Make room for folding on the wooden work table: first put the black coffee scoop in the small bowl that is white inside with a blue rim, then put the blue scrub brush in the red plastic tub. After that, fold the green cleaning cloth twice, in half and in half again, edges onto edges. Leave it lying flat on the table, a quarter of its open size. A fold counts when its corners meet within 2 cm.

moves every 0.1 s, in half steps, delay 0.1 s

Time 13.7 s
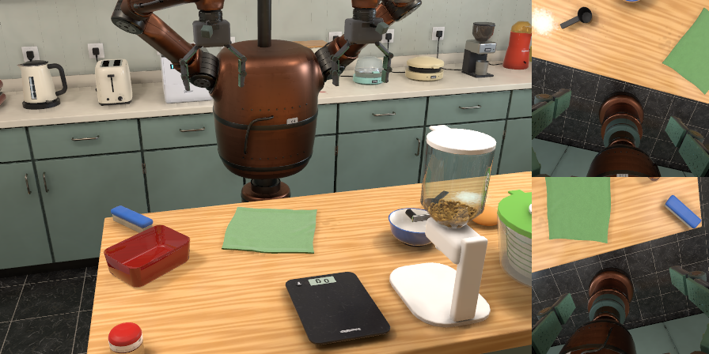C523 R463590613500600500402500479138e397544667 L567592628500600500402500478138e610541702

hold
R500502500e498510494 L500502500e505510496
R500512500e494530484 L500512500e513530487
R500526500e493556472 L502526499e519554479
R500540497e490574466 L500540497e522572474
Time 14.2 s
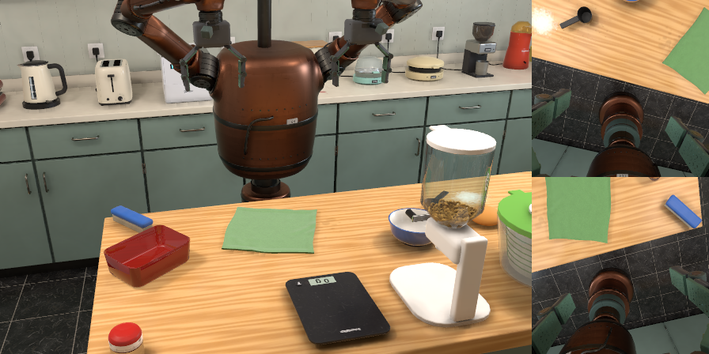C523 R463591614500600500402500479138e397545667 L567593628500600500402500478138e611543701

R500550497e492584465 L500550497e523582471
R500558497e491590464 L500558497e524588470
R500560500e493586467 L501560502e522586474
R500558500e494584468 L500560500e519582476
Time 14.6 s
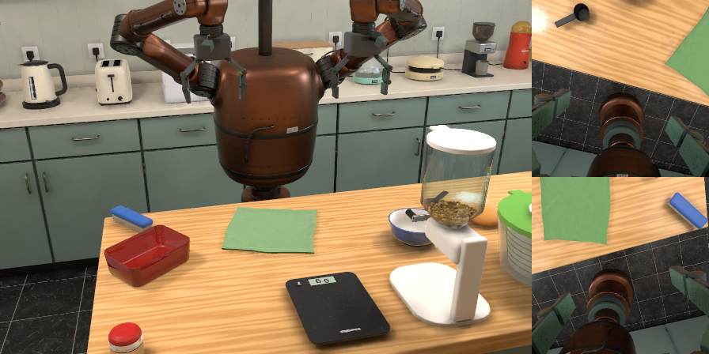C523 R463600613500600500402500479138e395559661 L567602627500600500402500478138e615556697

R500554500503500500500e498578473 L500554500503500500500e515576477
R500556500e497578471 L500556500e514578476
R500556500e498576473 L500554500e514576476
R502556499e497576474 L500556500e516576476
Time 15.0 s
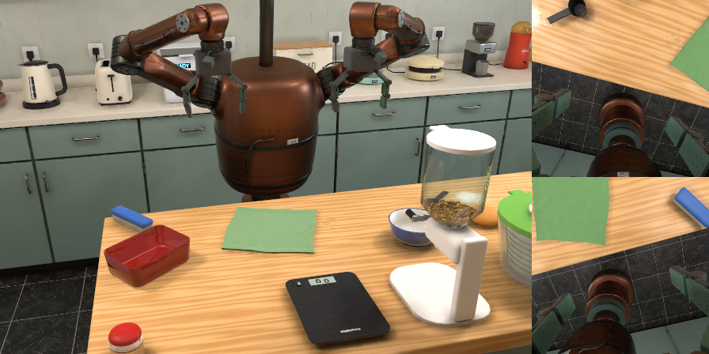C523 R463610613500600501402500479138e394574656 L567612627500600501402500478138e618571693

R501550502e498572476 L500550500e513570478
R500550500e498572476 L501552502e513572478
R500552500e498574473 L500552500e513572478
R500550500e500572474 L500550500e513570478
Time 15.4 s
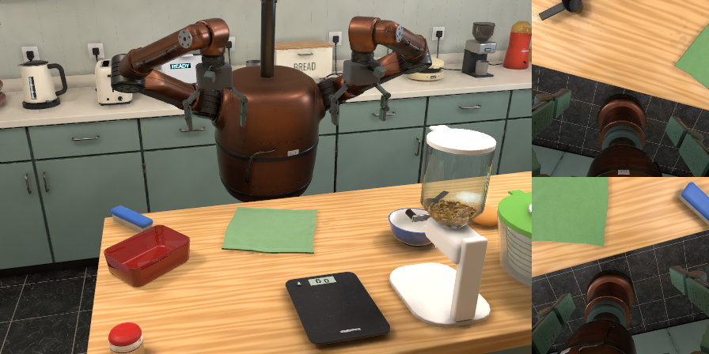C523 R463620613500600501402500479138e393587651 L568622627500600501402500478138e621583689

R501552502e500570474 L500552500e514572476
R500546503e499562480 L498546501e512568477
R498548501e496558483 L500548503e512572474
R500546500e497550487 L500546500e511568475
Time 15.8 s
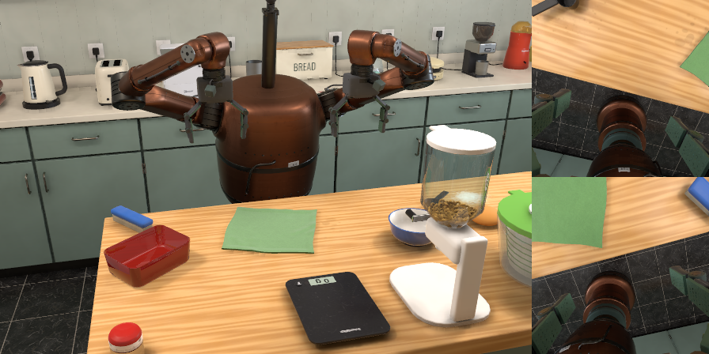C523 R463629613500600501402500479138e393599647 L568631627500600501402500478138e623596685

R498548501e495550488 L501548502e512572474
R500548503e495550488 L501548502500500500500e512572474
R501548504500500500500e495550488 L500548503e511568475
R501540504e497550487 L498542504e509560480
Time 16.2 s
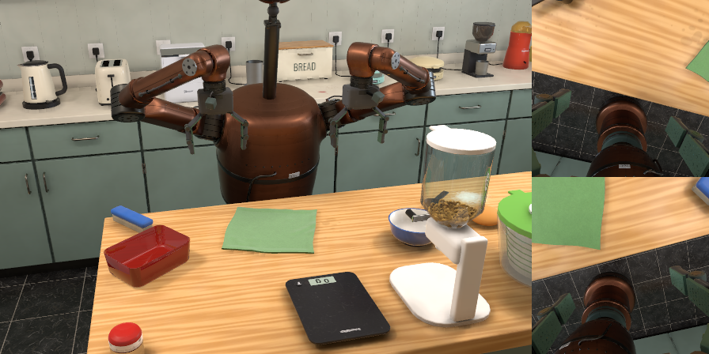C523 R463637613500600501402500479138e392608645 L568639627500600501402500478138e625608680

R498530504e498542488 L498530504e506544485
R498516504e499528493 L498516504e505526491
R498504504500500500500 L498504504500500500500
L499498506
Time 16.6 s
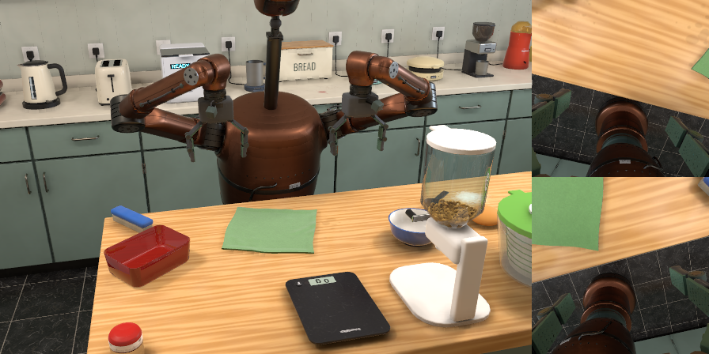C523 R463642613500600501402500479138e392616643 L567644627500600501402500478138e627617677

hold
L500502500500500500500
R500504500500500500500
hold
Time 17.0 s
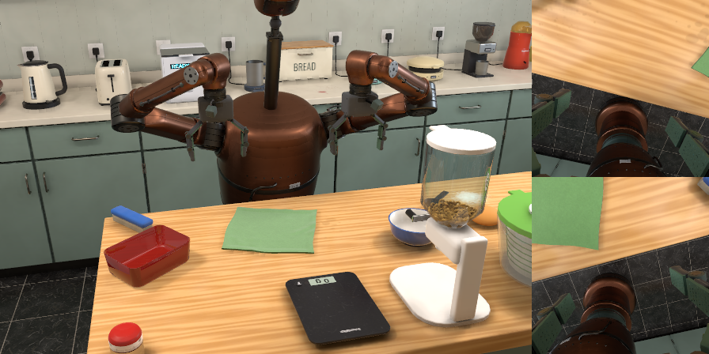C523 R463642613500600501402500479138e392616643 L567644628500600500402500478138e627617677

L507500499500492503460
R500500500 L522502492501476507460e513486525
L543504485504456515460e525476549
L561502480505434522460e535470570
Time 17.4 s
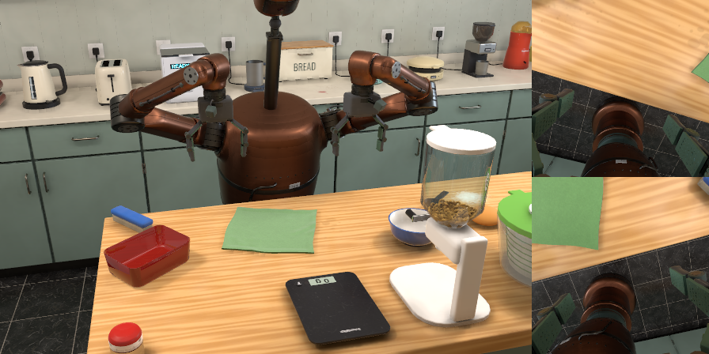C523 R463642613500600500402500479138e391616643 L569644627498600501404498471128e628617679

L573502475506420529460e543494568
L582504471506410532460e547514560
L585506468507408530460e546524555
L584504469507408530460
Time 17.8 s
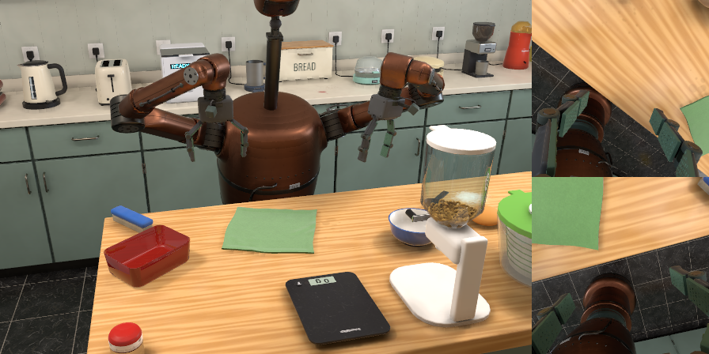C523 R463642613500600500402500479138e391616643 L582645622481598500431486429093e634615690

L584504469507408530460
L584504469507408530466
L585506468507408530500
L584502469506408529500
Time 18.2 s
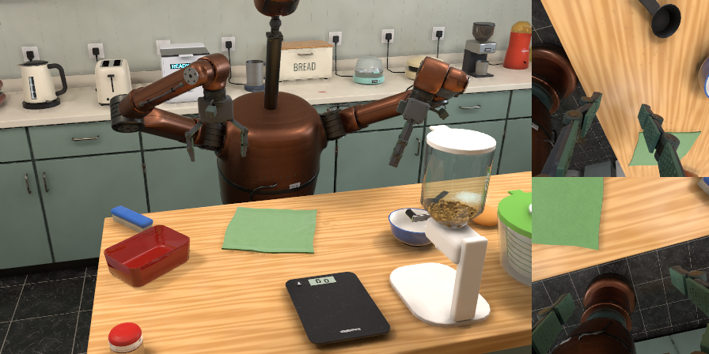C523 R463642613500600500402500479138e391616643 L597646617466593489483482403057e642619699

L584502469506408529500
L585504468506408529500
L588512465507410530500
L593526464506412529500
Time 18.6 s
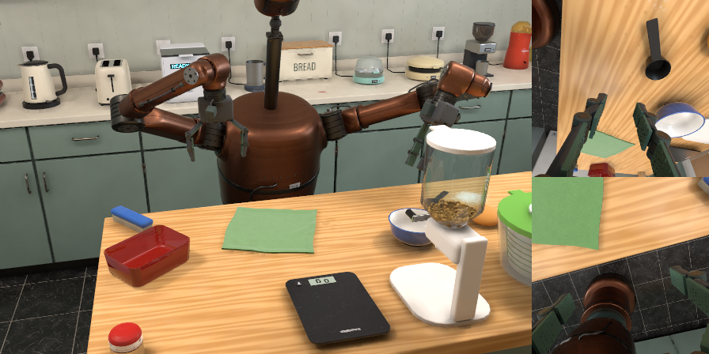C523 R463642614500600500402500479138e391616643 L612646611460587472540489409045e647623708

L588538468505426525500
L570548475503450516500
L547544484501474507500
L522528492500490503500
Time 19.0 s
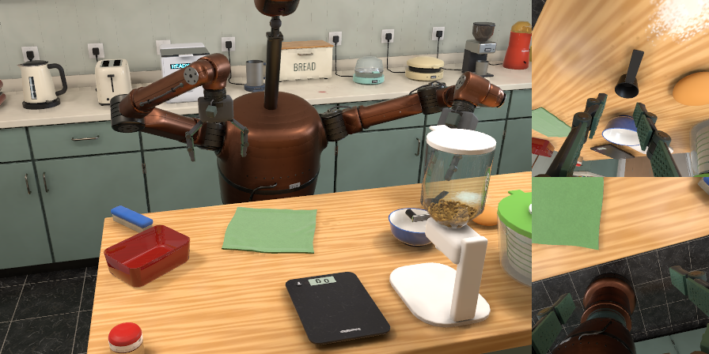C523 R463642614500600500402500479138e391616643 L626653606463583459574500433045e650627715

hold
L500500500
hold
hold
L497520503500498500500
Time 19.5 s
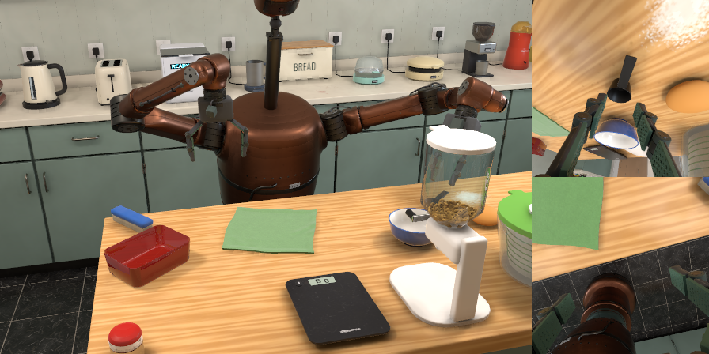C523 R463642613500600500402500479138e391616643 L628656605463583457576500435045e650628716

L497540505500496500500
L498562507500494500500
L501568504
L500564503
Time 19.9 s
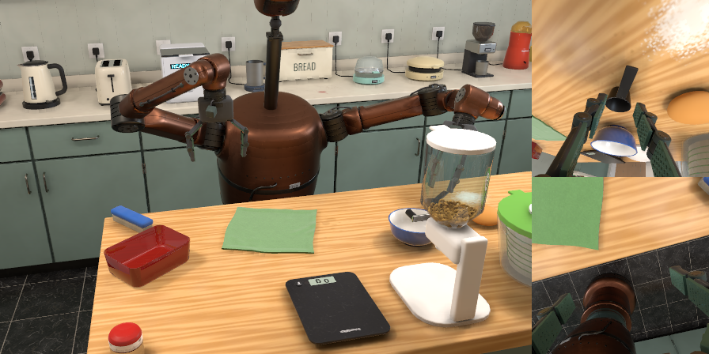C523 R463642613500600500402500479138e391616643 L628663605464583457577500436045e651629718

L498554501
L498534501
hold
hold
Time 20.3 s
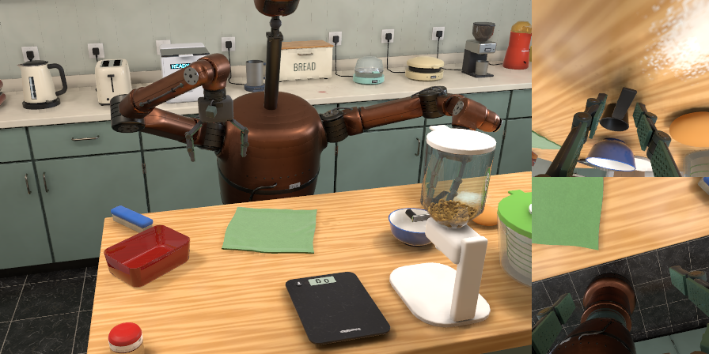C523 R463642613500600500402500479138e391616643 L628672605464583456577500437045e652632720

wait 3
L500498500500498500460
L500500500500498500460
L500500500500500500460e498494501
L501500502500500500460
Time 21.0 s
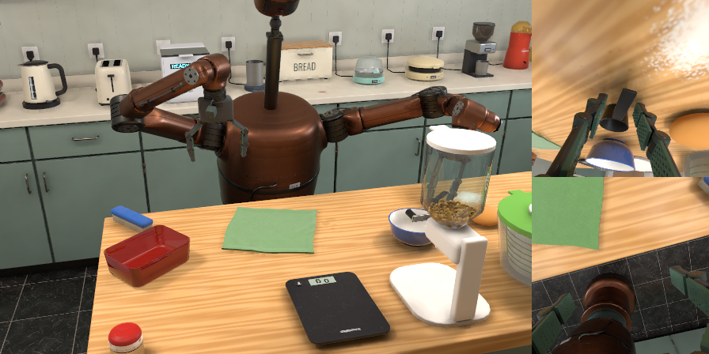C523 R463642613500600500402500479138e391616643 L628672605465583456578500437042e652632720

L500498500500500500465
hold
hold
hold
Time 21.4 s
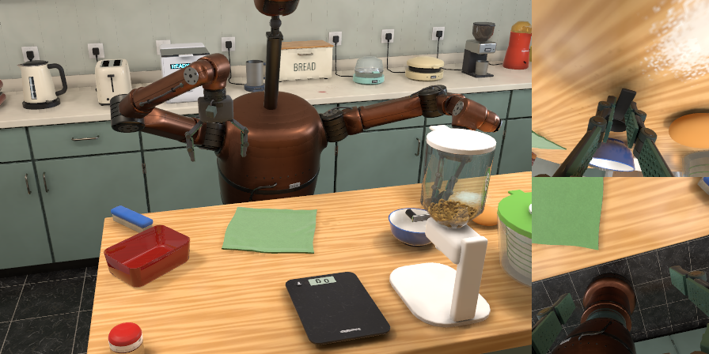C523 R463642614500600500402500479138e391616643 L628672605465583456578500437017e652631721

hold
hold
hold
hold
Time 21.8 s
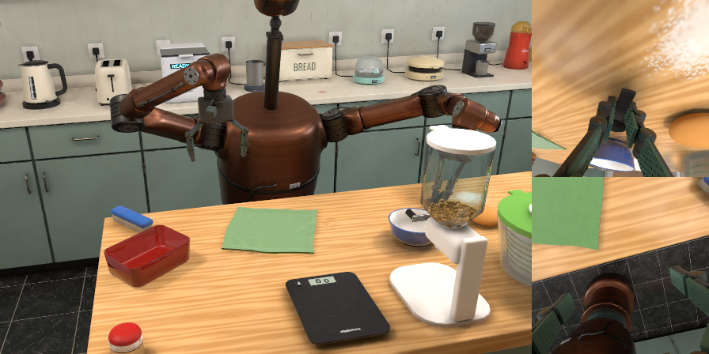C523 R463642614500600500402500479138e391616643 L628672605465583456578500437016e652631721

L500476503
L500450503
L498412501
L496390498
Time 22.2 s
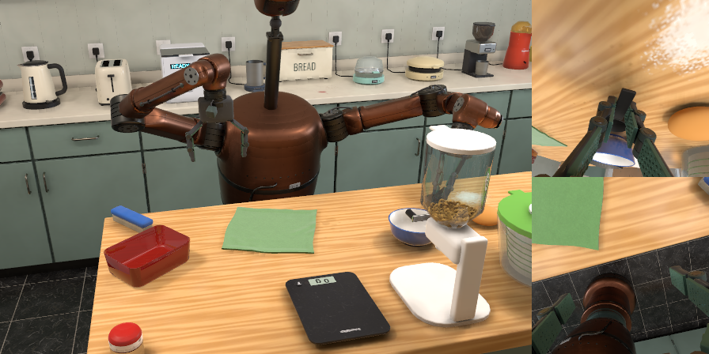C523 R463642613500600500402500479138e391616643 L628667606465583456578500437016e652630720

L491378486502498499500
L480384470505494496500e472460438
L460416442509486495500
L442448418512480493500
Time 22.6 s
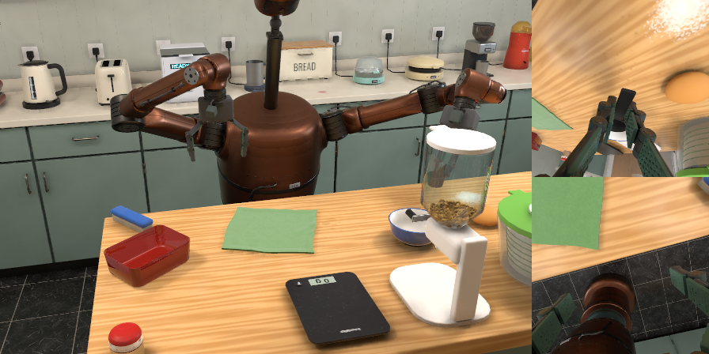C523 R463642614500600500402500479138e391616643 L626647603466584457579501439016e649626713

L430480400514476491500
L429496393514474491500
L428502391512474490500
L429504393512474490500
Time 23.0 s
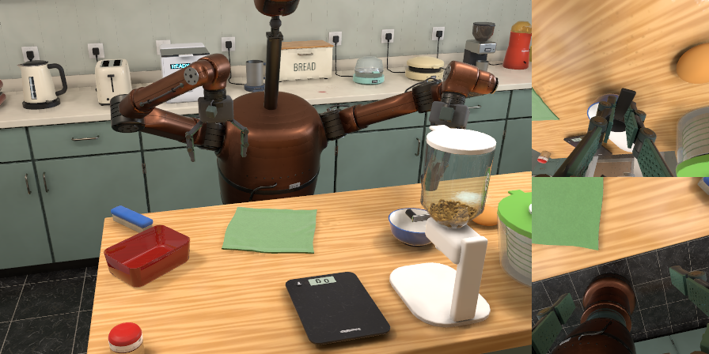C523 R463642613500600500402500479138e391616643 L615643586475589461587502450016e639619694

L427504394512474490500
L430506397511474491500
L440504412509478492500
L455504433508482494500
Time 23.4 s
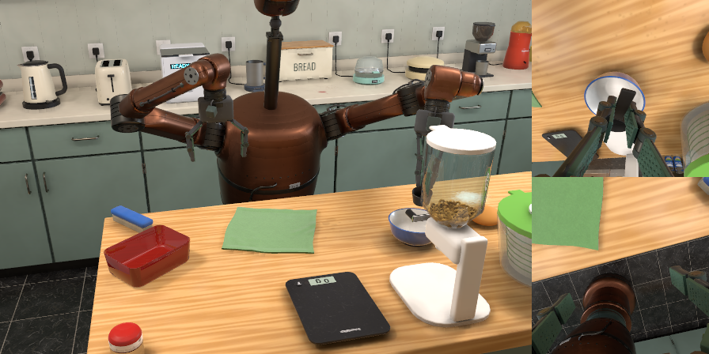C523 R463642613500600500402500479138e391616643 L602644567485593466593501464016e621615673

L475502461
R501498502
hold
hold
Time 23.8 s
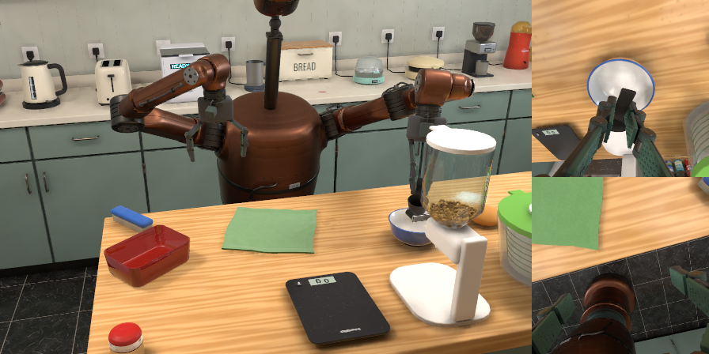C523 R463642613500600500402500479138e391616643 L598644560490594468595500470016e608615662

L498498501
hold
hold
hold
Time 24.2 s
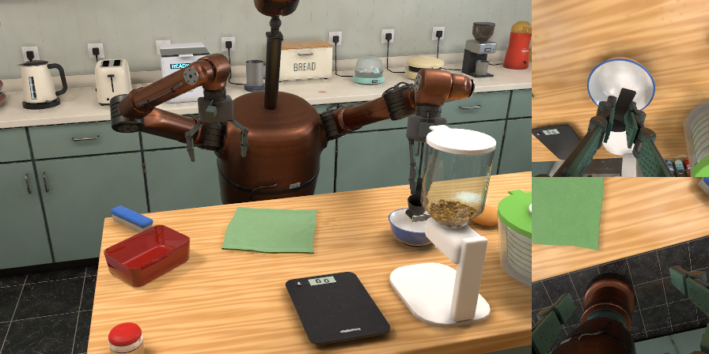C523 R463642613500600500402500479138e391616643 L598644560489594467595500470016e608615662

L500498503
hold
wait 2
L500516503
L498538504
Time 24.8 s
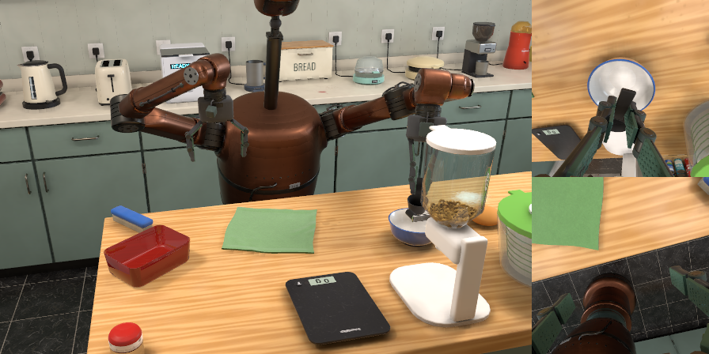C523 R463642613500600500402500479138e391616643 L598644561489594467595500470016e608615663

L499566506
L501578504e545522523
L500580503
L498568501
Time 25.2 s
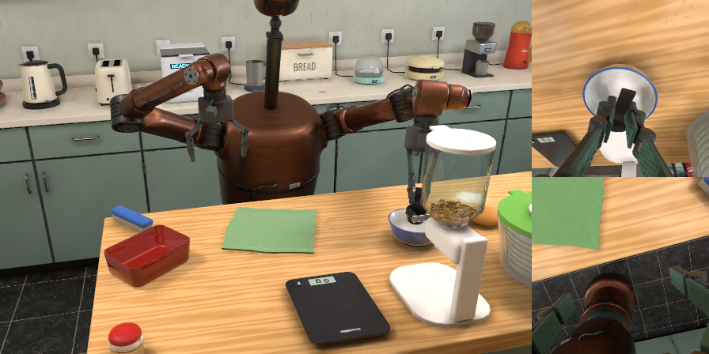C523 R463642613500600500402500479138e391616643 L598653561490594467595500470016e614618665

L498552501
L501538502
L501520502
hold
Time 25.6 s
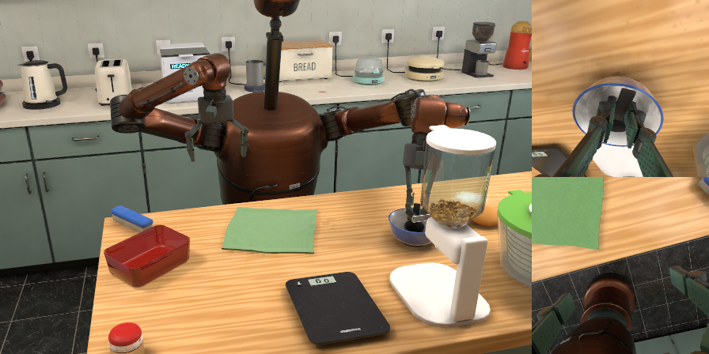C523 R463642613500600500402500479138e392616643 L597664561490594467595500470016e618621667

hold
hold
L500500500500500500524
hold
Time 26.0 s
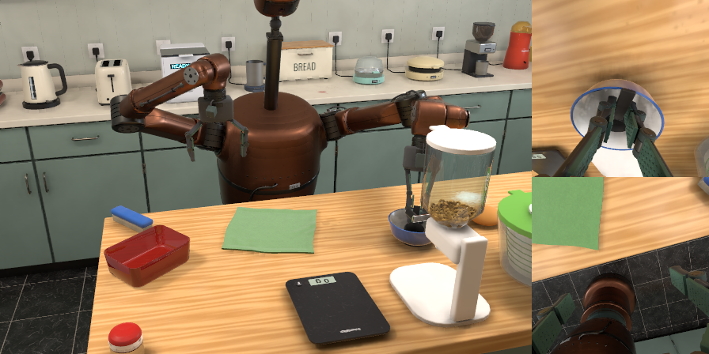C523 R463642613500600500402500479138e392616643 L597665561489594467595500470016e619622667

hold
hold
L500498503
hold
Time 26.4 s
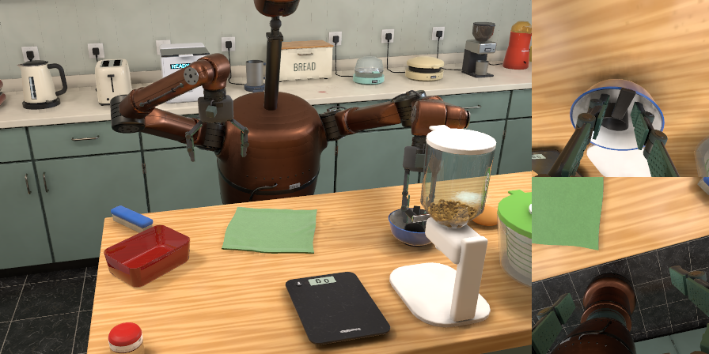C523 R463642613500600500402500479138e392616643 L597665561489594467595500470040e619622667

hold
hold
hold
R486500493497516503460e495492509 L500478500
R472502485495536507460e490486516 L500454500
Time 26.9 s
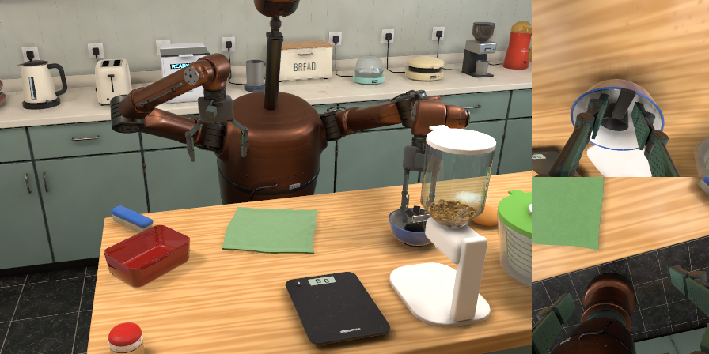C523 R463642613500600500402500479138e392616643 L597665561489594467595500470040e619622667

R450502471492560512460e486476527 L498420501
R437504464492576515460e487470531 L498404501
R429504458490588516460e490468532 L498410501
R427504456488592517460e494466531 L500430500
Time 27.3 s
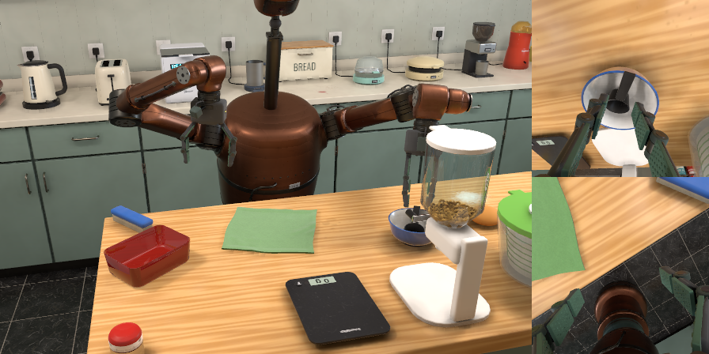C523 R454643608492600498401493515112e390613647 L597652561489594467595500470040e614618666

R427504456487592519464e500466526 L498458501
R427504459487592519500e505466522
R427504459488592517500e510468518 L501496502
R426504458488592517500e515470511
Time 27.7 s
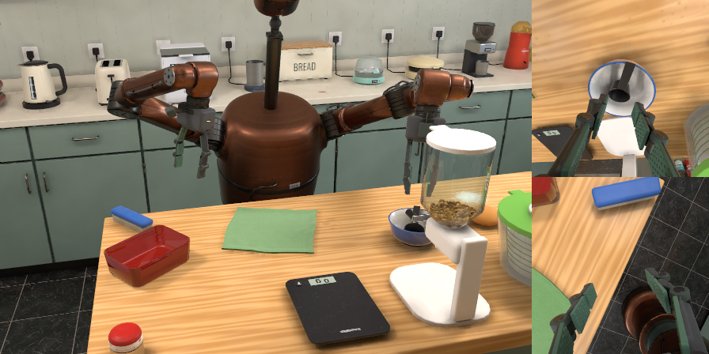C523 R442644601480598499427486567076e389607652 L597645561489594467595500470040e609614664

R427504456488592517500e521470506
R427504456488592520500e525472502
R427504459488592520500e529474497
R427504459488592520500e532478492
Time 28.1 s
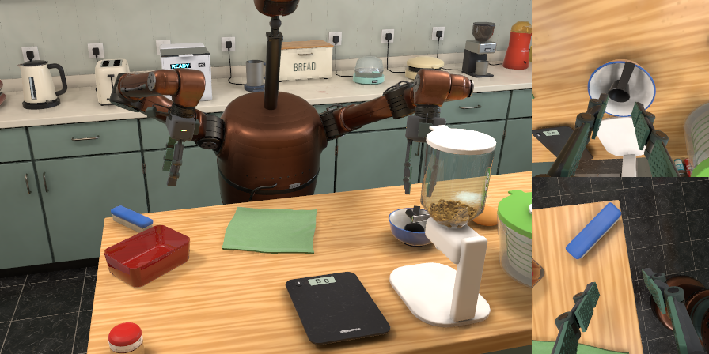C523 R428645593471596507476486596072e392602653 L597645561489594467595500470040e609614664

R427506456487592519500e534482487
R426508458487592519500e537488479
R422522453487588519500e533504470
R421536452488582517500e525518464
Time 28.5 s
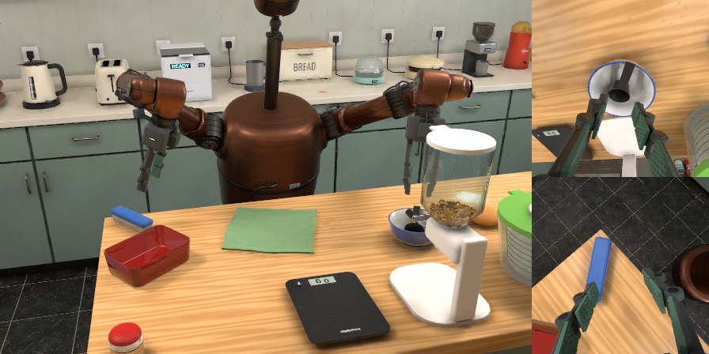C523 R415646585468593519533493594072e398599651 L597645561490594467595500470040e609614664

R433548460492560512500
R450548471495534507500
R473534486498512504500
hold
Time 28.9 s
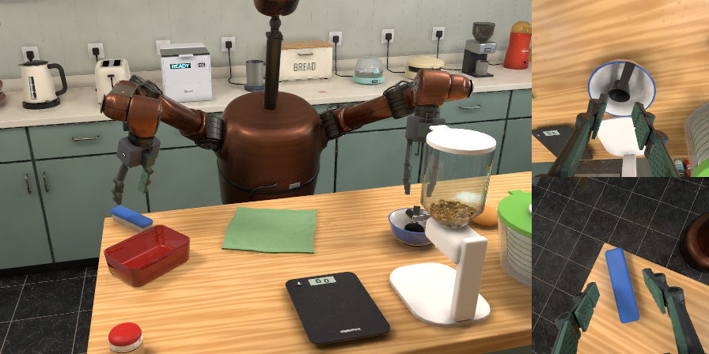C523 R404654579470592526564499577072e401603645 L597645561490594467595500470040e609614664

hold
hold
hold
hold
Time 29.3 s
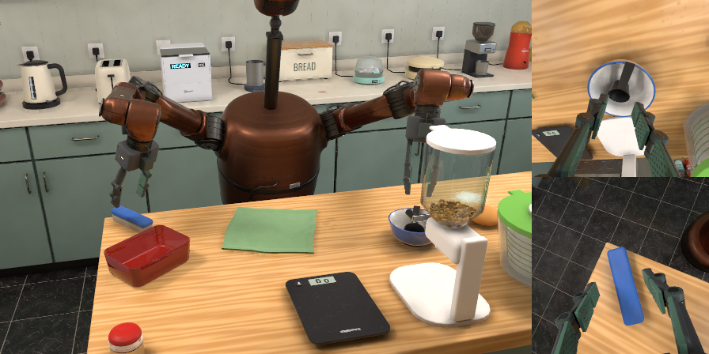C523 R403655578469591526564500577072e401604644 L597645561489594467595500470040e609614664

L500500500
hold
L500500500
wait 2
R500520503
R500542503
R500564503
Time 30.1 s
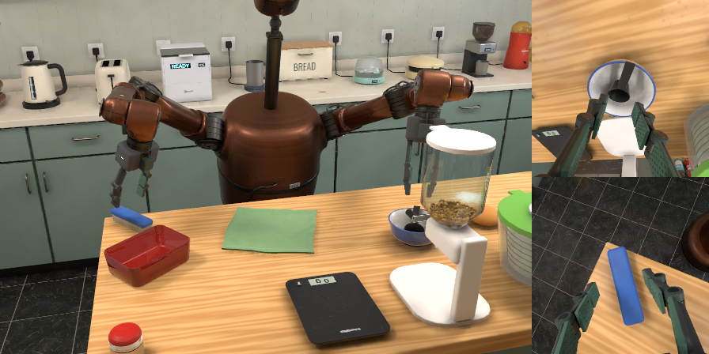C523 R404655578469591526564500577072e401604644 L597645561489594467595500470040e609614664

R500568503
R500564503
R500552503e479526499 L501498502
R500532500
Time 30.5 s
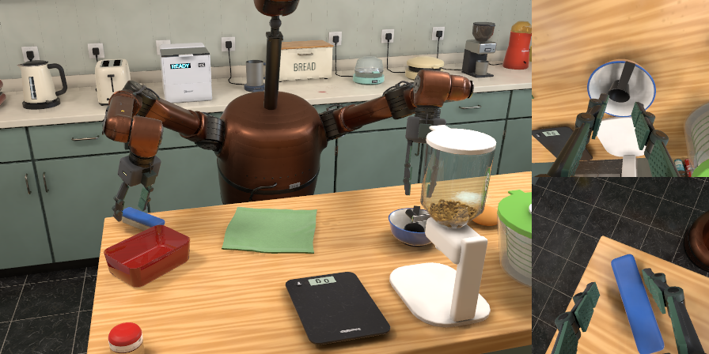C523 R403667578468591526564500577072e398607644 L597645561489594467595500470040e609615664

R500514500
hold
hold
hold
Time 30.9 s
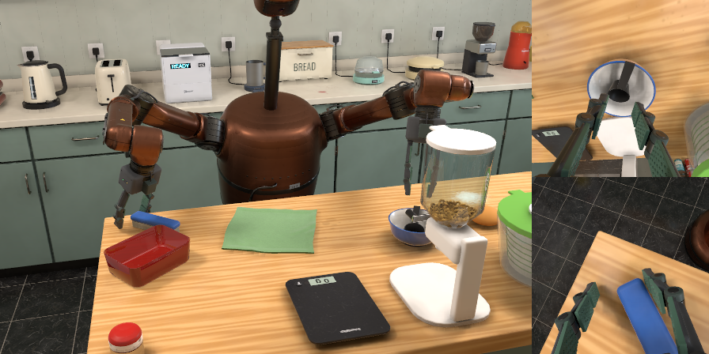C523 R403671578469591526564500577072e396610644 L598645561489594467595500470040e609615664

R514498498500494500500
R529494497500488500500
R548492492500480500500
R557492487500478500500
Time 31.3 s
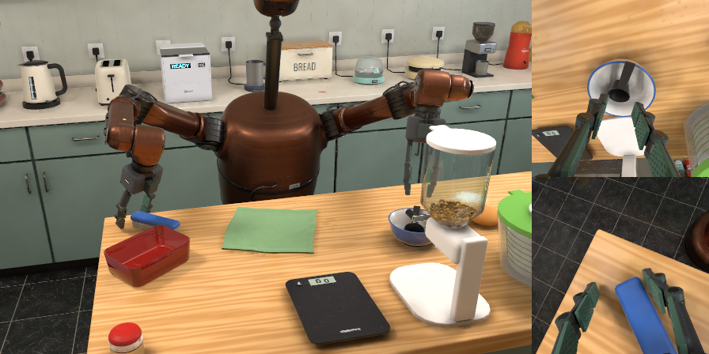C523 R405671578468591525561500579072e397609643 L597645561490594467595500470040e609615664

R561498480500480500500
R562502477500484500500
R556504477500488500500
R547504479499490498500
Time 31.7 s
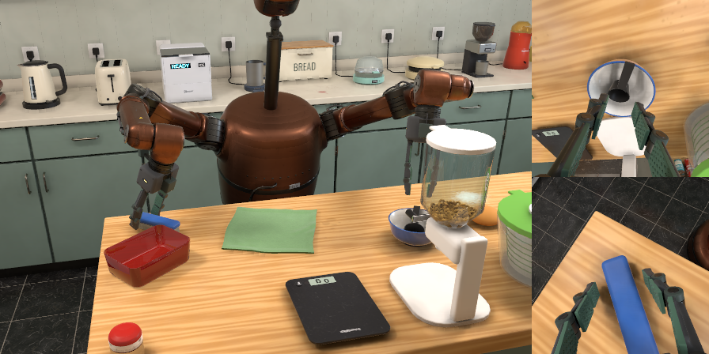C523 R416670575465591521552500586072e402608640 L597645561490594467595500470040e609615664

R530504486
R515502493499496498500
hold
hold
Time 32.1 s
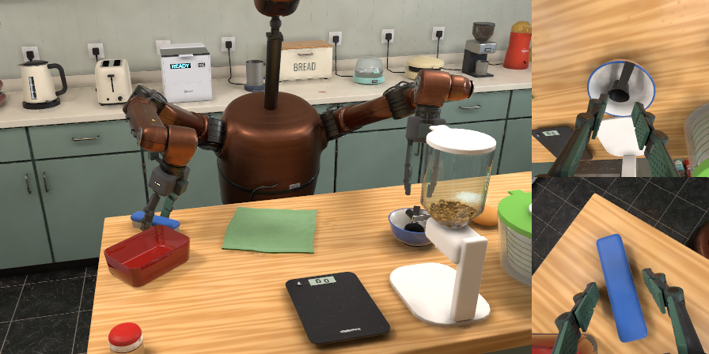C523 R422671572464591519548500588072e407609637 L598645561489594467595500470040e609615664

hold
hold
R498498501
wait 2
R500498503500500500460
R500498503500500500460
R500498503500500500460
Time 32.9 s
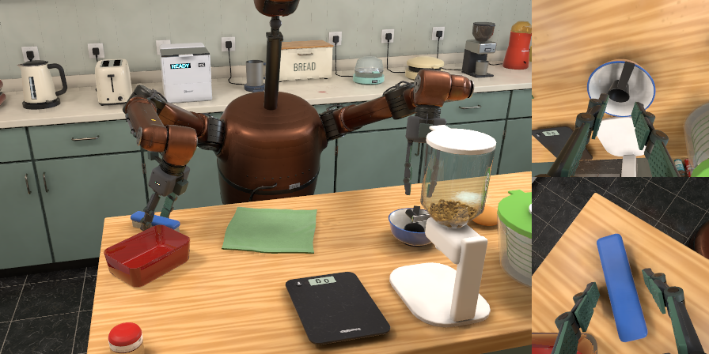C523 R422671572465592519547500588070e407608637 L598645561489594467595500470040e609615664

R500498500500500500460
R500498500500500500460
R500500500500500500460
R501500502500500500460
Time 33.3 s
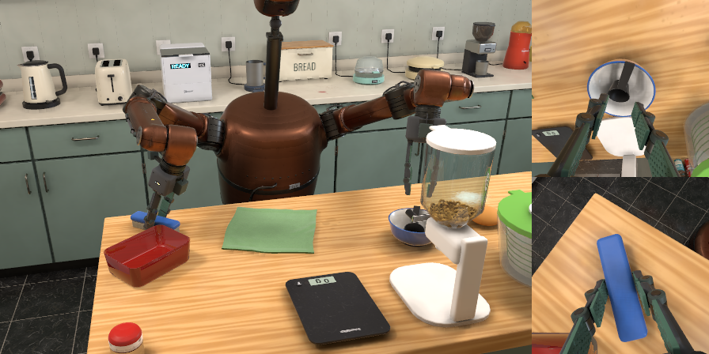C523 R422671572465592519547500588040e407608638 L598645561489594467595500470040e609615664

R500500503500500500490
R498500501500500500490
R498500501500500500490
hold
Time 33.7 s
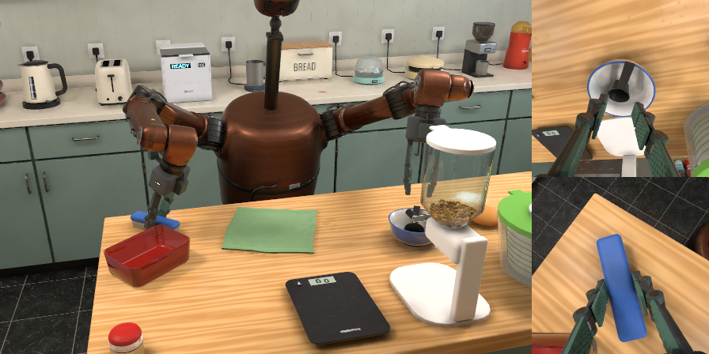C523 R422671572465592519547500588039e406608638 L598645561489594467595500470040e609615664

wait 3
R500478500
R500454500
R501418502
R502396499498496501500e529466507
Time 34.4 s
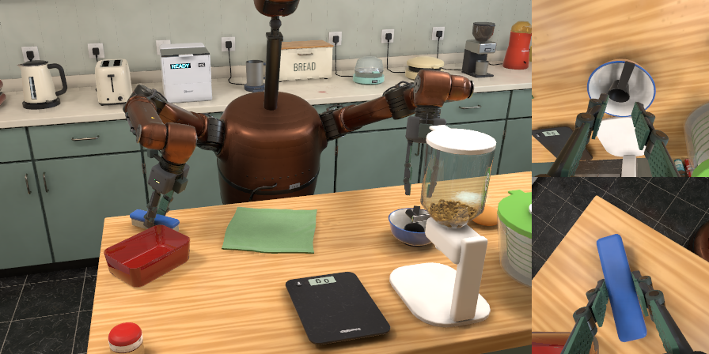C523 R422668572465592519547500588039e407608638 L597645561489594467595500470040e609615664

R503390479498480501500e545462504
R506400454500460503500
R507432427500436503500
R508464410500422503500
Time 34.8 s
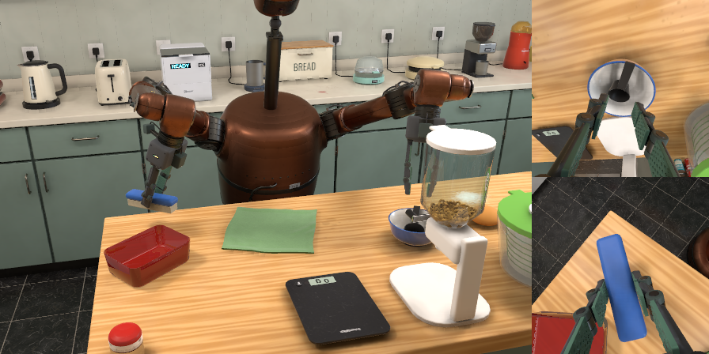C523 R422650569463592515538500592039e413602638 L597645561490594467595500470040e609615664

R509490401498414501500
R509500399498412501500
R511502397498410501500
R511504397497410503500
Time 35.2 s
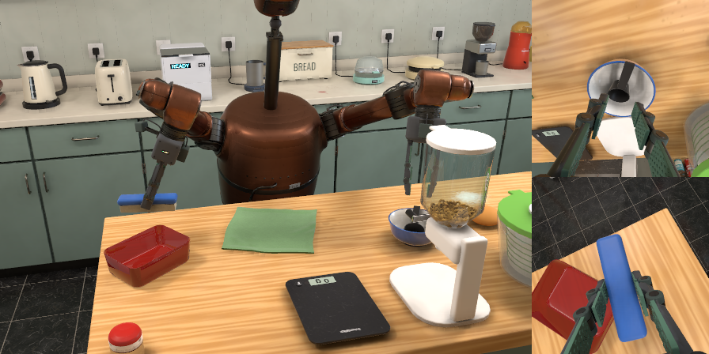C523 R424646553460592497491499600039e421603635 L597645561490594467595500470040e609615664

R511504397497412500500
R510504403497416500500
R507502418497430500500
R507502440497446500500
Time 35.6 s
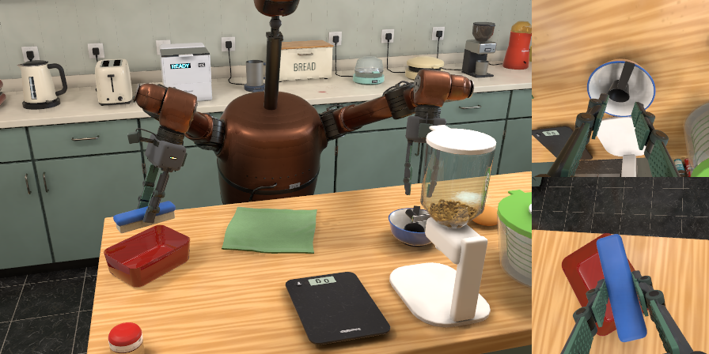C523 R426646535467592477442500581039e423608631 L598645561490594467595500470040e609615664

R505500465497470500500
R503500485497486500500
hold
hold
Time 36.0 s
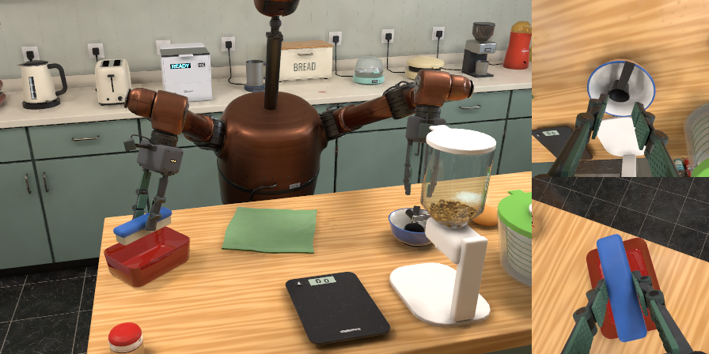C523 R426647527474591469424500565039e425611629 L597645561489594467595500470040e609615664

R498498501
hold
hold
R501518504500502500500
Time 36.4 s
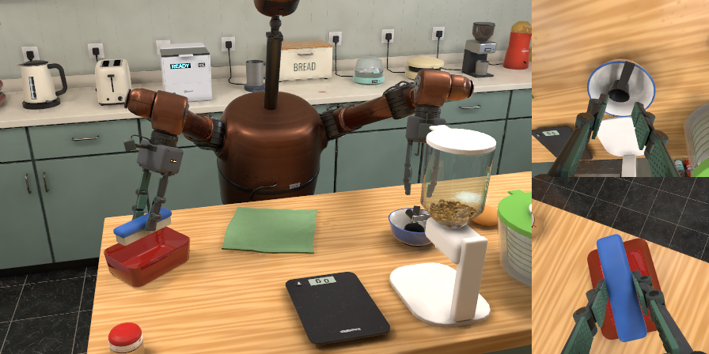C523 R426647527474591468424501565039e424611629 L597645561489594467595500470040e609615664

R502540506500504500500
R501568507
R498582504
R500584503e469512503
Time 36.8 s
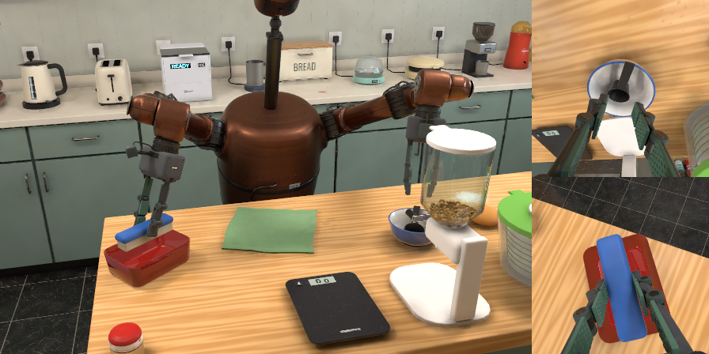C523 R427653527473591469425500566039e421611629 L598645561489594467595500470040e609615664

R500574503e474514500
R501556502e486512496
R500540503
hold
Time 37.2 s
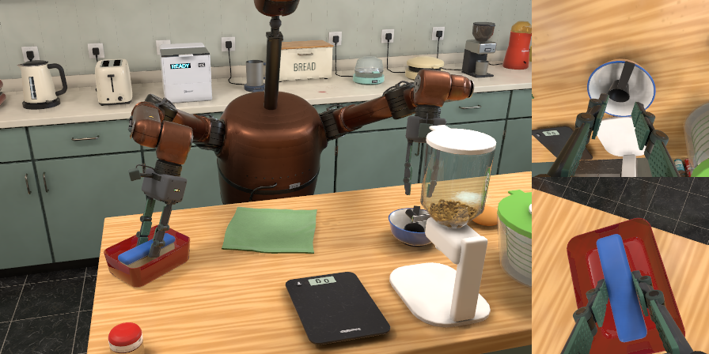C523 R427666527473591469425500566039e416614630 L598645561489594467595500470040e609615664

R501508502500502500500
R501498502
hold
hold
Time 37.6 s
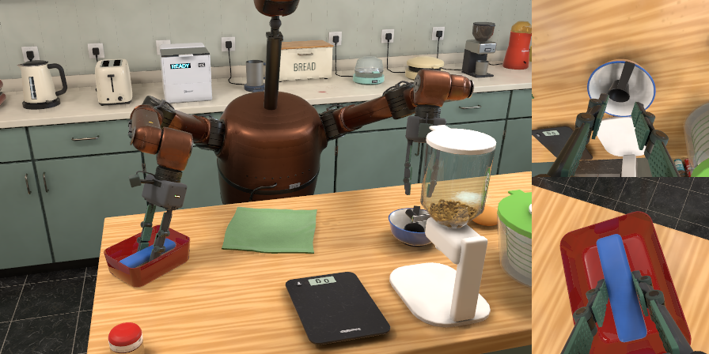C523 R427669527473591469425501566039e415615630 L597645561489594467595500470040e609615664

R498498501500500500519
hold
hold
hold
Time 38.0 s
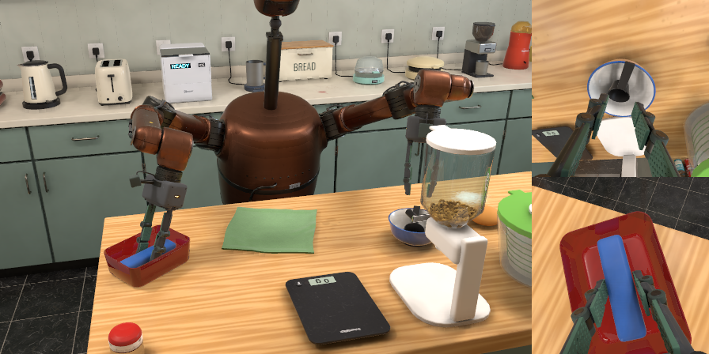C523 R427669527473591469425500567046e415615630 L597645561489594467595500470040e609615664

hold
hold
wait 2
R501476502500500500482 L488500507498514494500
R501450502 L477502514497532487500
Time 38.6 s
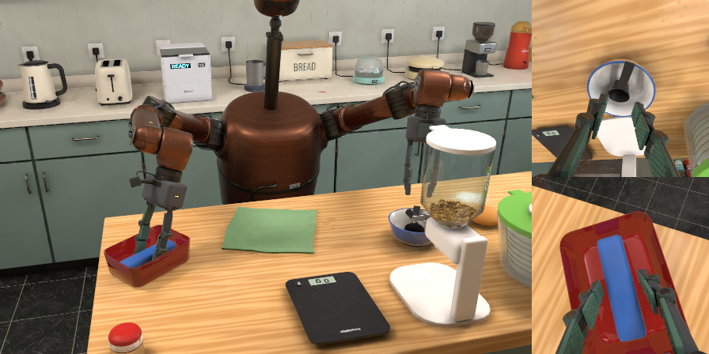C523 R426669527473591469425500567058e415615630 L597645561489594467595500470040e609615664

R501412502 L460502523493554480500
R505392503500498500500 L449502529492568475500
R529392507498494501500 L440504531491580471500
R561408511498488501500 L436504532493584470500
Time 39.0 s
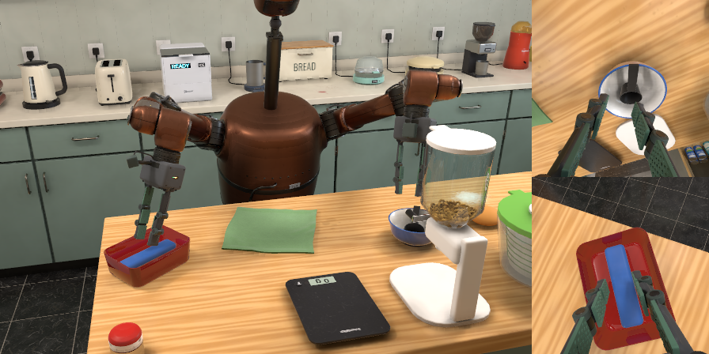C523 R427655528474591469425501566040e419612630 L590646565491594467580487441040e612613667

R593444519496484501500 L437504534492584468500
R613476520496480501500 L436504535493584470500
R623500523496478501500 L437504534492584468500
R627506522497478500500e526480507 L434504534493586470500
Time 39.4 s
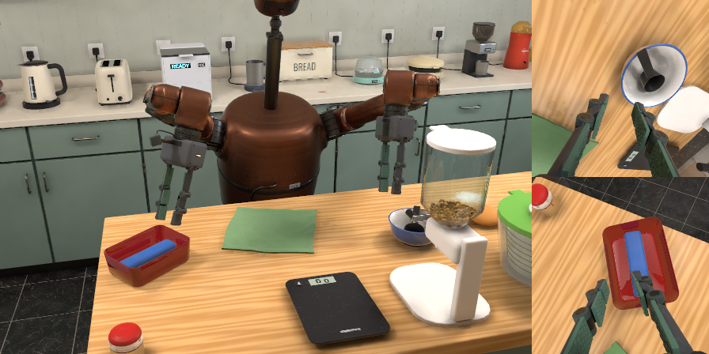C523 R443645530476591465419501558040e425607631 L579647571492594466536471411040e615612669

R629508523497478500500 L436506532492586468500
R627508524497478500500 L437506534494586468500
R627508524496478498500 L436506535493584467500
R626508523496476498500 L434506534494584468500e494492502
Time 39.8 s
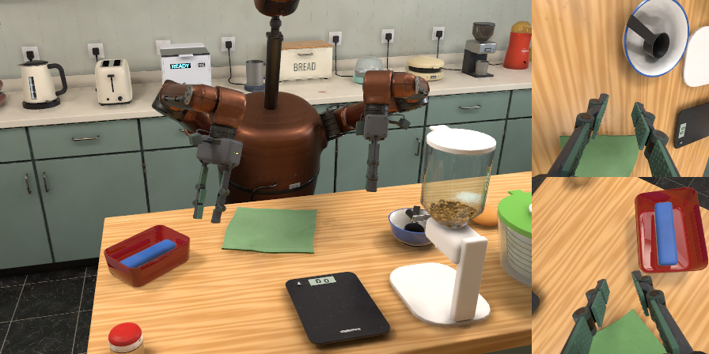C523 R466647534481590460412502547040e430604632 L568648576493594466481465408040e616611670

R627508522497476497500 L434506534493584470500
R627506524497476500500 L437504534493586470500
R627506524497478500500 L437504534493586470500
R627508524497478500500e558496501 L436506532492586468500
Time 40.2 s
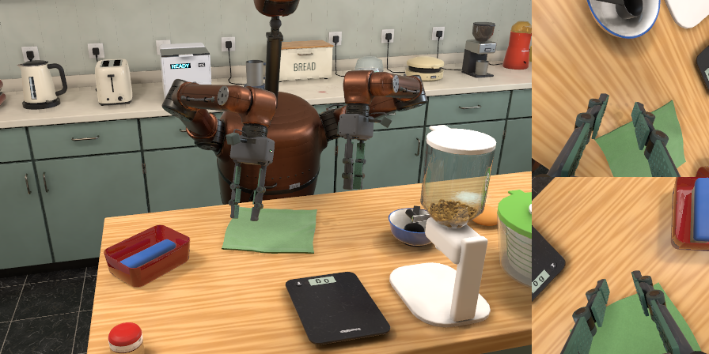C523 R488648538487589456406503534040e437603631 L557649582493593465432470433040e614610670

R626508523496478498500 L434506534492584468500
R626508523496476498500 L433508535492584468500
R624516524496478498500 L428516539493584470500
R617526522497482500500 L427526537494580471500e483498488
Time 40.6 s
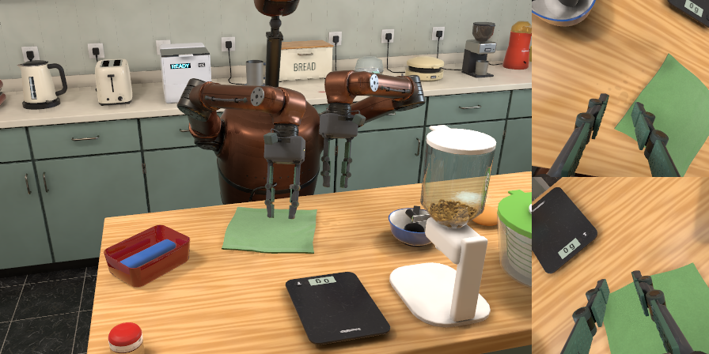C523 R510650542494588453402504521040e449603631 L545650588493593463404484478040e613610669

R594536516497488500500 L434534534495560478500e484502487
R567536512499492498500 L449534527497536487500e488504489
R534524506 L470524517e495508491
R514512504 L485512507e497502497
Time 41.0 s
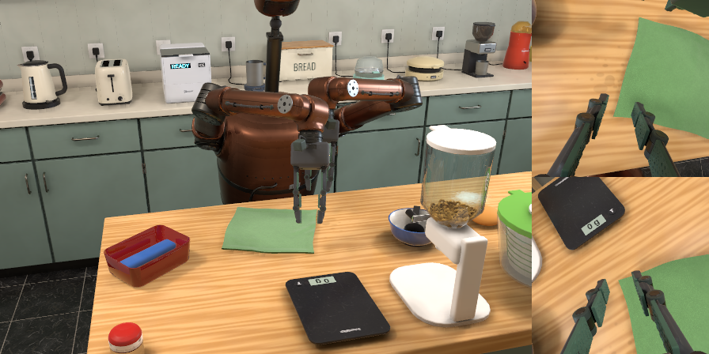C523 R526656545497588452401504513040e459606630 L534656594492592463401497512040e610610667

R501502502 L497502503500502500500
hold
hold
R500524500505500503500 L500524503
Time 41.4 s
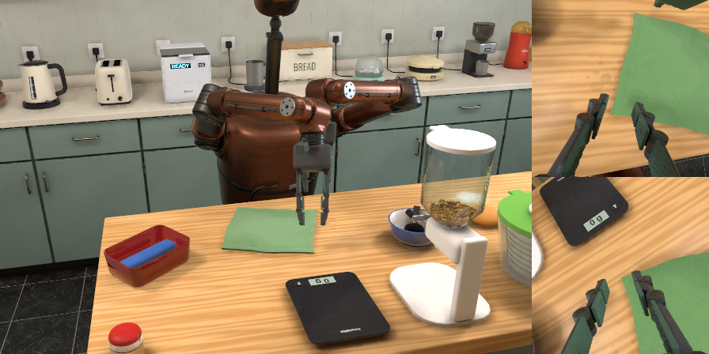C523 R527657545498588452401505513040e460606630 L533657594492592463401497514040e610610667

R500550500514500507500 L500550503
R500578500519500510500 L500578503
R502586499519500510500 L500584500500498500500
R500568500514500507500 L498570504
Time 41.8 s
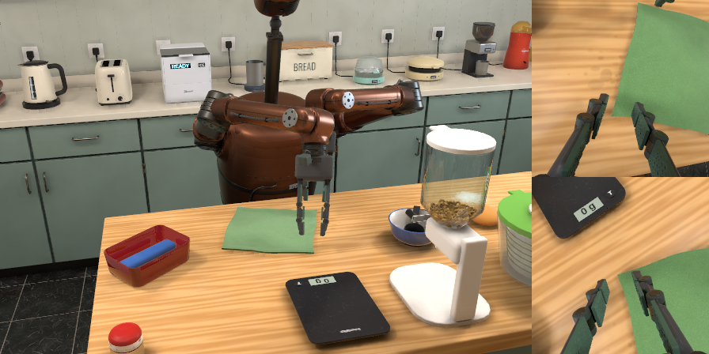C523 R527666545494591459401499513040e463611628 L533666594492593463401497514040e611613666

R500544503 L497546505
R498522501 L500522503
R500510503 L500508503
hold
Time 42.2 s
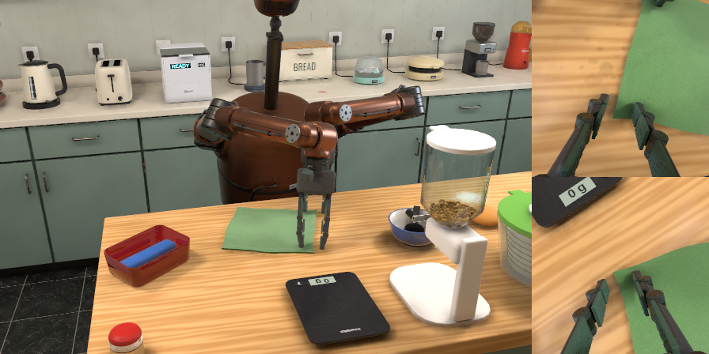C523 R527673545492592462401497513040e466616625 L533673595492592462401497513040e612617664

hold
R500504500500500500460 L500504500502502499460
R500502500
hold
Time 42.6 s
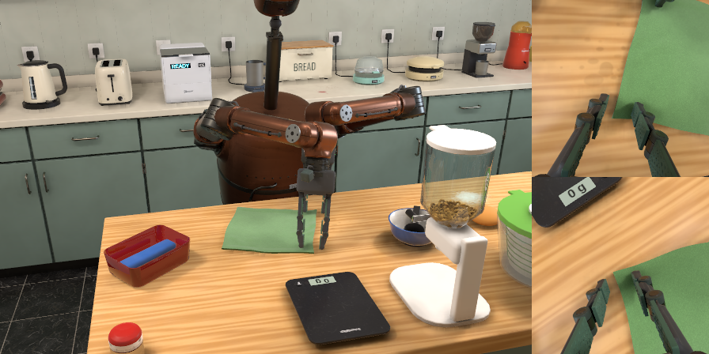C523 R527673545492592462401497513037e466616625 L533673595492592462401496513038e613617665

L501504502502500499500
hold
hold
hold
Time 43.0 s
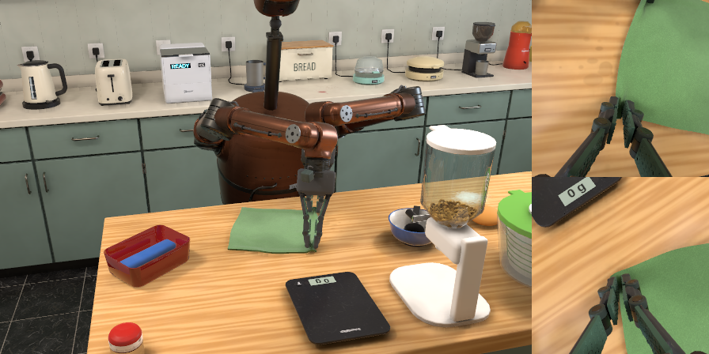C523 R527674545492592462401497513005e466616625 L533674595492592463401496513006e613617664

hold
hold
hold
hold
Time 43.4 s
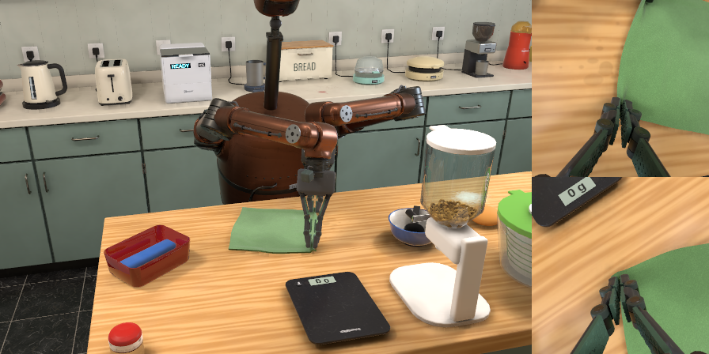C523 R527674545492592462401497513004e466616625 L533674595492593463401497513004e613617664

R500502500
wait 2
R496482498501500492500 L497482500498500491500
R489460499499500483500 L489462499499500483500
R467432501497500471500 L467434501497500471500
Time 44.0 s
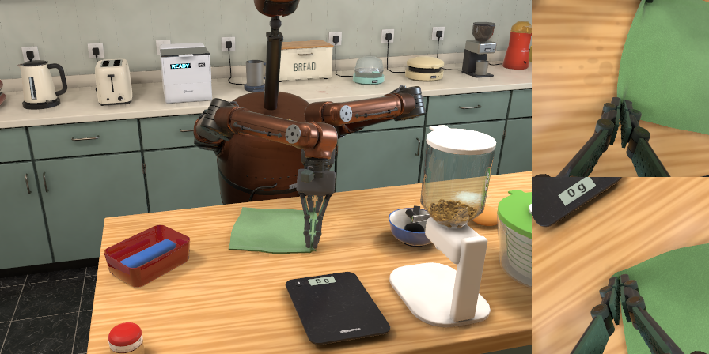C523 R527673545493592463401497513003e465616625 L533673595493593463401497513004e612617664

R444414508495500463500e366452510 L444418508496498461500e382422484
R421418511495500457500e335458518 L419418512494498458500
R405430514495498457500 L405430514493498457500
R393450516497498459500 L393450516494500458500
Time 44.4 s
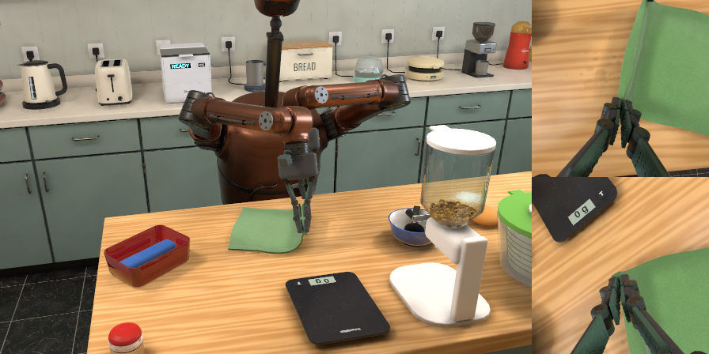C523 R520661546510591460402517513003e445609627 L525661595511592461402517513003e595606661

R388466515498498460500 L389468514495500460500
R383486516498500460500 L383486516495500460500
R383504516498500460500 L383504516494500461500
R392528514497498459500 L393528516494500461500
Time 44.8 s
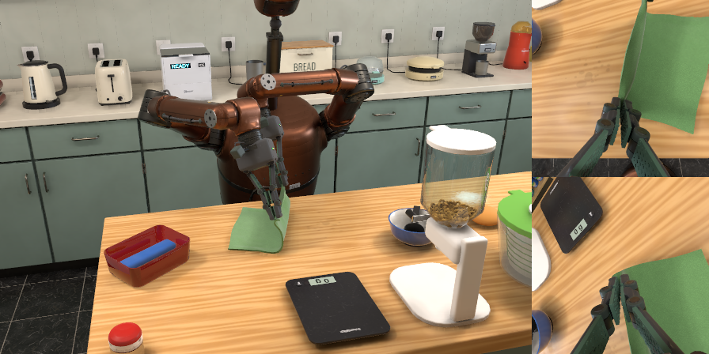C523 R501654548532585458409540511003e414610633 L506654598533585459409540512003e565599659

R407544513496498461500e363566557 L407544513494500461500
R430552509497498469500e399554548 L430552509494500468500
R451552507499500477500 L450554508496500477500
R471552506500500487500 L471552506
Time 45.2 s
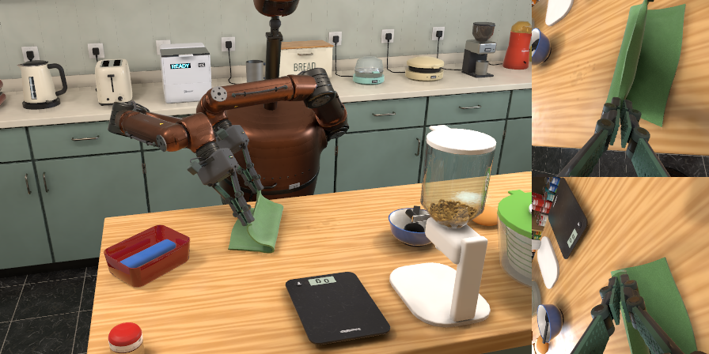C523 R483660550551574456421560510003e390621642 L489660600552574457421561510003e535603661

R485550504 L485550504
R493536501 L493534501
L498516501
hold
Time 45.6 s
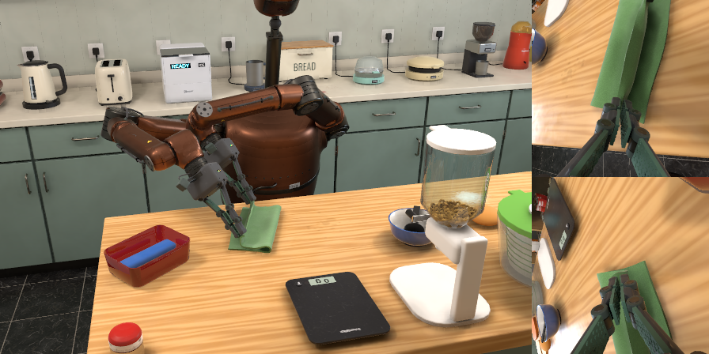C523 R479669551555571456424564510003e384626644 L484669601555571456424565509003e529608660

hold
R501498502
hold
hold
hold
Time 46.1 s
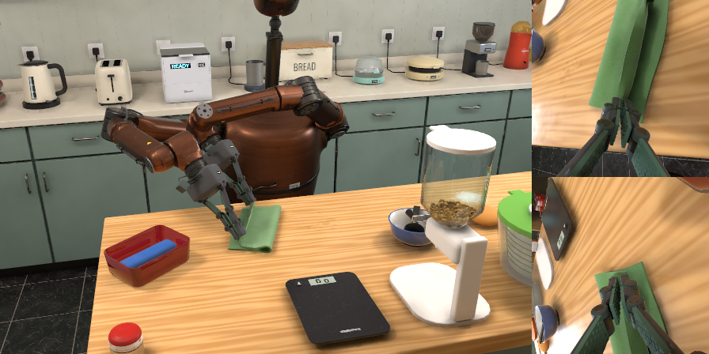C523 R479669551555571456424564510003e384626644 L485669601555571456424564510003e529609660

R503498503
hold
hold
R500498500
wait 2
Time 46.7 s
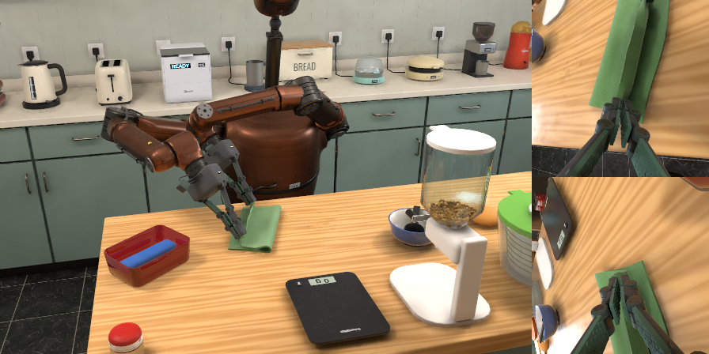C523 R479669551555571456424564510003e384626644 L485669601555571456424564510003e529609660

R503498500500500500522 L501498502499500498521
hold
R501498502
hold
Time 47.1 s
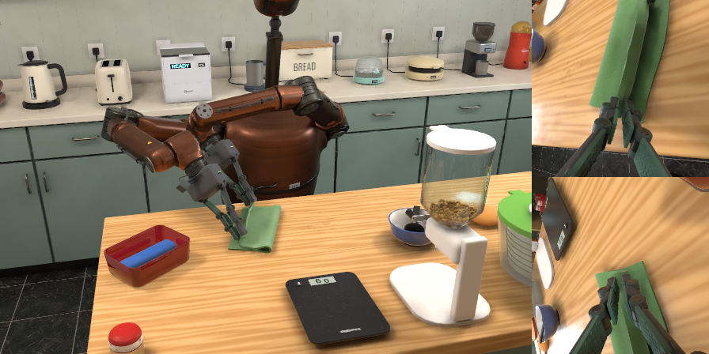C523 R479669551555571456424564510011e384626644 L485669601555571456424565509011e529608660

hold
hold
hold
hold
R481496503 L481496503
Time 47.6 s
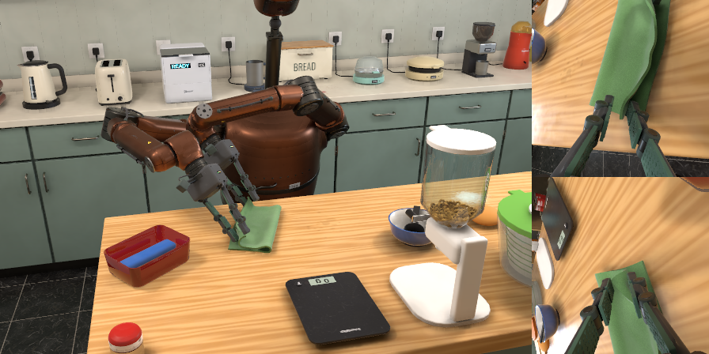C523 R479669551555571456424564510025e384626644 L485669601555571456424565509024e529608660

R463488505500500503500 L463488505501500502500
R448464507500500513500 L447470508502500512500
R450440508505504525500 L451450510504500523500
R476428502519522526500 L475430510505500535500
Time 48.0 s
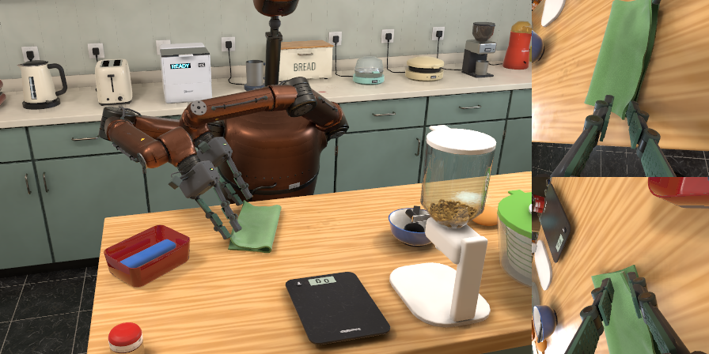C523 R472666552552573456422562510025e382626647 L478667601553573457422562510024e524610661

R503436497534544522500e580432465 L504422515508500540500
R522458489545564507500e593438456 L546424530512498539500
R531476487546574496500e592450457 L582432546517498536500
R531492487544578487500e580468462 L611438561523496530500
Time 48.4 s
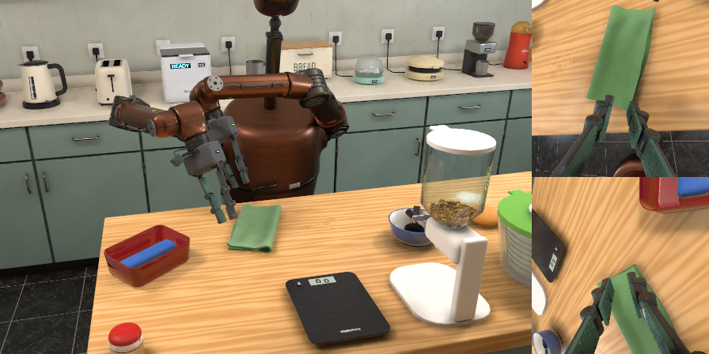C523 R472656551534586461423549541025e392616642 L480654605535585461410543512024e534603661

R532496489543578483500e574476467 L624442571526494528500
R532500489541578481500 L631446573528494524500e666468521
R532504489540578480500 L633448572529494523500e660470536
R532504489540576480500 L634448573529494523500e652480542
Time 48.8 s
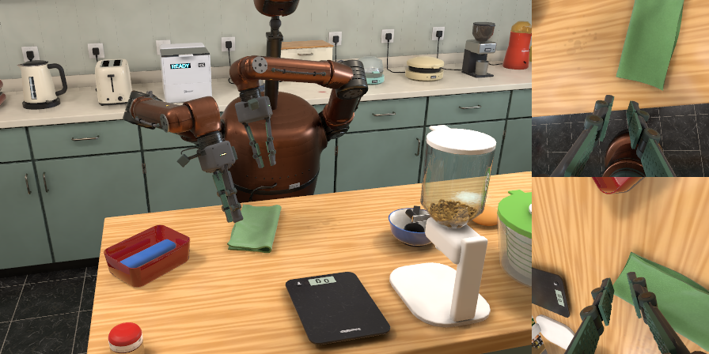C523 R478656549527592471458538582025e406611636 L501644616520594474404525514024e565596661

R531502490537574479500 L630448574529494523500e647498542
R527504488532562482500 L627450571528494521500e637498555
R522504492523546486500 L620454566527494519500e621502558
R510500497512526493500 L599460556523496518500e595504551
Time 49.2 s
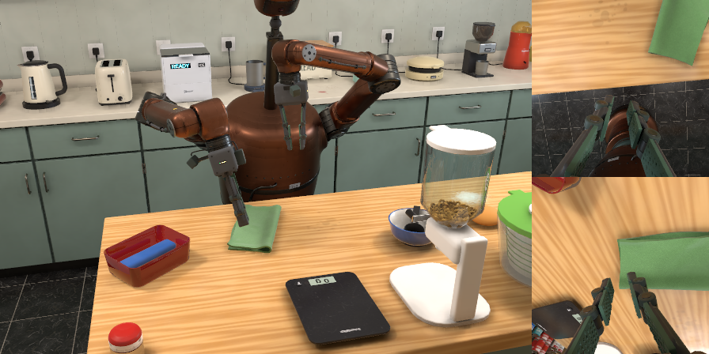C523 R483656546528594480501520598025e416611631 L524635629507599490401509514024e592594669

L573470544517498512500
L540486524512498505500
R498502501500500500500 L517494512
R498500501
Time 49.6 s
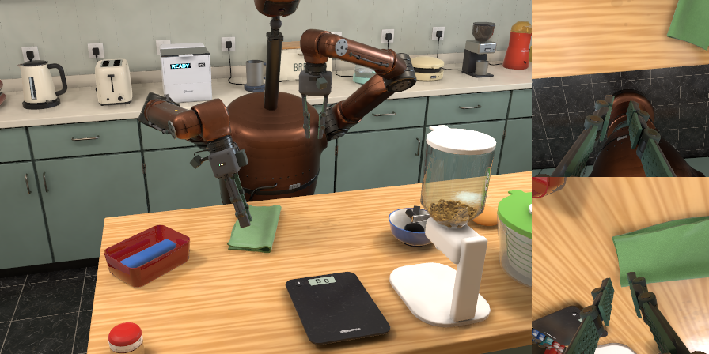C523 R484656546528594482509516598025e419612630 L535630636500600499401500513024e606595677

hold
hold
R502512499507500505517
R502526499515502508500
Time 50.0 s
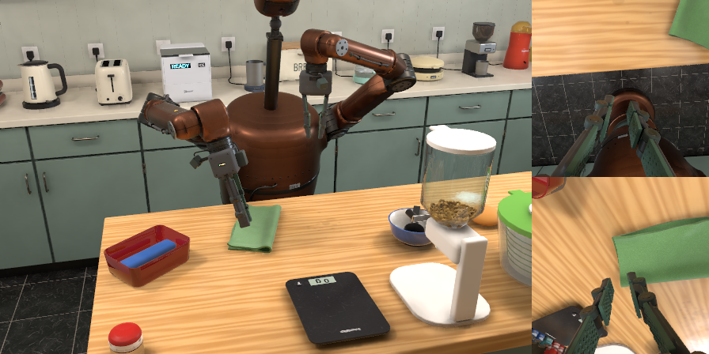C523 R484657546528594482509516598026e419612630 L536630636500600500401500512024e606595677

R503548495526502515500
R504562492534504519500
R505566491534502519500
R506564495530504517500
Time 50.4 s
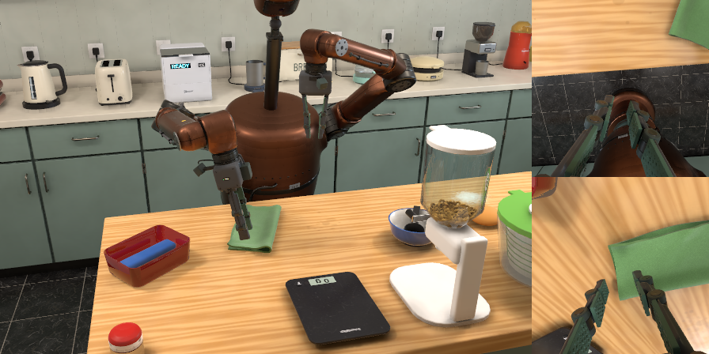C523 R484665545520598497510501600042e430616625 L536630636500600500401500513024e606595677

R504550499517502512500
R501536502509502508500
R498520501503500503500
hold
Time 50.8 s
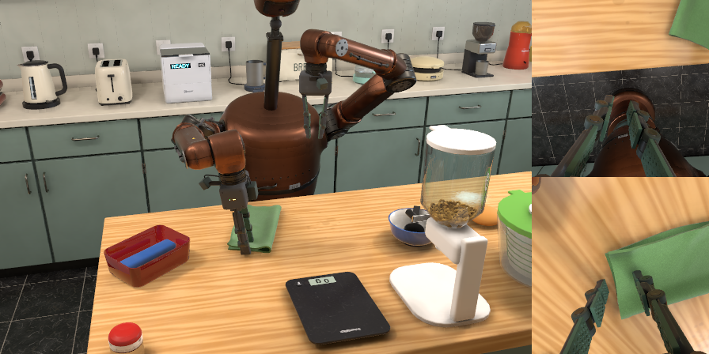C523 R485673545513599508511491599042e444626619 L536630636500600500401500513024e606595677

hold
R500506500
hold
R500506500500500500460
R500504500500500500460
R500504500500500500460
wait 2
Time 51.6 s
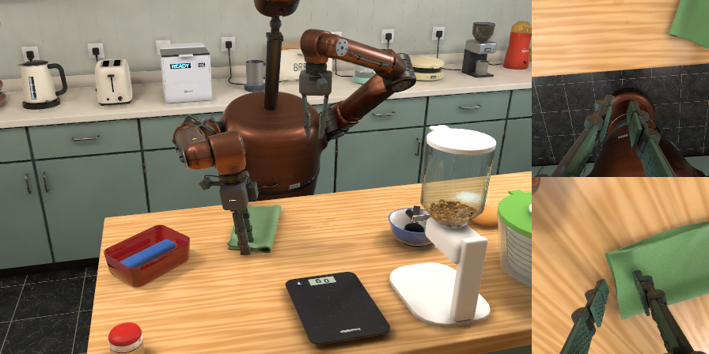C523 R485673545513599508511491599042e445627619 L536630636500600500401500513024e606595677

hold
R500502500500500500461
hold
hold
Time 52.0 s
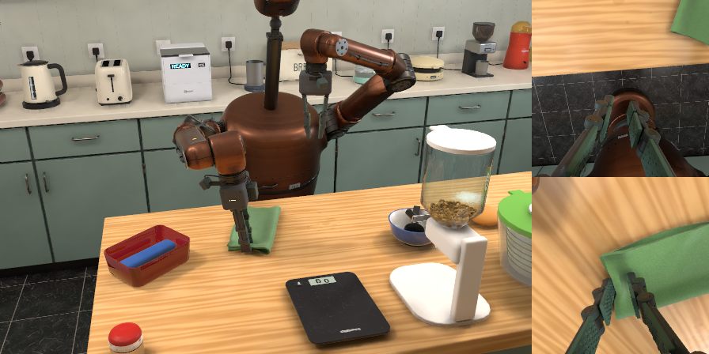C523 R485673545513599508511490599019e445627619 L536630636500600500401500513024e606595677

hold
hold
hold
R499504498
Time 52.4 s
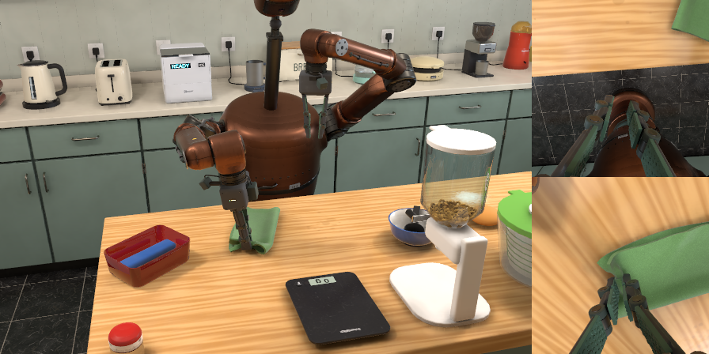C523 R485673545513599508511490599008e446627619 L536630636500600500401500513024e606595677

hold
R499502498497500500500
R500486503490500501500
R501466510481500503500
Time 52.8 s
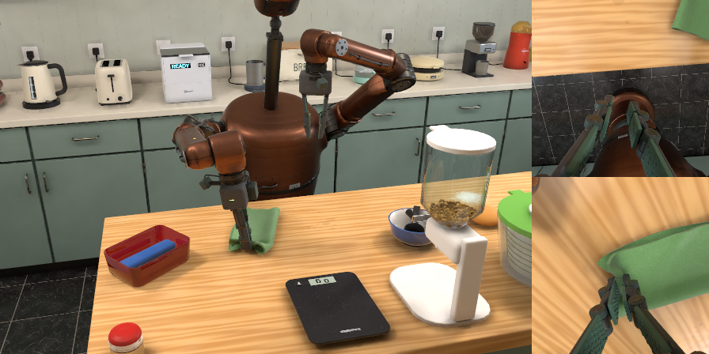C523 R485673545513599508511491599007e445627619 L536630636500600500401500513024e606595677

R503442529471500503500
R507424549464500504500e394408557
R509418570460500505500e386412569
R512424589459500503500e391422575
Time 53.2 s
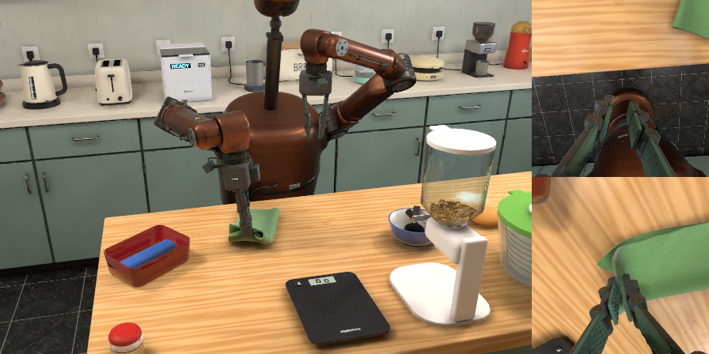C523 R486664550510599490512509599006e432614625 L536630636500600500401500513024e606595677

R513440603459500503500e402430579
R515456615460500505500
R516476619461498506500
R517496624461498506500
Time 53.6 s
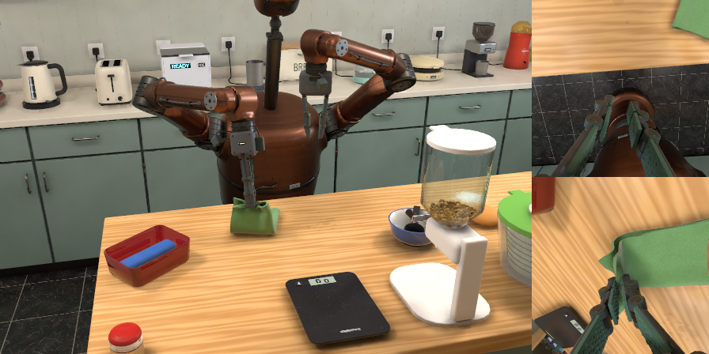C523 R488653568508593464511535593006e413601639 L536630636500600500401500513024e606595677

R513520616460500505500
R513540606458500506500
R509550583465500505500e488490517
R508554563475500505500e503498500
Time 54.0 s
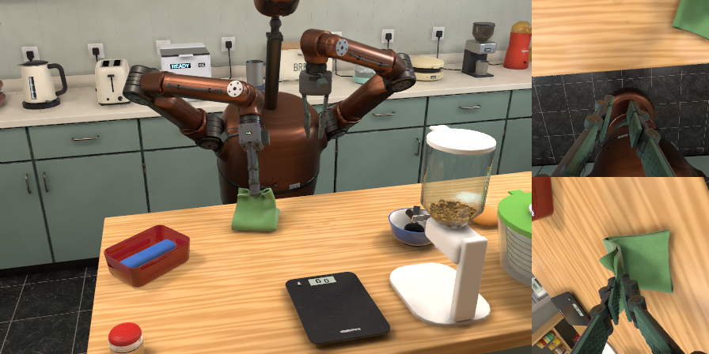C523 R490657587505581441510558581006e404596649 L536630636500600500401500513024e606595677

R505554537487500503500e509504490
R504556523494500502500
R502542512
R501522507
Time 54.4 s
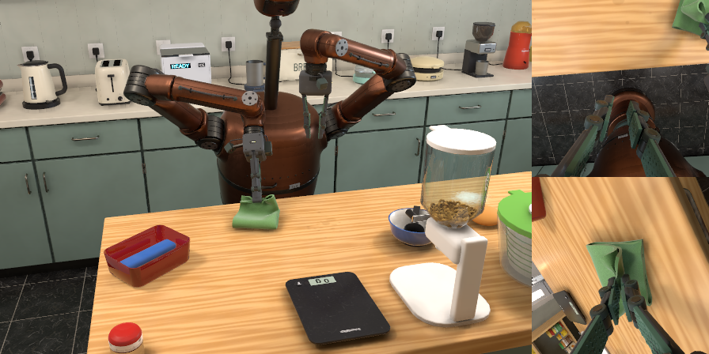C523 R491667594504576435508565576006e405596649 L536630636500600500401500513024e606595677

hold
hold
hold
R496500495
R491500492
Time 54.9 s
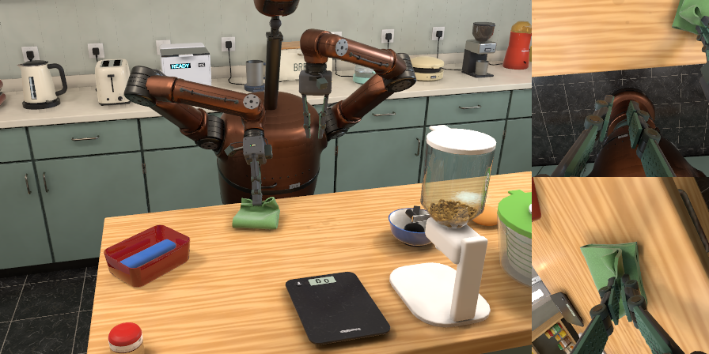C523 R491668595504576435508565576006e405596648 L536630636500600500401500513024e606595677

hold
hold
hold
hold
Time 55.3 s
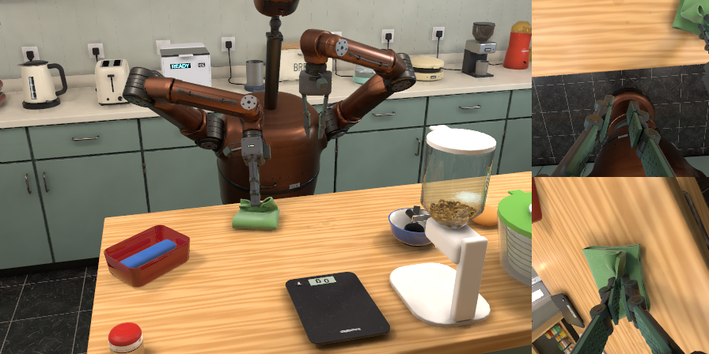C523 R490668594504576435508565576006e404597648 L536630636500600500401500513024e606595677

R500500500500500500522
hold
hold
hold
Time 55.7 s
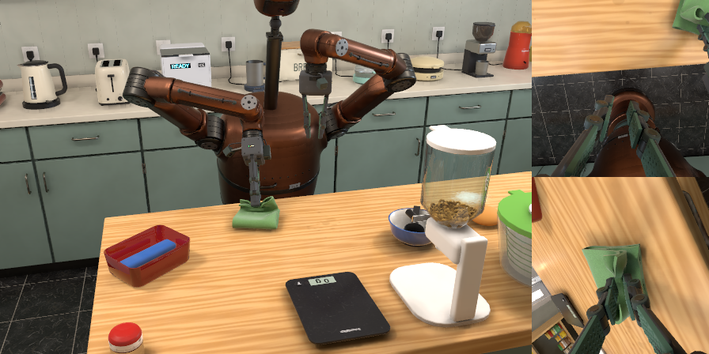C523 R490668593504576435508565576015e404597648 L536630636500600500401500513024e606595677

hold
hold
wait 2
R501494520
R505488537
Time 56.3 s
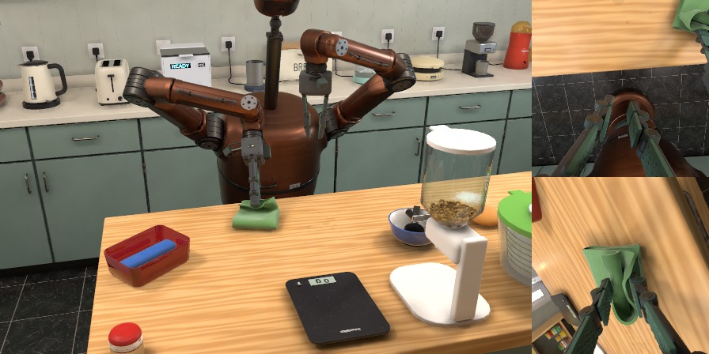C523 R490668593504576435508565576028e404597648 L536630636500600500401500513024e606595677

R507472552509500498500
R507456549519500497500
R504444536531500497500
R502440522537500495500e489498509
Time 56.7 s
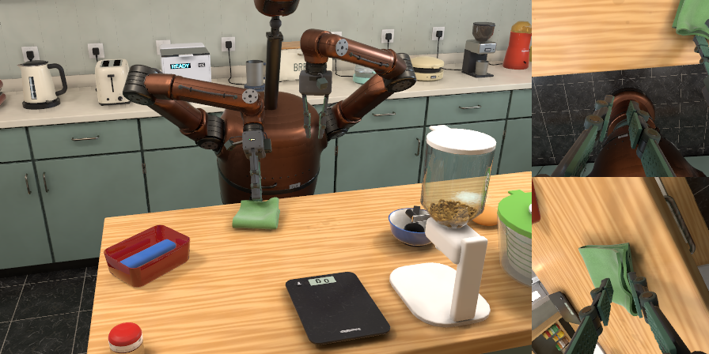C523 R491664601505578438509562578028e403595650 L536630636500600500401500513024e606595677

R501448510535500495500
R501460504526500497500
R500478503514500498500
R501490502507500499500
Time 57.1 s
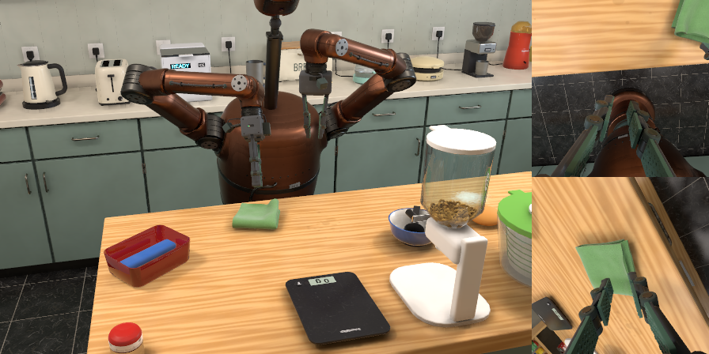C523 R491655604507589455510545589028e402595651 L536630636500600500401500513024e606595677

hold
hold
hold
R505510506505502503472
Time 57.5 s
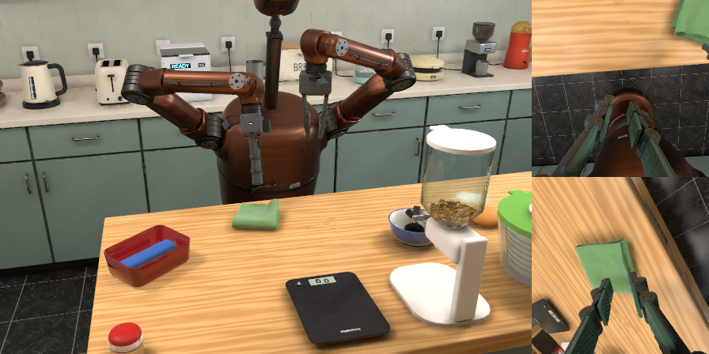C523 R491654604507590458510542590028e402595651 L536630636500600500401500513024e606595677

R513524513514502507500
R522542521525504511500
R528552524530504511500
R526560522529504510500
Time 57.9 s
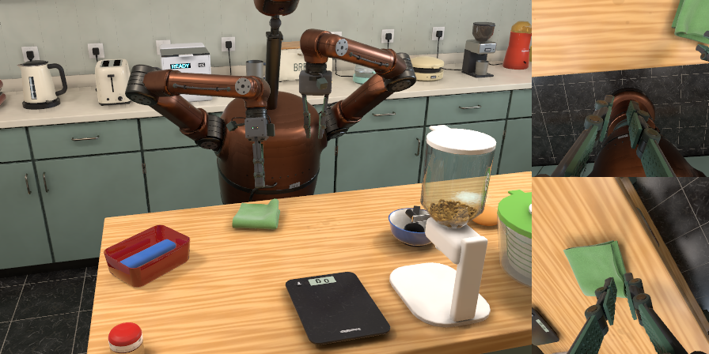C523 R494659606503594466510533594012e406595648 L536630636500600500401500512024e606595677

R520560517522504508500e543510470
R510558509514502504500e525510480
R504552502
R501538494
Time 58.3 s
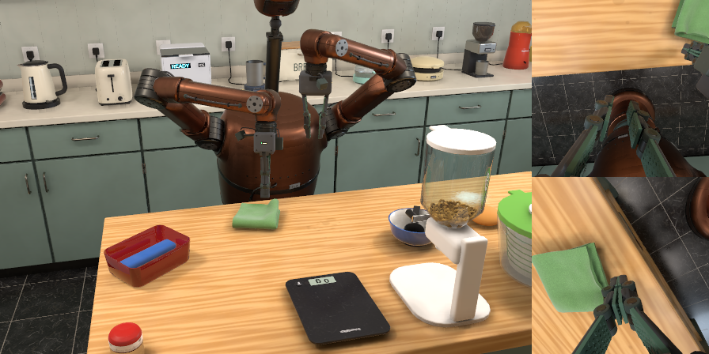C523 R497669608497598479511522597000e414597642 L536630636500600500401500513024e606595677

R498524486
R497510481
R498504478
R498500478
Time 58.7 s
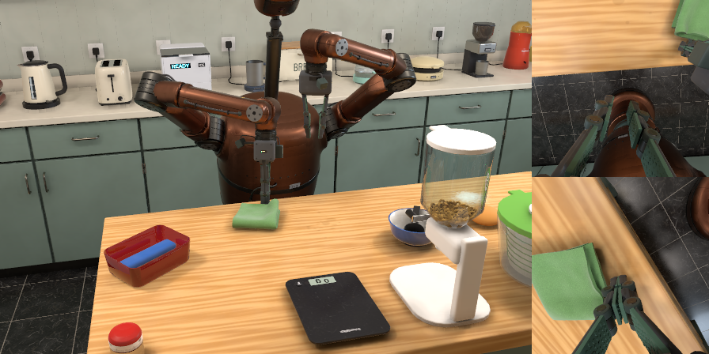C523 R497674606498598479511521597000e414599641 L536630636500600500401500513024e606595677

R497498481
R500498487
hold
R500500500
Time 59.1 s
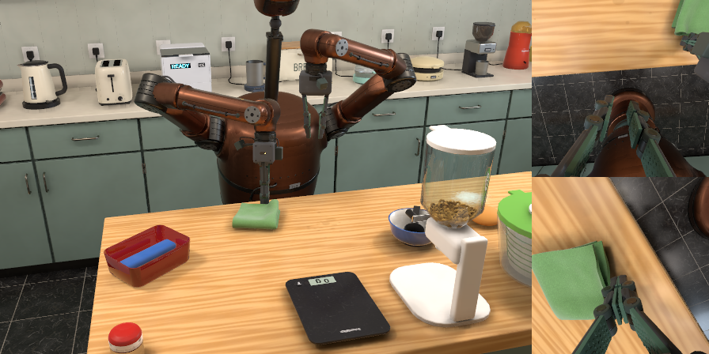C523 R497674603498598479511521597000e415600640 L536630636500600500401500513024e606595677

hold
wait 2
R503498510493500501500
R509498521486500502500
R517498527483500501500
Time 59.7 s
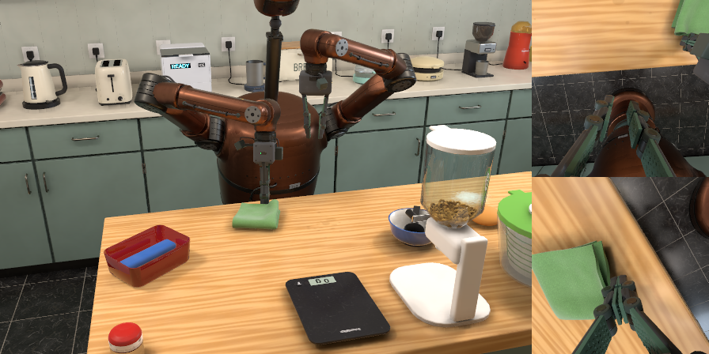C523 R497674603498597477511523597000e415600640 L536630636500600500401500513024e606595677

R528496524484500503500
R534498513
R539498504
R533500493
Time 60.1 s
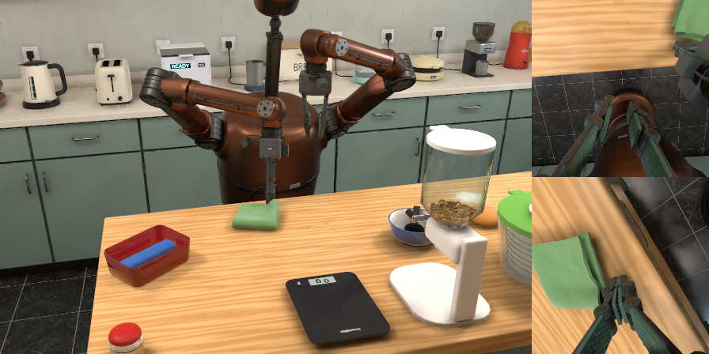C523 R502673607496595469510531594000e418596641 L536630636500600500401500513024e606595677

R521500485e525496495
R510500481
R503498479
R499498480499500498500
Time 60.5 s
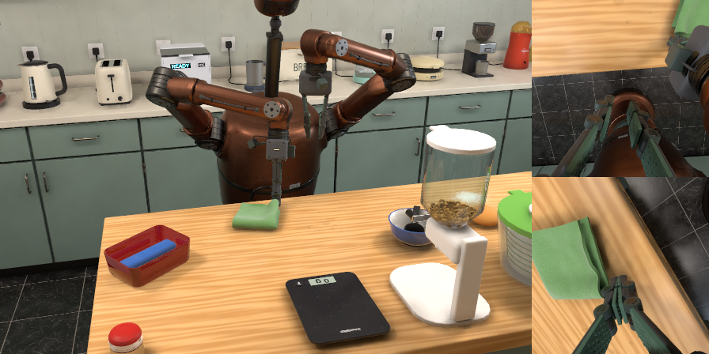C523 R506673604496595469510531595000e424595640 L536630636500600500401500513024e606595677

R496500480
R498500486
hold
R500498500
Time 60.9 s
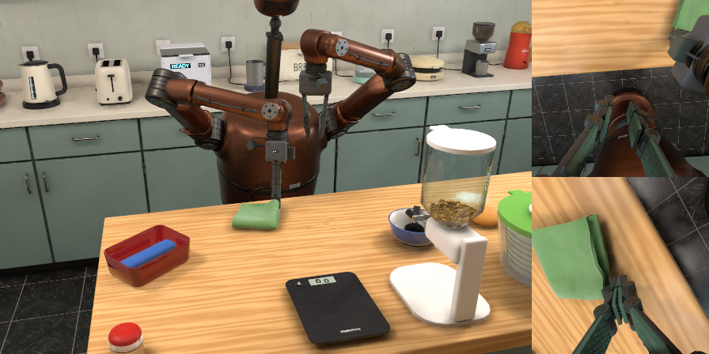C523 R505673601497595469510531594000e423596639 L536630636500600500401500513024e606595677

hold
R498498501
hold
hold
R499494508507500499500
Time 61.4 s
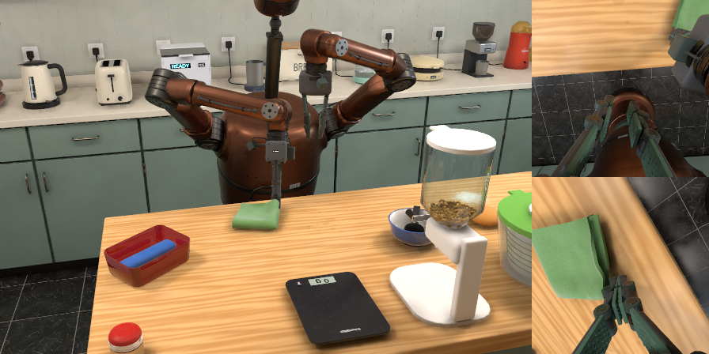C523 R505673601497595469510531594000e423596639 L536630636500600500401500513024e606595677

R500484516514500498500
R499464521524500498500
R499450514529500497500
R499440496529500497500
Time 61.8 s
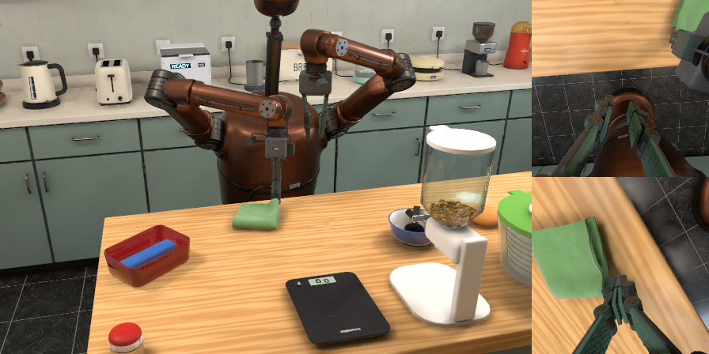C523 R505670604497597478511522597000e423597639 L536630636500600500401500513024e606595677

R497444471523500496500
R496466449517500499500
R496492439513500500500
R496524451508500501500e517520480
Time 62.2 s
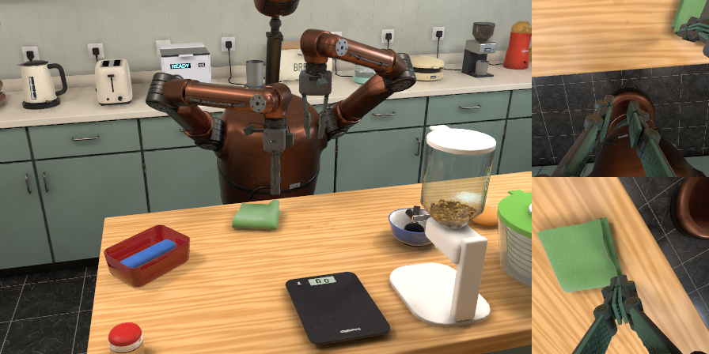C523 R505661598499600492511508599000e424599637 L536630636500600500401500513024e606595677

R498542470e507516486
R498550491
R500546500
R501532502
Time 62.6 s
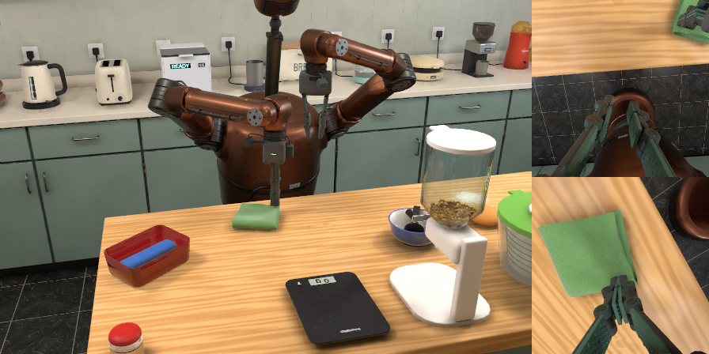C523 R504668593499600495511505599000e426602634 L536630636500600500401500513024e606595677

R500514500
R500488500
R498466501
R501444502
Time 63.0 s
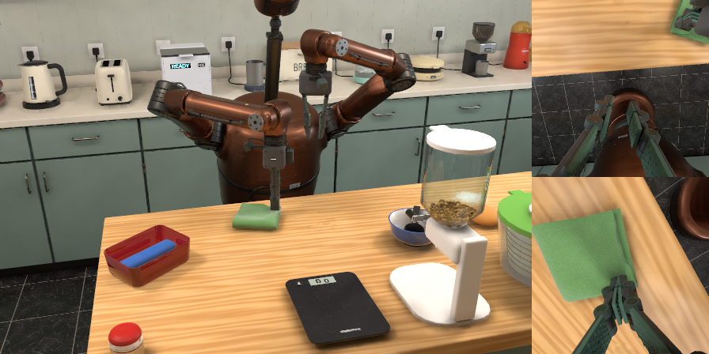C523 R504670593499600494511506599000e426603633 L536630636500600500401500513024e606595677

R501430502
R501432502
R500446503
R498470501
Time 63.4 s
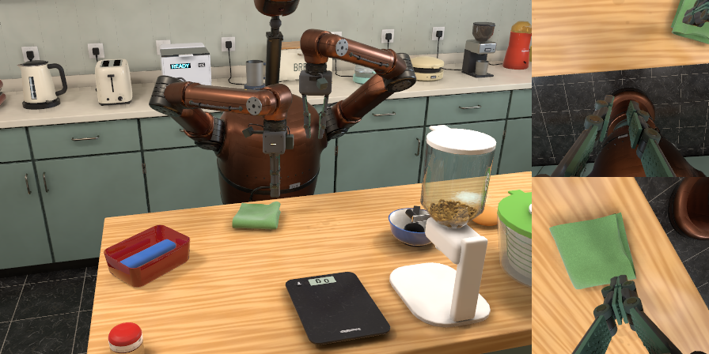C523 R504659593499600494511506599000e427601635 L536630636500600500401500513024e606595677

hold
R500496500
hold
hold
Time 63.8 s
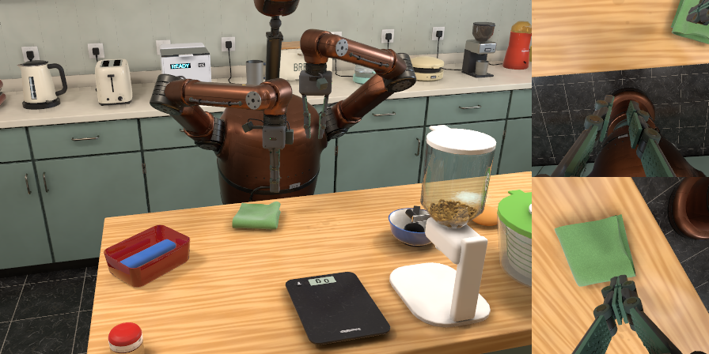C523 R504656593499600494511506599000e427600635 L536630636500600500401500513024e606595677

R485488510502500499540 L500500500500500500540
R465474521502500499540e467488520 L500500500500500500540
R434452537504500499540e440482534 L500500500500500500540
R413436552504500499540 L498498504500500500540
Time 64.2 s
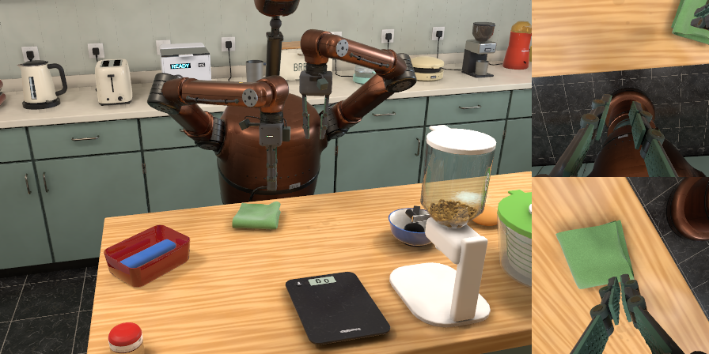C523 R501654595500600495511505599009e425599636 L536630635500600500401500513036e606595677

R401426559507500499540 L500498503500500500540
R401428559506500501540 L498498501500500500540
R418440548506500501540 L500500500500500500540
R439456536506500501540 L500500500500500500540
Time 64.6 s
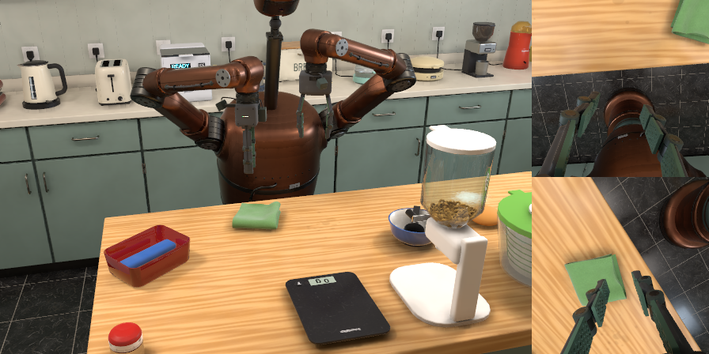C523 R484642605501600498511502599044e411596644 L536630636500600500401500513071e606595677

R465474521504500502540 L501500502500500500540
R485488510503500503540 L500500500500500500540
R498496501501500502540 L500500500500500500540
R501500502501500502540 L501498502500500500535
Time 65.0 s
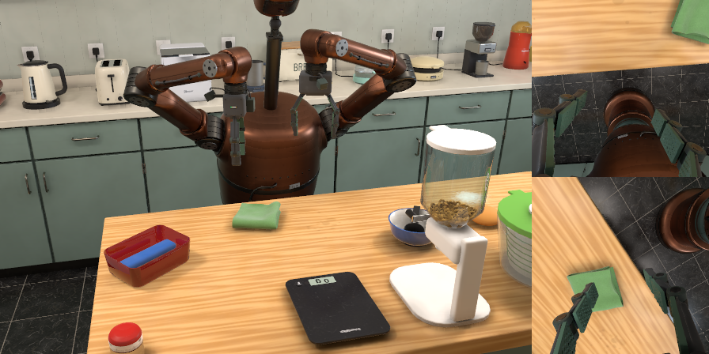C523 R478637608500600499511501599080e404597648 L536630636500600500401500513107e606595677

R500500500500502500540
R498500501500500500540
R500498500500500500536
L500500500
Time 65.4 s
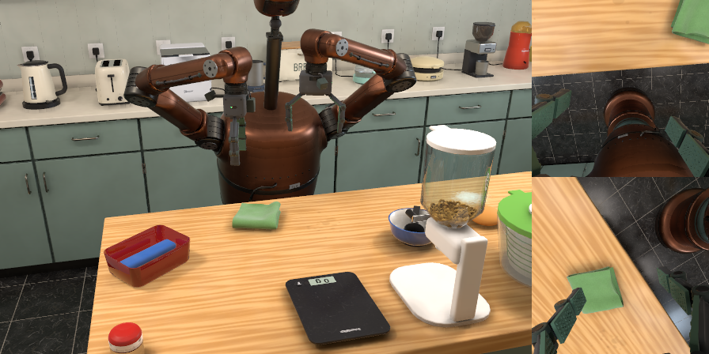C523 R478637608500600499511501599116e405597648 L536630636500600500401500513138e606595677

hold
L497502500
hold
L498500501
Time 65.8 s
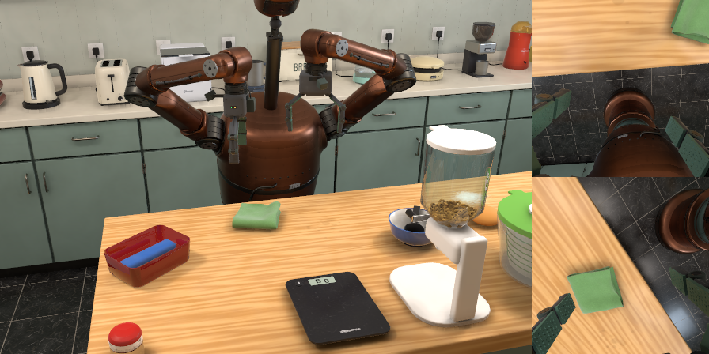C523 R478637608500600500511500599138e405597648 L535630636500600500401500512138e606595677

hold
hold
hold
hold
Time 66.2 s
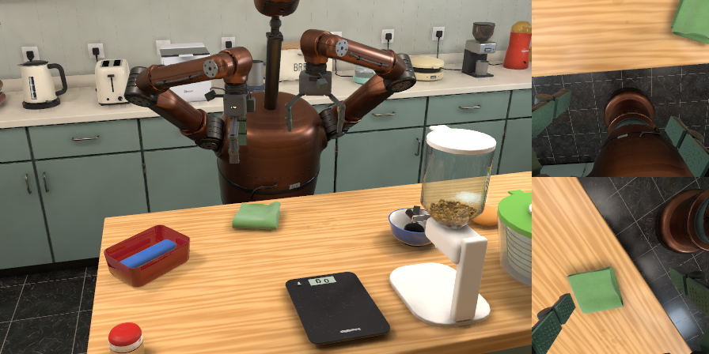C523 R478637608500600500511500599138e405597648 L535630636500600500401500512138e606595677

hold
hold
hold
hold
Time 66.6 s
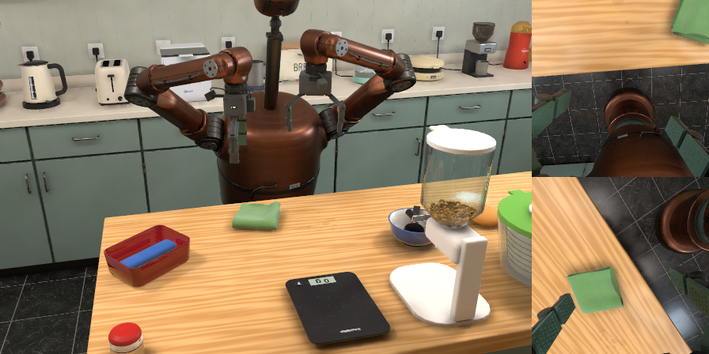C523 R478637608500600500511500599138e405597648 L535630636500600500401500512138e606595677

done
